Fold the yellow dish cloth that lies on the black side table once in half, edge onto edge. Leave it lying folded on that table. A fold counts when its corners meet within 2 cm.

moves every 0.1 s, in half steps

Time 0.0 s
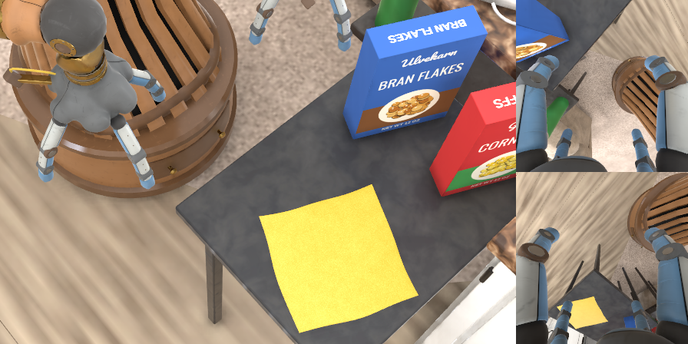C565 R449775399500600499575500566195t500390679i609500679m500609679r391500679e350712433 L530784470500600500425500434195t500610679i610500679m500390679r390500679e441719524

R500498502t500501500i498500500m500498500r502500500 L500498502
Rt500505501i491500502m500493502r509500502
Ri480500505m500493501r520500505
Rt500505501i480500505m500492501r520500505
Rt500505501i481500504m500494501r520500504
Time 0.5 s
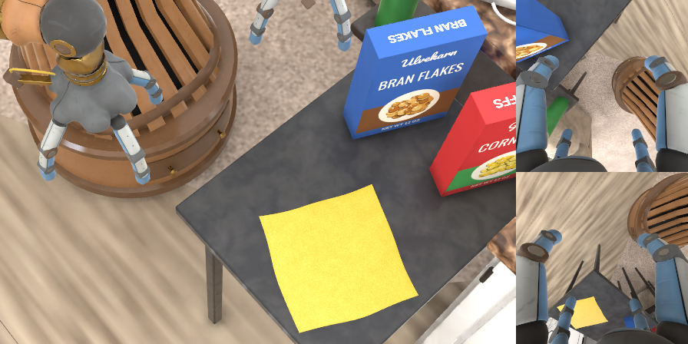C565 R449775399500600499575500566187t500395680i593500683m500602680r407500683e350712433 L530784470500600500425500434195t500610679i610500679m500390679r390500679e441719524

Rt500505500i482500502m500493500r520500502 L500500504
Rt500505500i484500502m500493500r516500501
Rt500506500i485500502m500494500r513500500
Rt500508500i487500502m500493500r509500499
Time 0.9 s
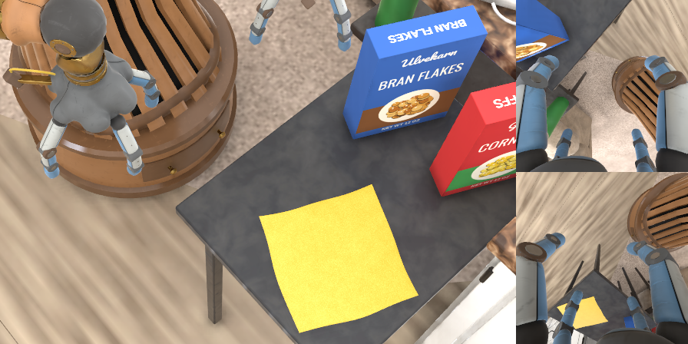C565 R449775399500600499575500566171t500403680i574500686m500593681r427500685e350712433 L530784470500600500425500434195t500610679i610500679m500390679r390500679e441719524

Rt500509500i487500502m500493500r508500499
Rt500510499i486500500m500494499r507500498
Rt500511499i485500500m500494499r506500498
Rt500509499i485500500m500494499r505500498
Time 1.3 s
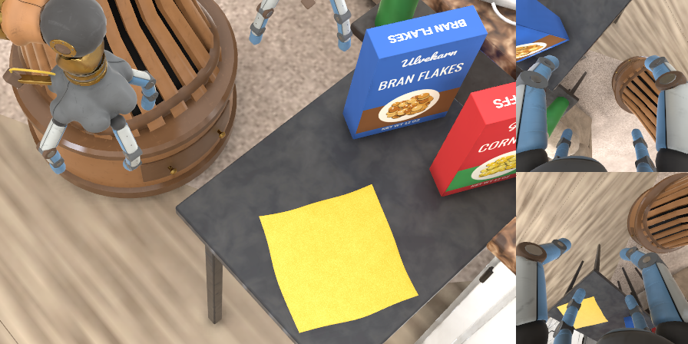C565 R449775399500600499575500566151t500415680i557500687m500585680r437500683e350712433 L530784470500600500425500434195t500610679i610500679m500390679r390500679e441719524

Rt500505499i487500500m500494499r505500498
Ri486500498r505500497
R500498504i485500498r505500498
R500496506i485500497r504500498
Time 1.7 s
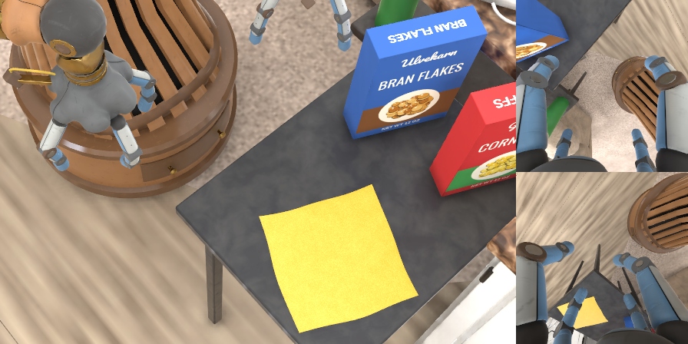C565 R449775399500600499575500566140t500420679i541500686m500580679r443500680e350712433 L530784470500600500425500434195t500610679i610500679m500390679r390500679e441719524

Ri487500498
Ri486500497
Ri487500497
Ri486500496
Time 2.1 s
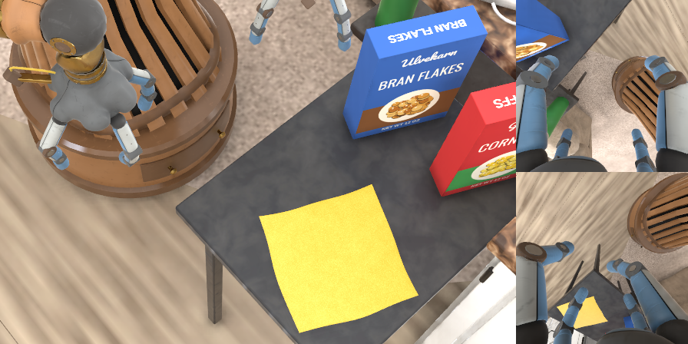C565 R449775399500600499575500566140t500420679i524500683m500580679r445500679e350712433 L530784470500600500425500434195t500610679i610500679m500390679r390500679e441719524

Ri486500495
Ri486500494e511520521
Ri489500495e520538541
Re527542549
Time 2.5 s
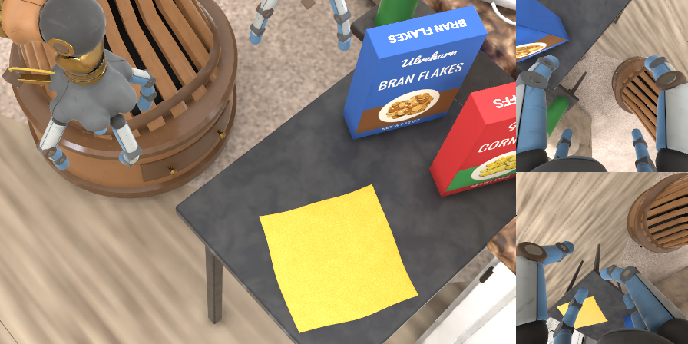C565 R449775399500600500575500566140t500420679i510500678m500580679r445500679e352716437 L530784470500600500425500434195t500610679i610500679m500390679r390500679e441719524

Re529538546
Re531536544
Re533534544
Re535532544
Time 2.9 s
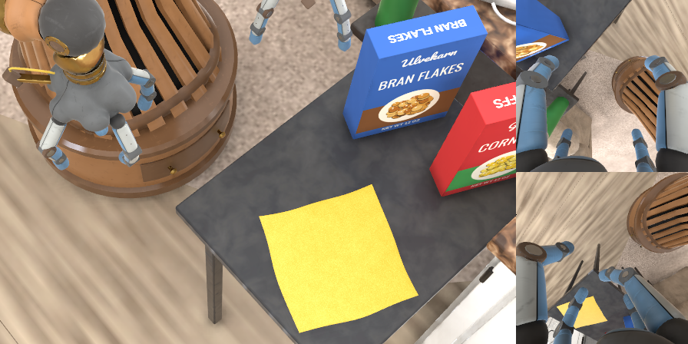C565 R449775399500600500575500566140t500420679i505500676m500580679r445500679e358724448 L530784470500600500425500434195t500610679i610500679m500390679r390500679e441719524

Re534530542
Re536530542
Re538528542
Re540524540
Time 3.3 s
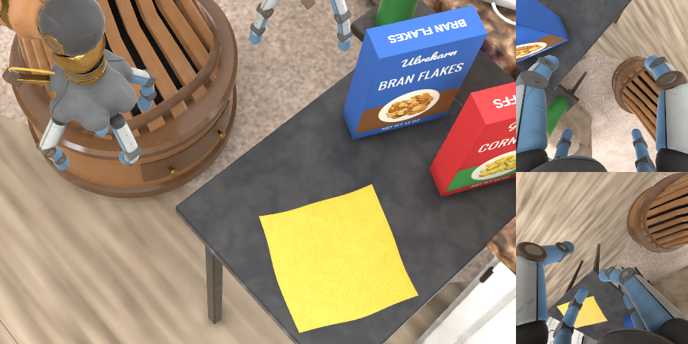C565 R449775399501600500575500566140t500420679i505500676m500580679r445500679e366731458 L530784470500600500425500434195t500610679i610500679m500390679r390500679e441719524

Re540522540
Re542520538
Re542520538
Re542518536
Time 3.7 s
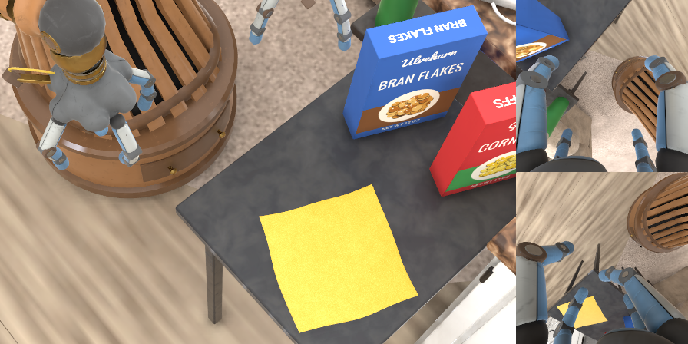C565 R449775399500600500575500566140t500420679i505500676m500580679r445500679e375735466 L530784470500600500425500434195t500610679i610500679m500390679r390500679e441719524

Re542516534
Re542512532
R502502504498502500500e532510528
R511512509492506498500e497502516
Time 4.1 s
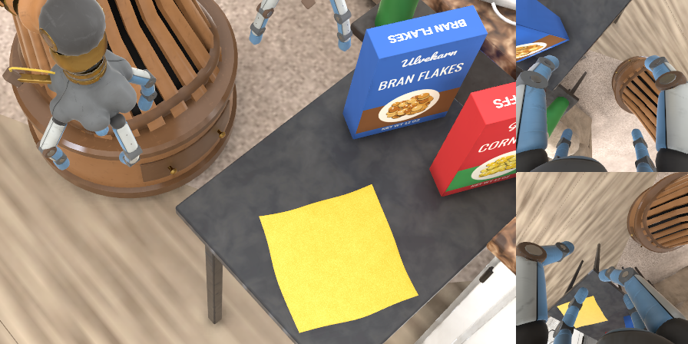C565 R449775399501600499575500566140t500420679i505500676m500580679r445500679e382738473 L530784470500600500425500434195t500610679i610500679m500390679r390500679e441719524

R521526517488512495500
R531540522483518491500
R542550526479522487500
R548552527477524485500
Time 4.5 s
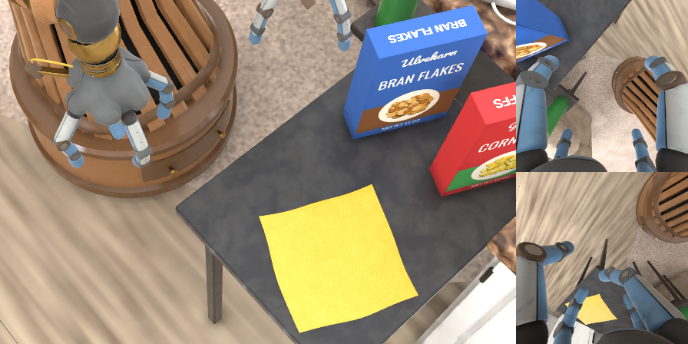C565 R456784402505599487583503556140t500420679i505500676m500580679r445500679e372736475 L530784470500600500425500434195t500610679i610500679m500390679r390500679e441719524

R552554525477524485500
R557556523477524485500
R565556518477522485500
R573556514479520487500
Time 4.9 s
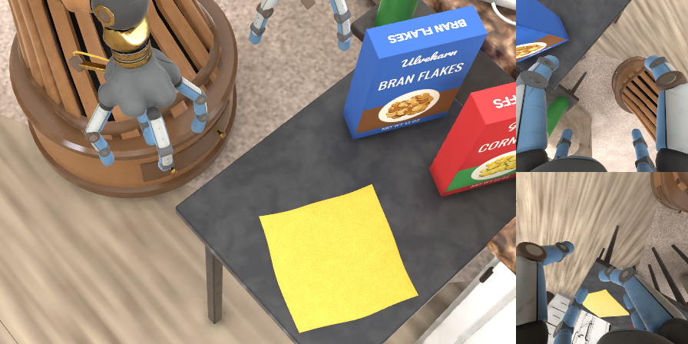C565 R468796406511594469592502540140t500420679i505500676m500580679r445500679e369736478 L530784470500600500425500434195t500610679i610500679m500390679r390500679e441719524

R583556509481518489500
R590548501488512493500
R596538493
R597530482
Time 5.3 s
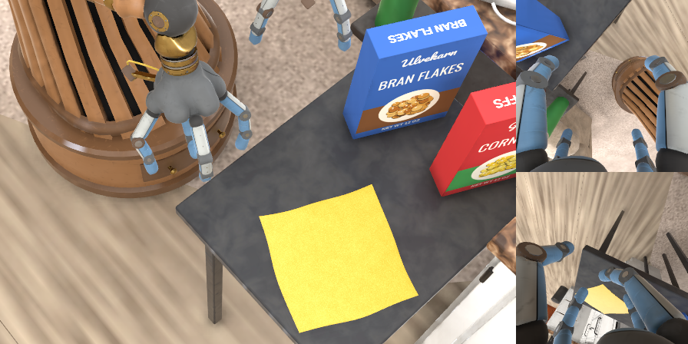C565 R487807405512591460595501531140t500420679i505500676m500580679r445500679e386739481 L530784470500600500425500434195t500610679i610500679m500390679r390500679e441719524

R597526474
R594520467
R592516461
R590514455
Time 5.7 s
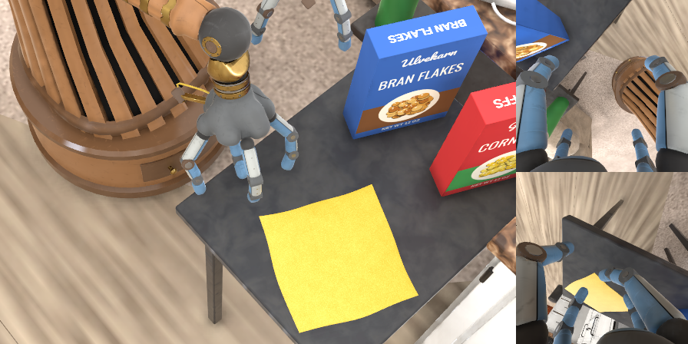C565 R508813398512591460595501531140t500420679i505500676m500580679r445500679e413739484 L530784470500600500425500434195t500610679i610500679m500390679r390500679e441719524

R589512453e634472502
R589510449
R589506449
R585504445
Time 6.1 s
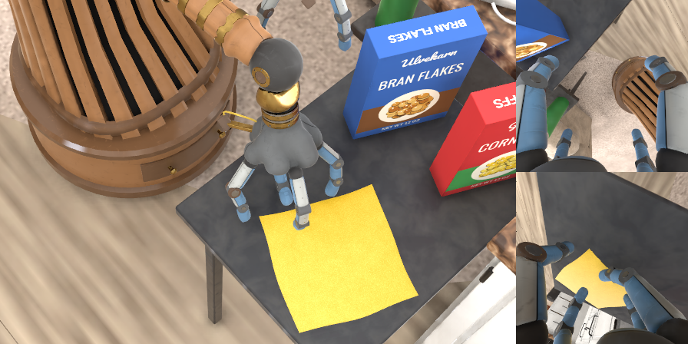C565 R527816387512591460595501531140t500420679i505500676m500580679r445500679e441731482 L530784470500600500425500434195t500610679i610500679m500390679r390500679e441719524

R579502445
R566498454
R548496465
R533496476
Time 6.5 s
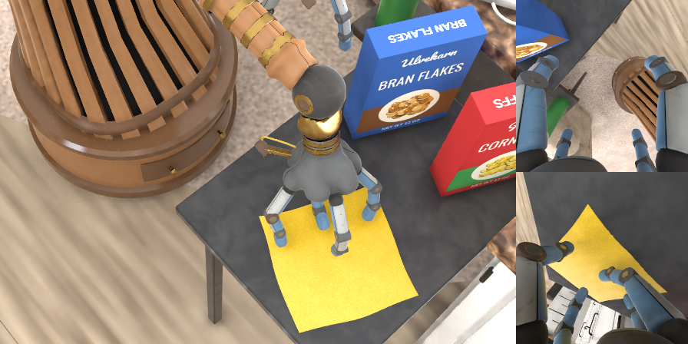C565 R541817376512591460595501531140t500420679i505500676m500580679r445500679e459720471 L530784470500600500425500434195t500610679i610500679m500390679r390500679e441719524

R521496485
R510496495
R502498500500500498500
hold
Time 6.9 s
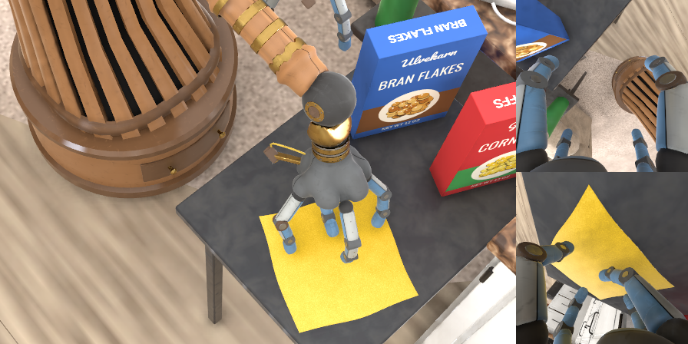C565 R545816374513591460595500531140t500420679i505500676m500580679r445500679e462718468 L530784470500600500425500434195t500610679i610500679m500390679r390500679e440719524

hold
hold
R498502504
R498506504
R498508504
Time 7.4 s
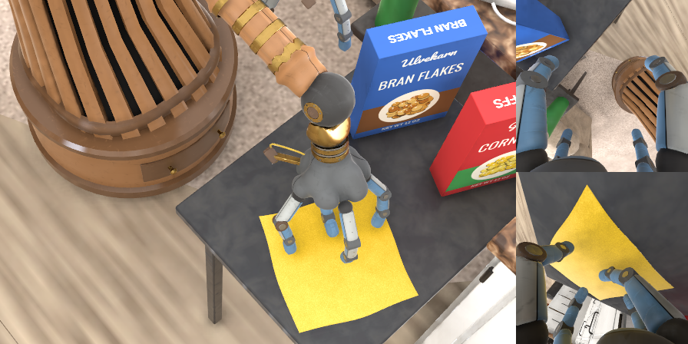C565 R545817374513591460595500531140t500420679i505500676m500580679r445500679e462718468 L530784470500600500425500434195t500610679i610500679m500390679r390500679e441719524

R498506504
R498508502
R498508502
R498508502
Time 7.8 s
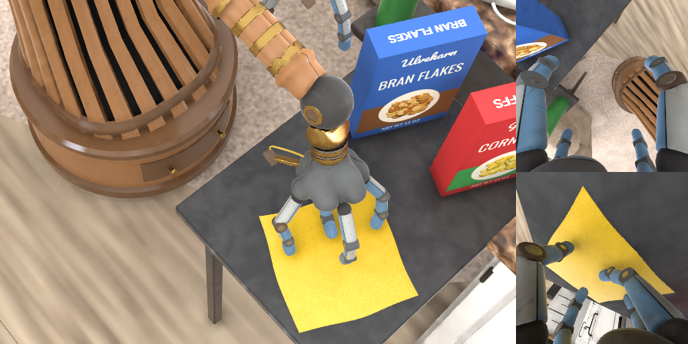C565 R544820374513591460595500531140t500420679i505500676m500580679r445500679e462717467 L530784470500600500425500434195t500610679i610500679m500390679r390500679e441719524

R498506502
R498508502
R498508502
R498498502m501501500
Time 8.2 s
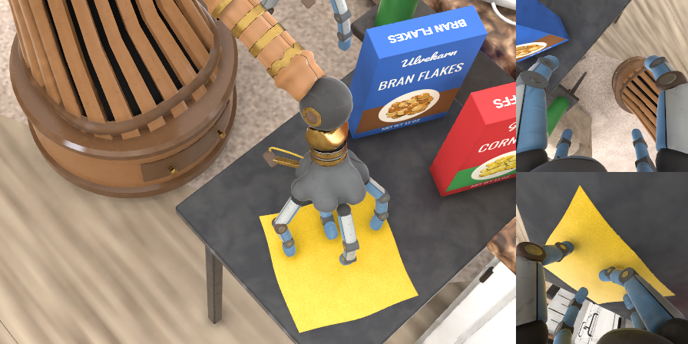C565 R545821374514591460595500532139t500420679i505500676m499579679r445500679e462717466 L530784471500600500425500434195t500610679i610500679m500390679r390500679e441719524

Rm501502500
R498498500m501501500
hold
hold
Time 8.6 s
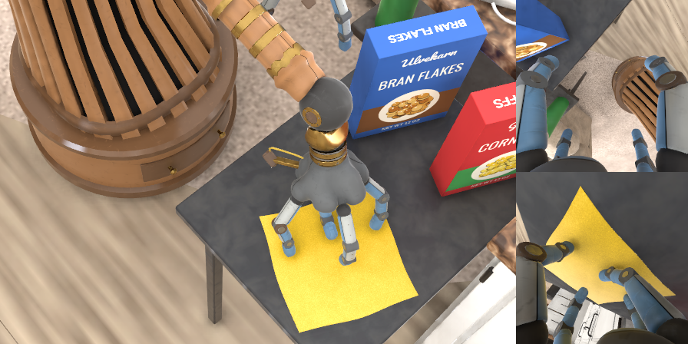C565 R544821374513591460595500531140t500420679i505500676m500580679r445500679e462717466 L530784470500600500425500434195t500610679i610500679m500390679r390500679e441719524

hold
R498502502500500500500
R496506502
R489506511500496500500
R477508521500492500500m501500501
R464508534500488500500t500499501m502499501
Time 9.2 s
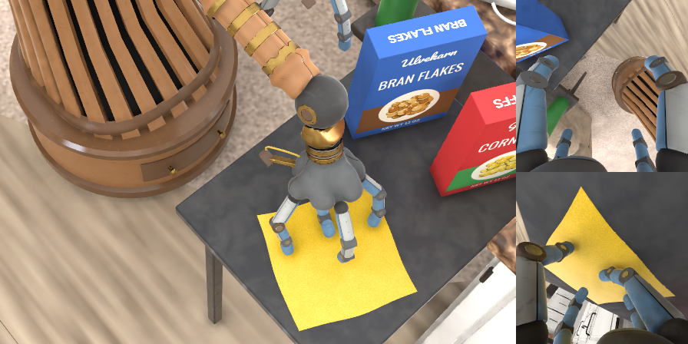C565 R543821376515590460594500534140t500421679i505500676m498581679r445500679e459720469 L530784470500600500425500434195t500610679i610500679m500390679r390500679e441719524

R452508545502484498500t500498501m504498501
R445506549502482498500t500497501m506497500
R445508549502482500500m507497500
R447508549502482500500t500497500m506498499
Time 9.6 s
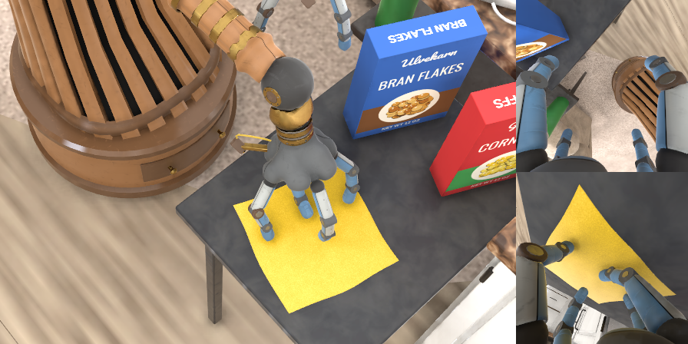C565 R533821385520590462589500546140t500419680i505500676m500579679r445500679e443730478 L530784471500600500425500434195t500610679i610500679m500390679r390500679e441719524

R449508549502482500500
R447508547502482500500t500502499m498502500
R447508547502480502500t500504498m497504500
R447508549502480502500t500505498m496505501
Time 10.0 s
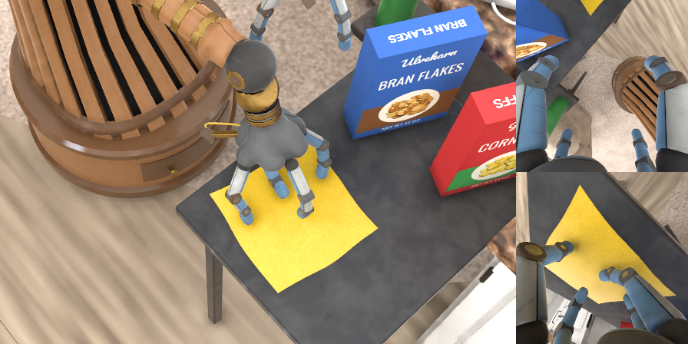C565 R522821395525590465582500558140t500421678i505500676m498580679r445500679e424737483 L530784470500600500425500434195t500610679i610500679m500390679r390500679e441719524

R451506549502482500500
R456504543502484500500t500500501m504501501
R466504534502486500500t500497502m508497500
R475504523502490500500
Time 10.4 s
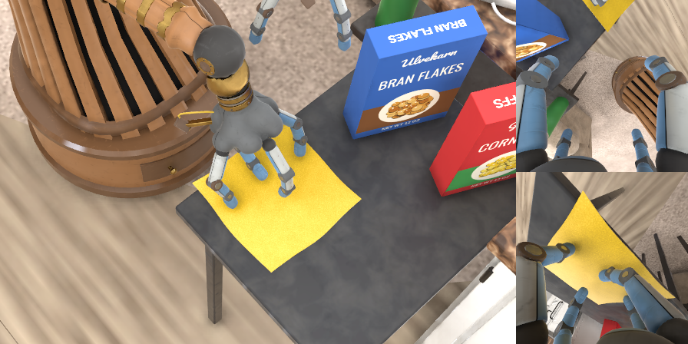C565 R514821404529590468574500567141t500423678i505500675m497583679r445500679e408739484 L530784470500600500425500434195t500610679i610500679m500390679r390500679e441719524

R483506517t500495501m505494499
R489508511502498502500t500495501m505493499
Rt500495501m505493499
Rt500496500m505495500
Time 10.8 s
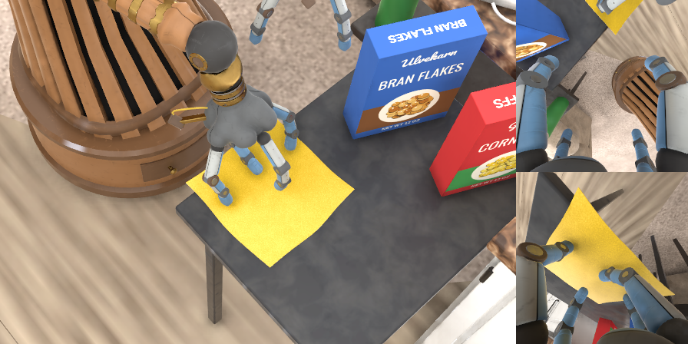C565 R512821406530590469572500569139t500419680i505500675m501577678r445500679e405740484 L530784470500600500425500434195t500610679i610500679m500390679r390500679e441719524

Rt500498499m504498501
Rt500499499m503501502
R492508504502506500500
R490508507502512500500t500503500m499504501
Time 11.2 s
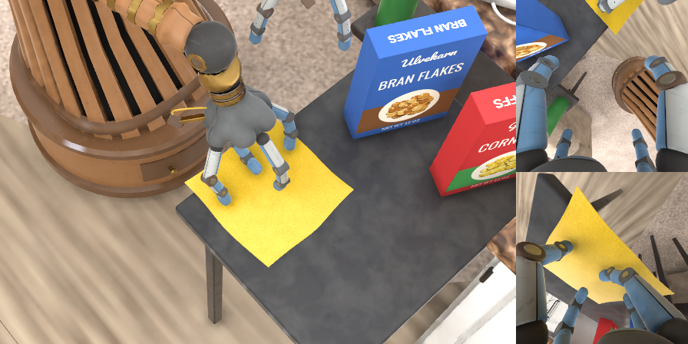C565 R512821406530590469573499569140t500418679i505500675m501578679r445500679e405740484 L530784470500600500425500434195t500610679i610500679m500390679r390500679e441719524

R492508508500512502500t500505500m498505500
R494508508500510502500t500507501m497507500
R496508506502508500500t500506501m499507500
R496506506502506500500m501505500
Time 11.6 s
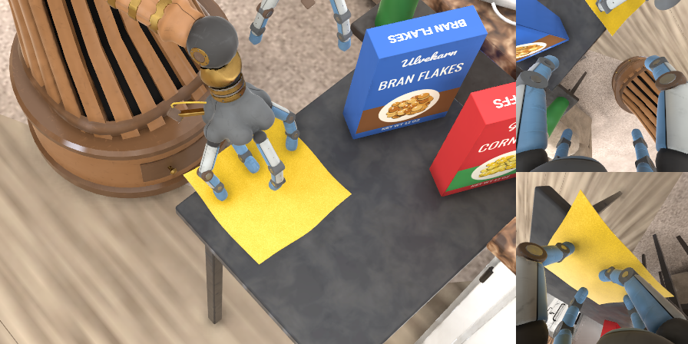C565 R511821407527590467578500563141t500422679i505500675m498582679r445500679e404740484 L530784470500600500425500434195t500610679i610500679m500390679r390500679e441719524

Rt500502501m503502499
hold
R500500504
R502492502t500494499m502494500
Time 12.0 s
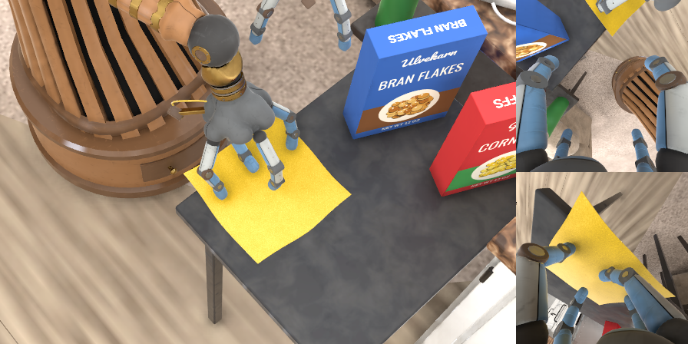C565 R510821407526590466578501562140t500423680i505500675m499583678r445500679e404740484 L530784470500600500425500434195t500610679i610500679m500390679r390500679e441719524

R502478500t500492498m501493501
R502466502t500495499m500496501
R500476502t500501500m499500500
hold
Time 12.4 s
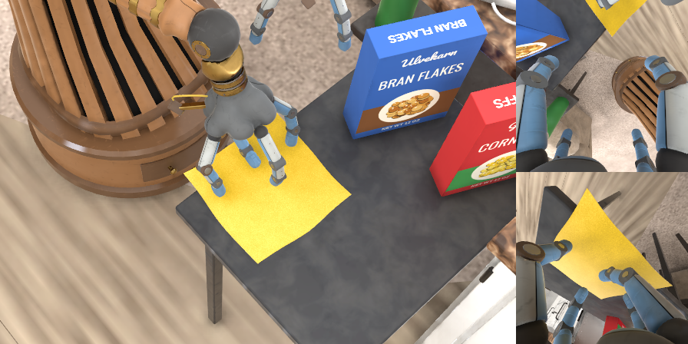C565 R511816407527591467579499562141t500417679i505500675m501578679r445500679e404740484 L530784470500600500425500434195t500610679i610500679m500390679r390500679e441719524

Rt500503500
hold
R500506502t500501500
R500514502
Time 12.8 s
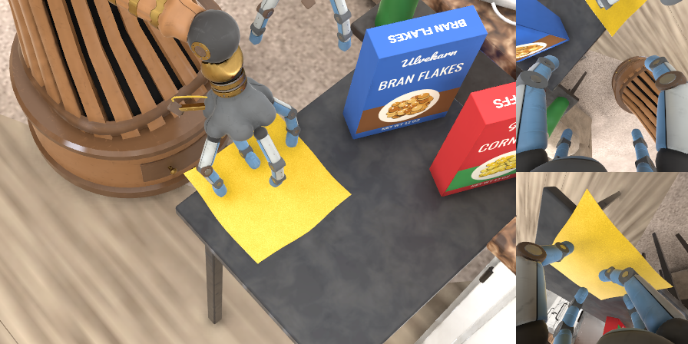C565 R511817407527591467579499562140t500420679i505500675m500579679r445500679e404740484 L530784470500600500425500434195t500610679i610500679m500390679r390500679e441719524

R500518502
R498518502
R498514502
R500512504
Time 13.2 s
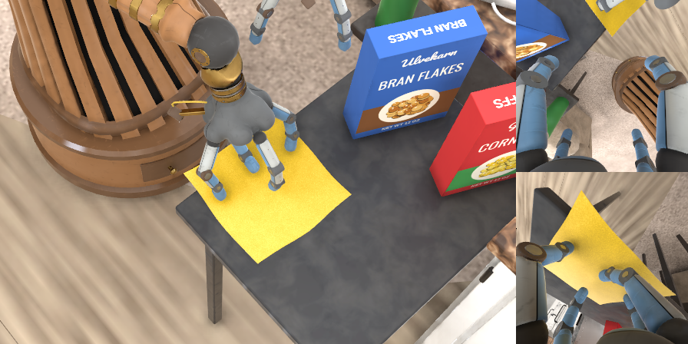C565 R511821406527591467579499562140t500420679i505500675m500579679r445500679e404740484 L530784470500600500425500434195t500610679i610500679m500390679r390500679e441719524

R500510506500498500500
R498508506500496500500
R496508508502496500500t500502501m502502501
R496506508502496500500t500503501m505503501
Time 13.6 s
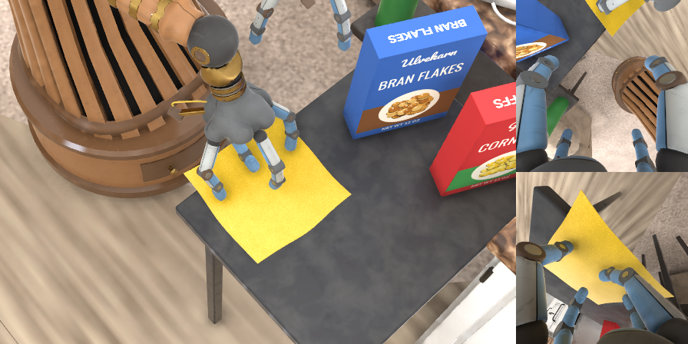C565 R511821407527590467577500564141t500419679i505500675m498579679r445500679e404740484 L530784470500600500425500434195t500610679i610500679m500390679r390500679e441719524

R496506508502496500500t500504501m507504501
Rt500506501m509505501
R498508506t500507501m511504500
Rm512503500
hold
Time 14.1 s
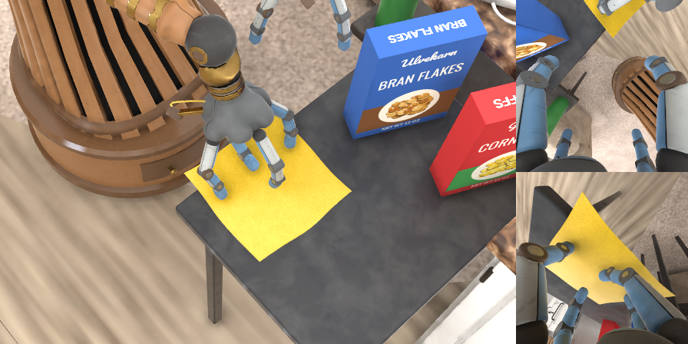C565 R511821407528590467577499564140t500422680i505500675m501581679r445500679e403740484 L530784470500600500425500434195t500610679i610500679m500390679r390500679e441719524

hold
R500504504
R502496502
R502482500t500497499m496498499
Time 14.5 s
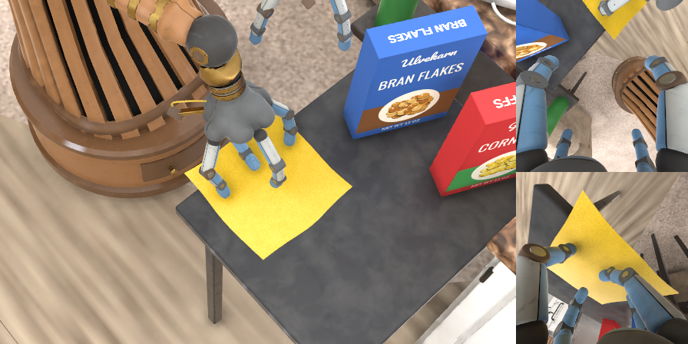C565 R511820407528590468577499564137t500425680i505500675m506582679r445500679e404740484 L530784470500600500425500434195t500610679i610500679m500390679r390500679e441719524

R500470502m489496499
R500474504m490497499
Rm498499500
Rm502501500
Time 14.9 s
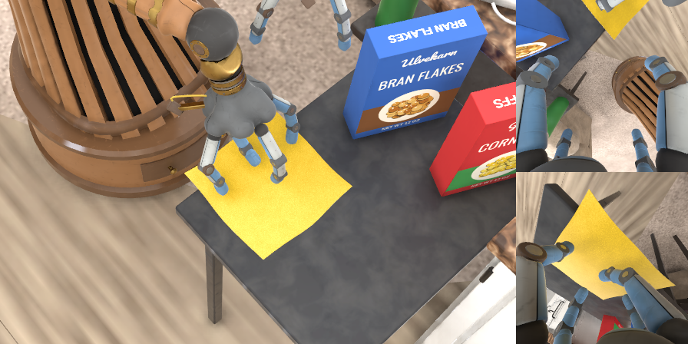C565 R511816408528591468576499565139t500420679i505500675m498579679r445500679e403740484 L530784470500600500425500434195t500610679i610500679m500390679r390500679e441719524

Rm502501500
R496498506
R487498517498500498500
R478500529496498496500
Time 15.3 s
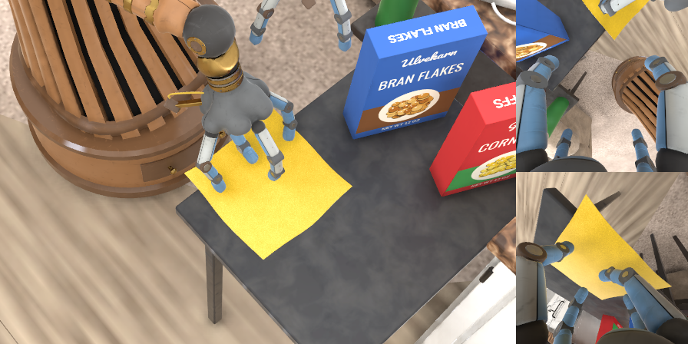C565 R510816409528590468576499564140t500420679i505500675m499580679r445500679e401740484 L530784470500600500425500434195t500610679i610500679m500390679r390500679e441719524

R470500542492496494500
R463502550490498493500
R461504550485498489500
R461508548481498485500
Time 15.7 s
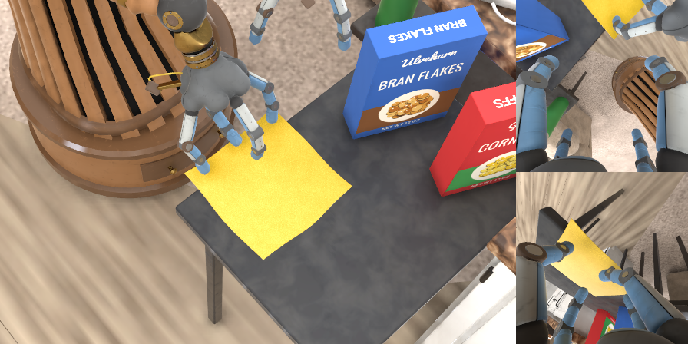C565 R501816419535584459575501566140t500420679i505500675m500580679r445500679e383739484 L530784470500600500425500434195t500610679i610500679m500390679r390500679e441719524

R463514546477498479500
R464522542475500477500
R472530534475500477500
R479536525475500477500
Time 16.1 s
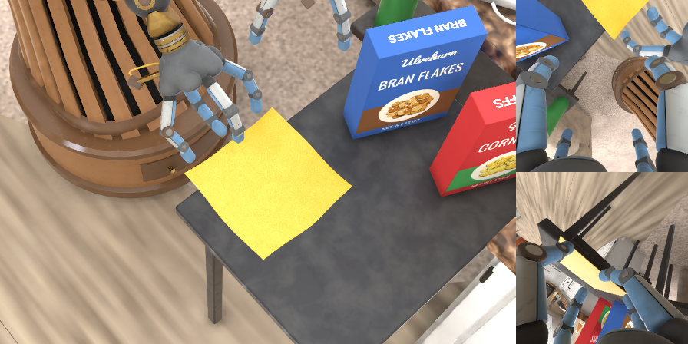C565 R495821426547569445575500566140t500420679i505500675m500580679r445500679e368736485 L530784470500600500425500434195t500610679i610500679m500390679r390500679e441719524

R489538517477498477500
R496538508479498481500e507502512
R500538502479500483500e520506499
R502538498479500483500e530508492
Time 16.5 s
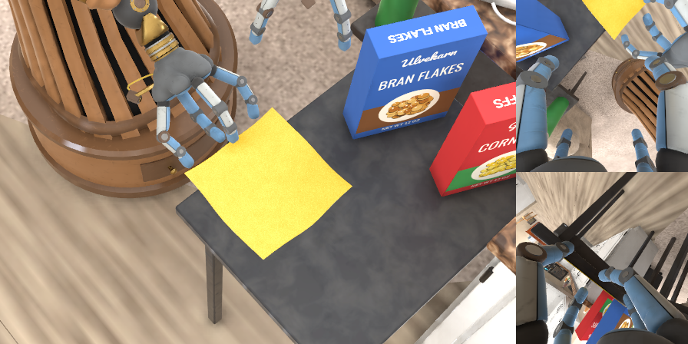C565 R494829427556552436575500566140t500420679i505500675m500580679r445500679e368736488 L530784470500600500425500434195t500610679i610500679m500390679r390500679e441719524

R504538498481500483500e537510486
R513528489483500483500e547510481
R527514474483500485500
R532500470487500489500
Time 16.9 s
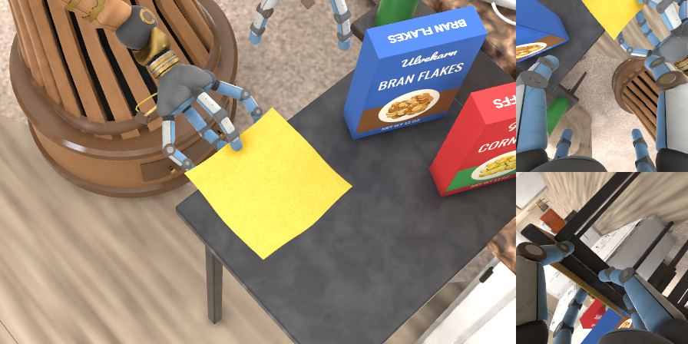C565 R499834423562536431575500567140t500420679i505500675m500580679r445500679e378738485 L530784470500600500425500434195t500610679i610500679m500390679r390500679e441719524

R527488474494500494500
R515478483
R506470492
R500470500
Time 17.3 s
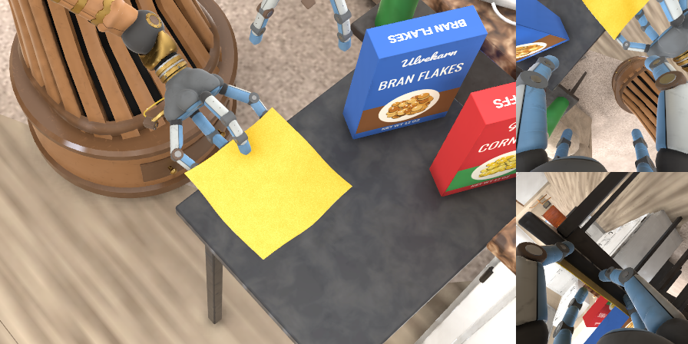C565 R502829420563535430575500567140t500420679i505500675m500580679r445500679e380738485 L530784470500600500425500434195t500610679i610500679m500390679r390500679e441719524

R500474502
R500482502
hold
hold
hold
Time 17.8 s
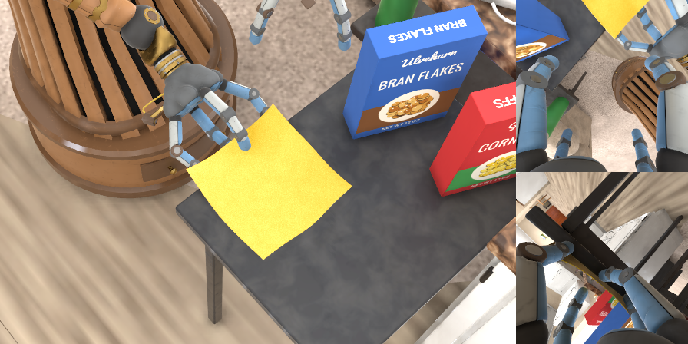C565 R502827420563535430575500567140t500420679i505500675m500580679r445500679e377738485 L530784470500600500425500434195t500610679i610500679m500390679r390500679e441719524

hold
Rr508500502
hold
Rr508500502
Rr510500500
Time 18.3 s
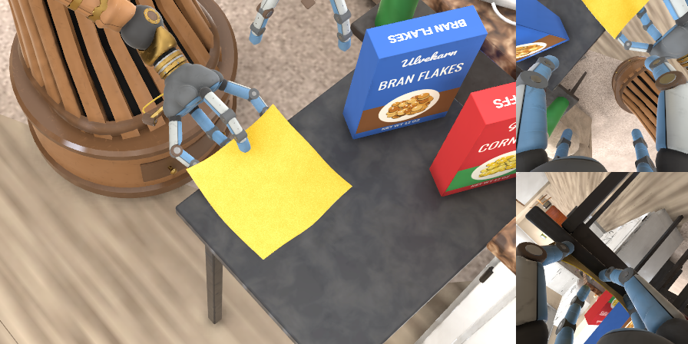C565 R502827420563534430575500567140t500420679i505500675m500580679r452500681e377738485 L530784470500600500425500434195t500610679i610500679m500390679r390500679e441719524

Rr511500499
Rr512500499
Rr512500498
Rr512500498
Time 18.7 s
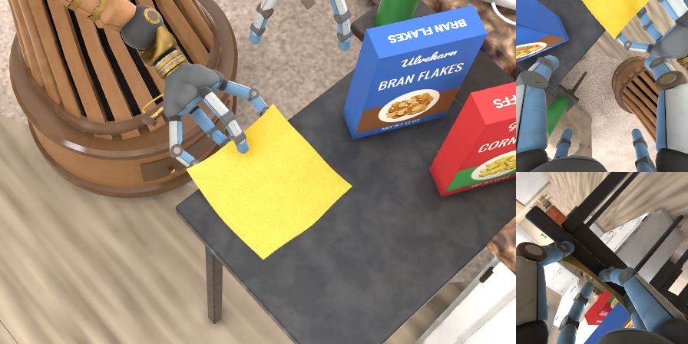C565 R502827420563534430575500567140t500420679i505500675m500580679r465500680e377738485 L530784470500600500425500434195t500610679i610500679m500390679r390500679e441719524

Rr513500497
Rr513500497
Rr513500496
Rr513500495
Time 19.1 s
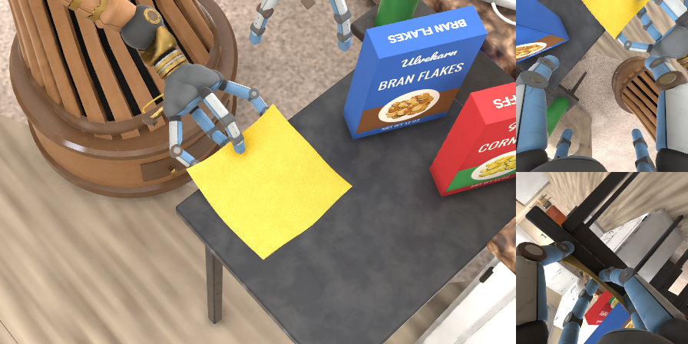C565 R502827420563534430575500567140t500420679i505500675m500580679r480500677e377738485 L530784470500600500425500434195t500610679i610500679m500390679r390500679e441719524

R502496502r513500494
R502484500r513500494
R504468498r513500494
R508450492498500500500r513500494
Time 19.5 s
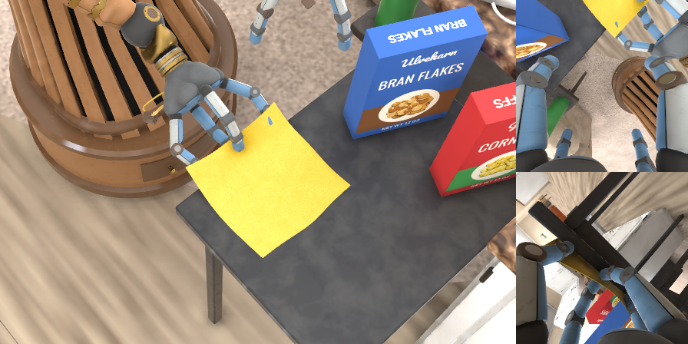C565 R502824419563535430575500567140t500420679i508500677m500580679r487500674e376738485 L530784470500600500425500434195t500610679i610500679m500390679r390500679e441719524

R513438485r513500493
R521436479r514500492
R526440472r515500491
R532446464502500502500
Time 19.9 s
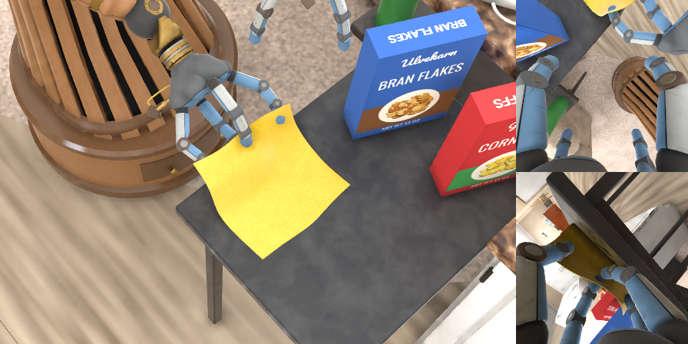C565 R506810414562534430575500567140t500420679i511500678m500580679r491500674e373737487 L530784470500600500425500434195t500610679i610500679m500390679r390500679e441719524

R538454460506500506500r515500491
R534466462511500509500r515500490
R530476468515500511500
R526484472517500515500r515500490
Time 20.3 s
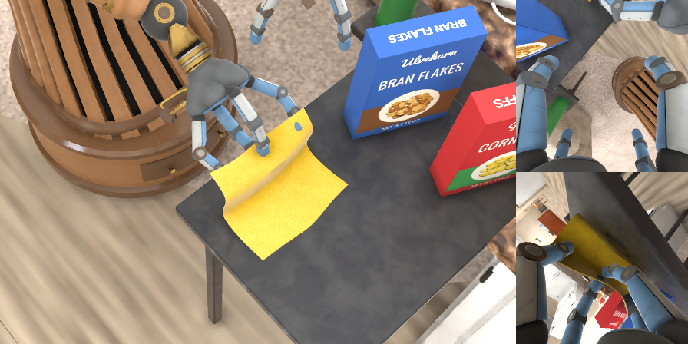C565 R513804406560544433575500566140t500420679i513500680m500580679r494500673e379738486 L530784470500600500425500434195t500610679i610500679m500390679r390500679e441719524

R525488475521500519500r515500490
R523492479523500521500
R523492481525500523500
R523494481527500524500
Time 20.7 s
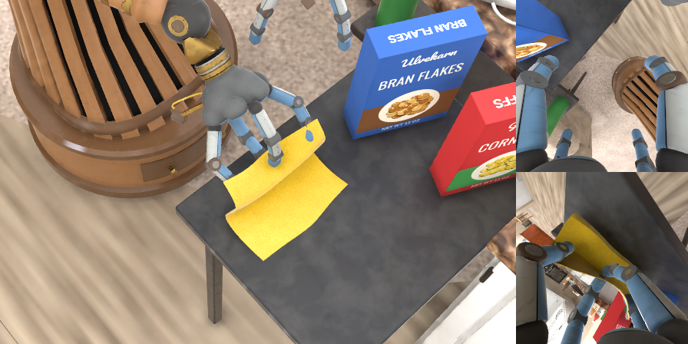C565 R518803400551563441575500566140t500420679i515500681m500580679r497500671e389739484 L530784470500600500425500434195t500610679i610500679m500390679r390500679e441719524

R523498481527500524500
R523504479528500526500
R521508479530500526500
R521514479529500524500
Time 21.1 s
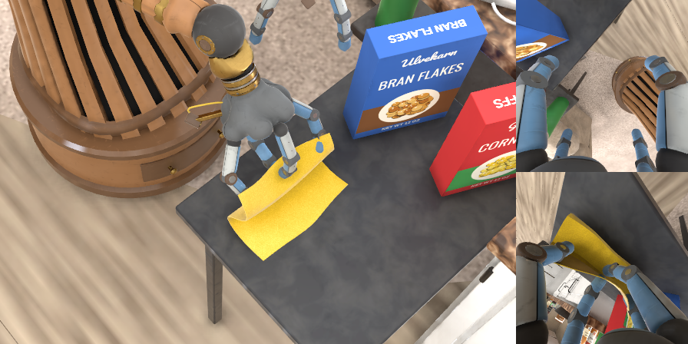C565 R523804396538582457575500566140t500420679i515500681m500580679r497500671e409739484 L530784470500600500425500434195t500610679i610500679m500390679r390500679e441719524

R517518481527500524500
R515518485528500526500
R513520489528500526500e619466475
R511524489527500524500
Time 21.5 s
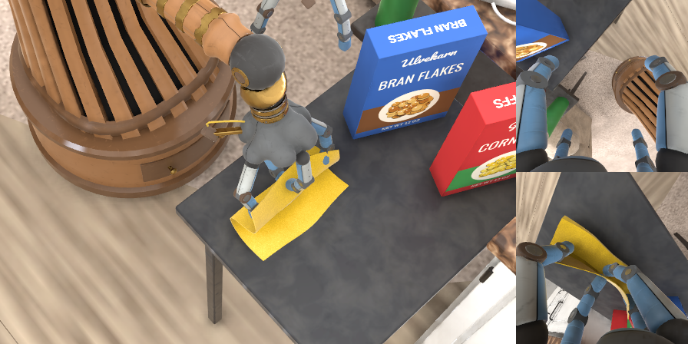C565 R525809393524593473575500567140t500420679i516500681m500580679r498500671e433734480 L530784470500600500425500434195t500610679i610500679m500390679r390500679e441719524

R510524493525500523500
R506518494519502519500
R504514496513500513500
R500510498509500510500 L498498502
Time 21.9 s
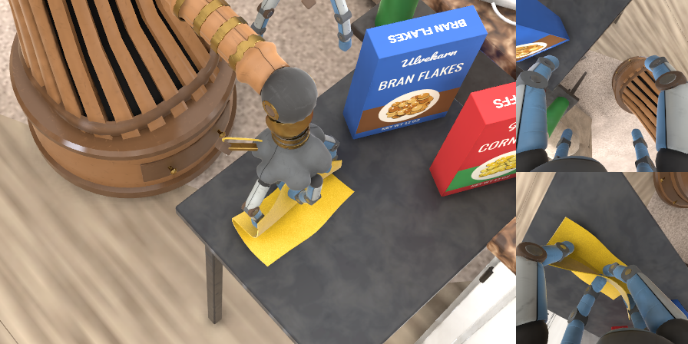C565 R527815391509599491575500567140t500420679i516500681m500580679r498500671e449726472 L530784470500600500425500434195t500610679i610500679m500390679r390500679e441719524

R500504502504500506500
hold
hold
hold
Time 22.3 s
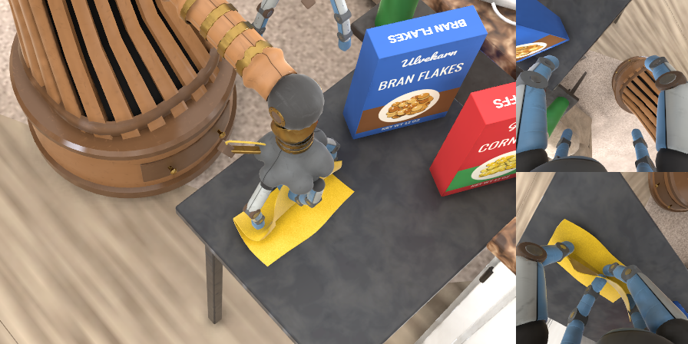C565 R527816392506600493575500567140t500420679i516500681m500580679r498500671e451725470 L530784470500600500425500434195t500610679i610500679m500390679r390500679e441719524

hold
hold
hold
hold
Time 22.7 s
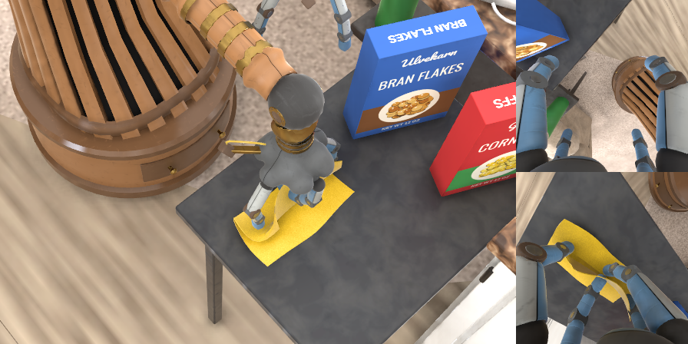C565 R527816392506600493575500567140t500420679i516500681m500580679r498500671e451725470 L530784470500600500425500434195t500610679i610500679m500390679r390500679e441719524

hold
hold
hold
Rr489500504
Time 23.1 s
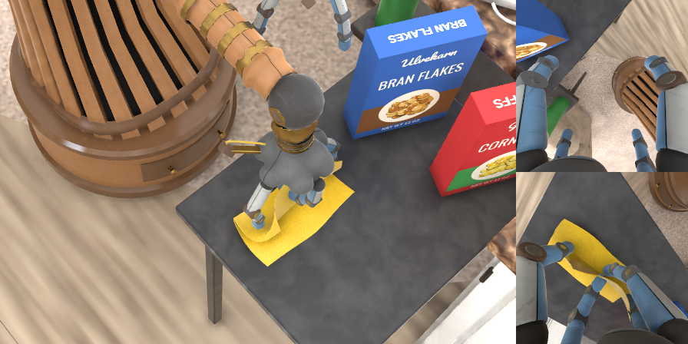C565 R527816392506600493575500567140t500420679i516500681m500580679r498500671e451725470 L530784470500600500425500434195t500610679i610500679m500390679r390500679e441719524

Rr492500501
Rr492500501
Rr492500501
Rr492500500
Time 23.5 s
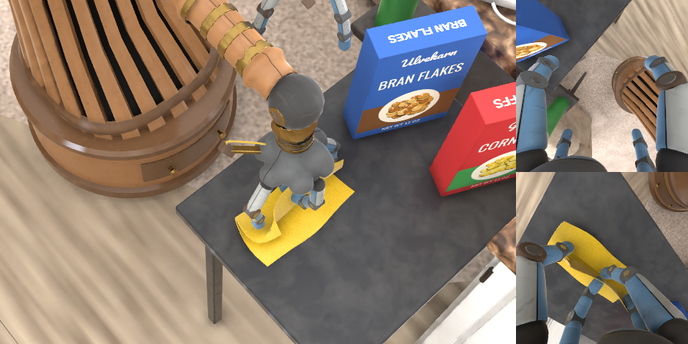C565 R527816392506600493575500567140t500420679i510500678m500580679r491500671e451725470 L530784470500600500425500434195t500610679i610500679m500390679r390500679e441719524

Rr491500501
Ri498500499r489500502
Rr488500504
Rr487500504
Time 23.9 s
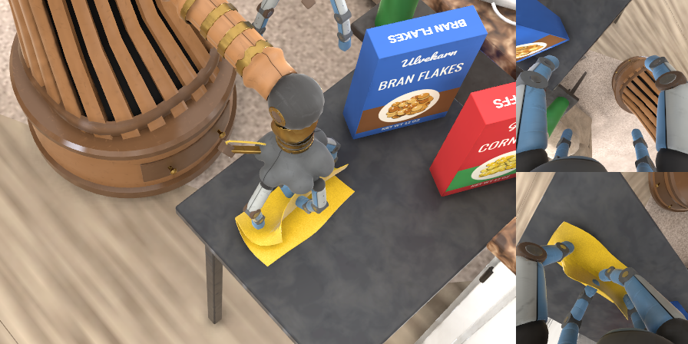C565 R527816392506600493575500567140t500420679i505500676m500580679r478500673e451725470 L530784470500600500425500434195t500610679i610500679m500390679r390500679e441719524

Rr487500504
Rr487500503
Rr487500502
Rr487500502
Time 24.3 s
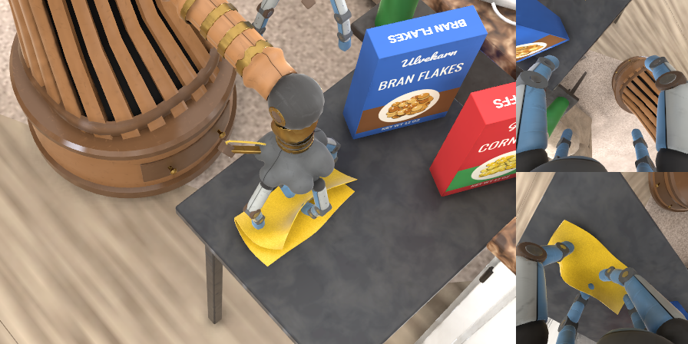C565 R527816392506600493575500567140t500420679i505500676m500580679r462500677e451725470 L530784470500600500425500434195t500610679i610500679m500390679r390500679e441719524

Rr487500501
Rr487500501
Rr487500501
Rr487500500
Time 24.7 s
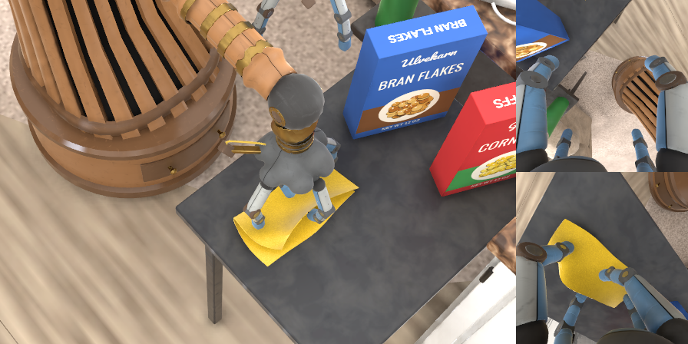C565 R527816392506600493575500567140t500420679i505500676m500580679r447500679e451725470 L530784470500600500425500434195t500610679i610500679m500390679r390500679e441719524

Rr488500500
hold
hold
hold
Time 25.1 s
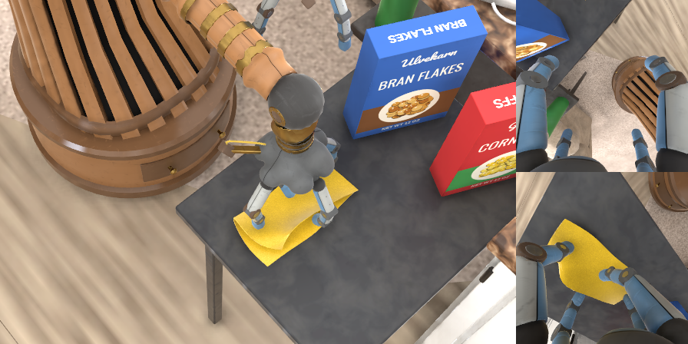C565 R527816392506600493575500567140t500420679i505500676m500580679r436500679e451725470 L530784470500600500425500434195t500610679i610500679m500390679r390500679e441719524

hold
R504496496500498500500
R508490492500496498500
R506480494496498494500
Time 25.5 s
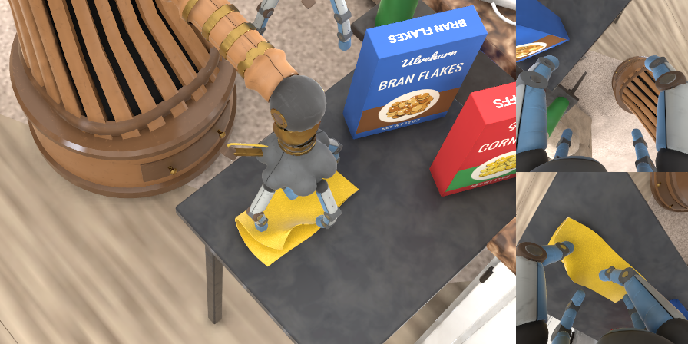C565 R528814390507599493573500568140t500420679i505500676m500580679r435500679e452724469 L530784470500600500425500434195t500610679i610500679m500390679r390500679e441719524

R500474498489500491500
R498478502489500491500
hold
hold
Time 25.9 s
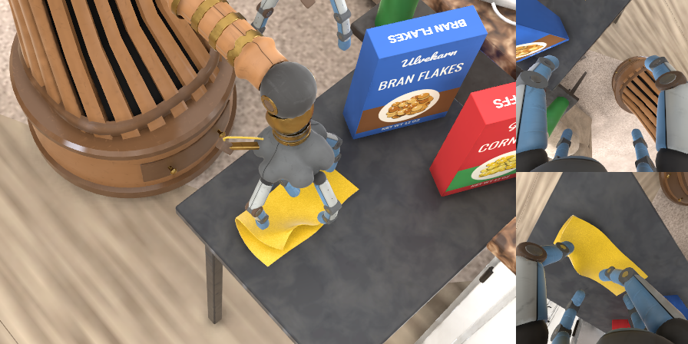C565 R528811390512598487573500568140t500420679i505500676m500580679r435500679e447727473 L530784470500600500425500434195t500610679i610500679m500390679r390500679e441719524

hold
R500494502496500498500
R500488502494500496500
hold
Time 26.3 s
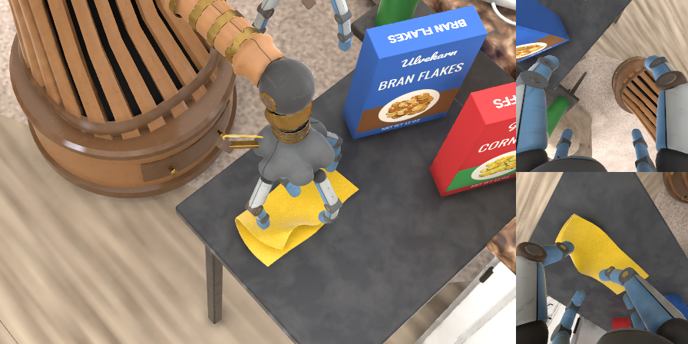C565 R528810390513598485573500568140t500420679i505500676m500580679r435500679e446728474 L530784470500600500425500434195t500610679i610500679m500390679r390500679e441719524

R500494502
hold
hold
hold
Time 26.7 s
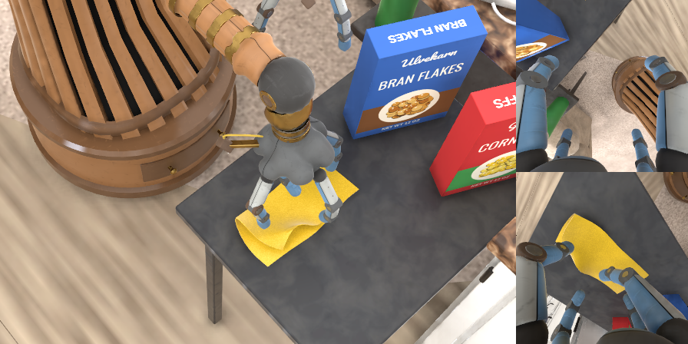C565 R529810390514598485573500568140t500420679i505500676m500580679r435500679e446728474 L530784470500600500425500434195t500610679i610500679m500390679r390500679e441719524

hold
R488496507494500492500
R477496513485498487500
R469500518481500483500
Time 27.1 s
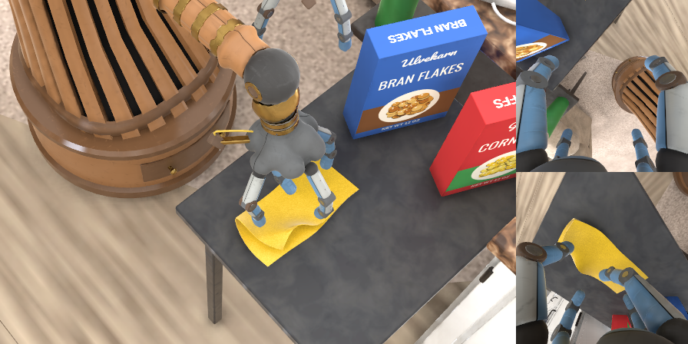C565 R526809391520596478573500568140t500420679i505500676m500580679r435500679e439732477 L530784470500600500425500434195t500610679i610500679m500390679r390500679e441719524

R471504520479500479500
R475518517483500483500
R481528515489500489500
R491528513494500492500
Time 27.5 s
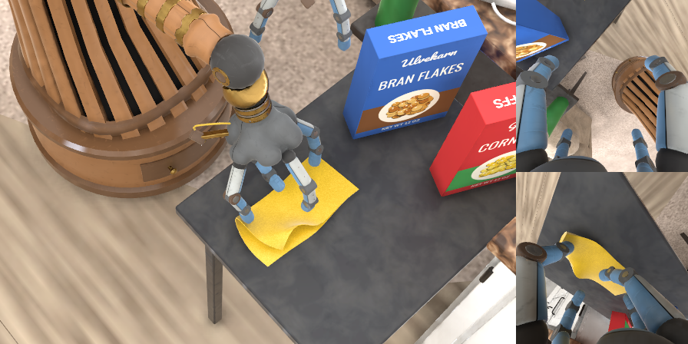C565 R521814394529590468573500568140t500420679i505500676m500580679r435500679e422737482 L530784470500600500425500434195t500610679i610500679m500390679r390500679e441719524

R492522508
R494514506
R496510506
hold
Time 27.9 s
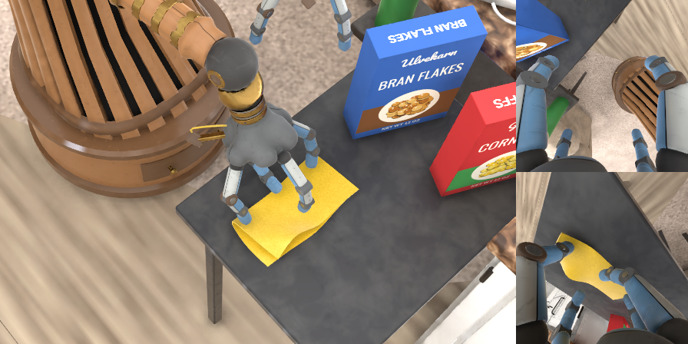C565 R521817395530590468573500568140t500420679i505500676m500580679r435500679e419738482 L530784470500600500425500434195t500610679i610500679m500390679r390500679e441719524

hold
R500500502
hold
hold
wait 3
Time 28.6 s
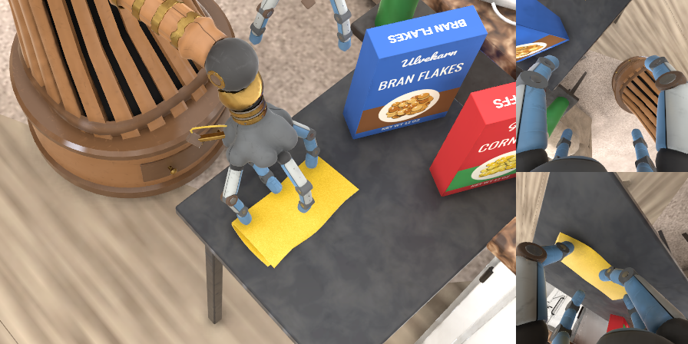C565 R521817395530590468573500568140t500420679i505500676m500580679r435500679e419738482 L530784470500600500425500434195t500610679i610500679m500390679r390500679e441719524

R498504504
R496512506500500502500
R494514506
R496510506
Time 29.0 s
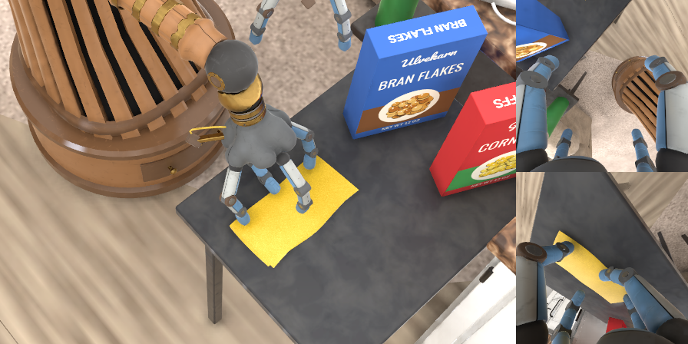C565 R520820396530590468573500568140t500420679i505500676m500580679r435500679e419738482 L530784470500600500425500434195t500610679i610500679m500390679r390500679e441719524

R496506504
R498502504
R500500502
hold
hold
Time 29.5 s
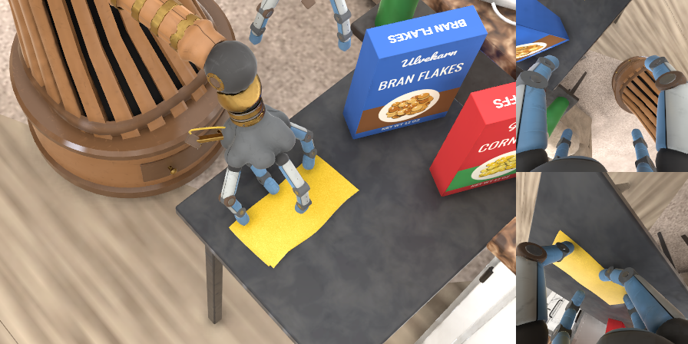C565 R520821396530590468573500568140t500420679i505500676m500580679r435500679e418738482 L530784470500600500425500434195t500610679i610500679m500390679r390500679e441719524

hold
R498476504t500509500i539500506m500489500r494500500
R496454506t500503500i563500504m500495500r488500500
R491434511t500496500i568500502m500504500r484500500
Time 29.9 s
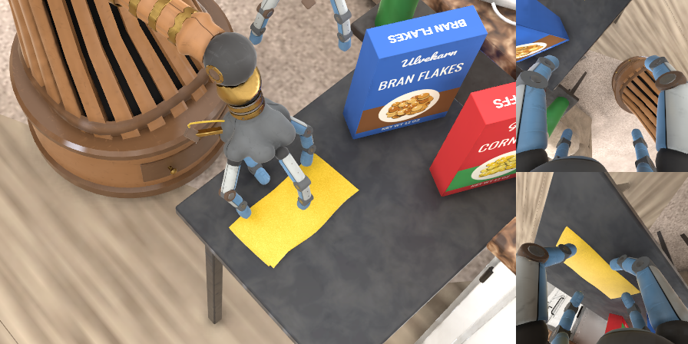C565 R519814397530590468573500568129t500425679i546500682m500574679r428500679e417738483 L530784470500600500425500434195t500610679i610500679m500390679r390500679e441719524

R483424515t500487500i552500498m500514500r482500500
R473424520t500484500i536500497m500518500r482500500
R461430524t500484500i526500498m500519500r481500500
R449436527t500485500i522500499m500519500r482500500
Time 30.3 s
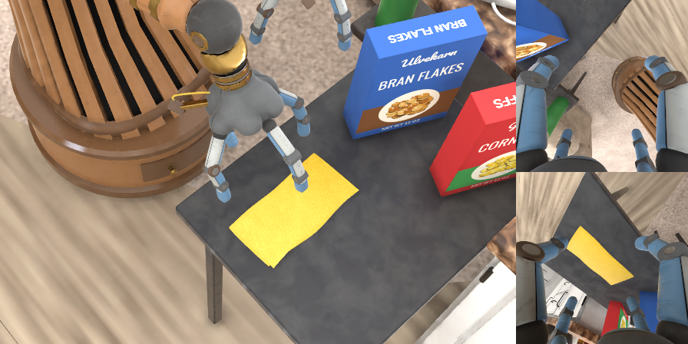C565 R512798401530590467573500568170t500405679i594500679m500595679r405500679e407740483 L530784470500600500425500434195t500610679i610500679m500390679r390500679e441719524

R442444529t500485501i519500500m500518500r482500500
R436454532
R434462534t500492500i506500500
R442472529t500495499r499500500e430496496
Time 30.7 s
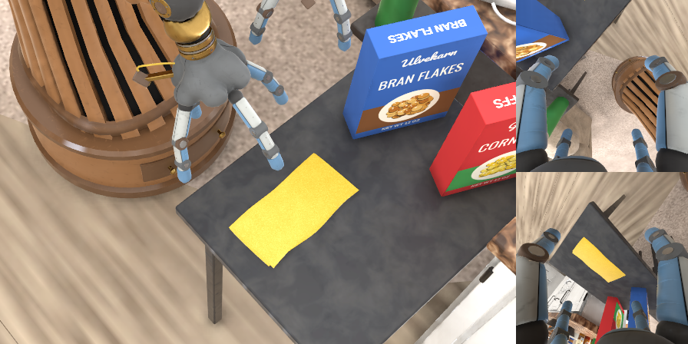C565 R498789407530590467573500568195t500391680i610500679m500610679r390500679e391740484 L530784470500600500425500434195t500610679i610500679m500390679r390500679e441719524

R453480523t500498499
R475490515
hold
R500500502
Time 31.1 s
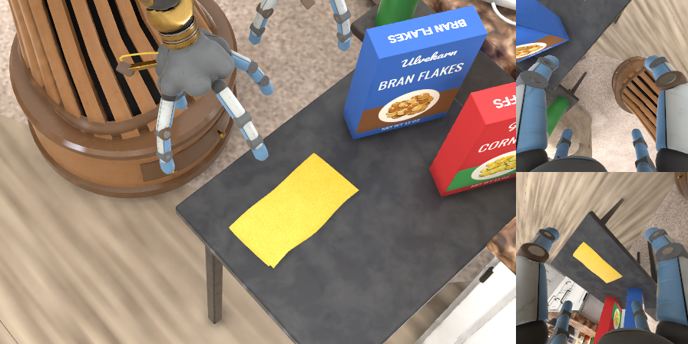C565 R494787409530590468573500568195t500390679i610500679m500610679r390500679e383739483 L530784470500600500425500434195t500610679i610500679m500390679r390500679e441719524

hold
hold
hold
hold
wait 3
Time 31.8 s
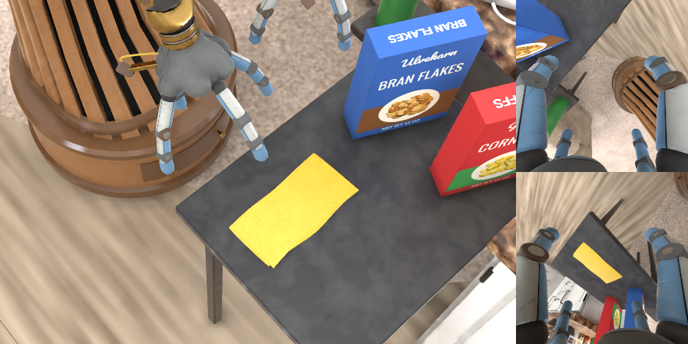C565 R493787409530590468573500568195t500390679i610500679m500610679r390500679e383739483 L530784470500600500425500434195t500610679i610500679m500390679r390500679e441719524

hold
hold
hold
hold
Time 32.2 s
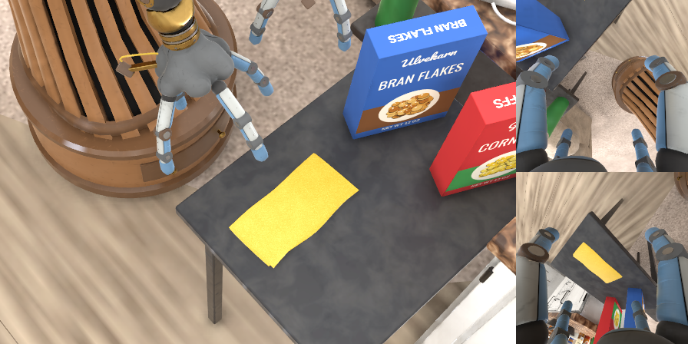C565 R493787409530590468573500568195t500390679i610500679m500610679r390500679e383739483 L530784470500600500425500434195t500610679i610500679m500390679r390500679e441719524

hold
hold
hold
hold
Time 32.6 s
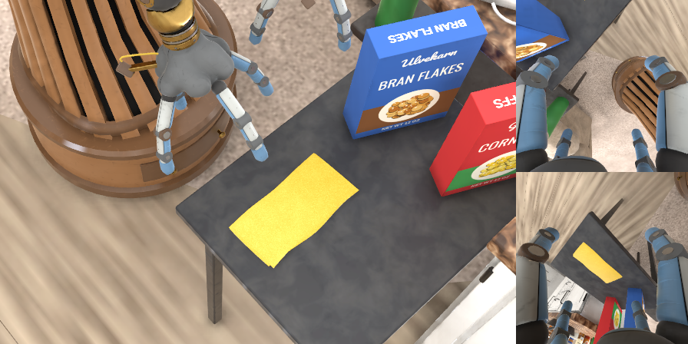C565 R493787409530590468573500568195t500390679i610500679m500610679r390500679e383739483 L530784470500600500425500434195t500610679i610500679m500390679r390500679e441719524

done
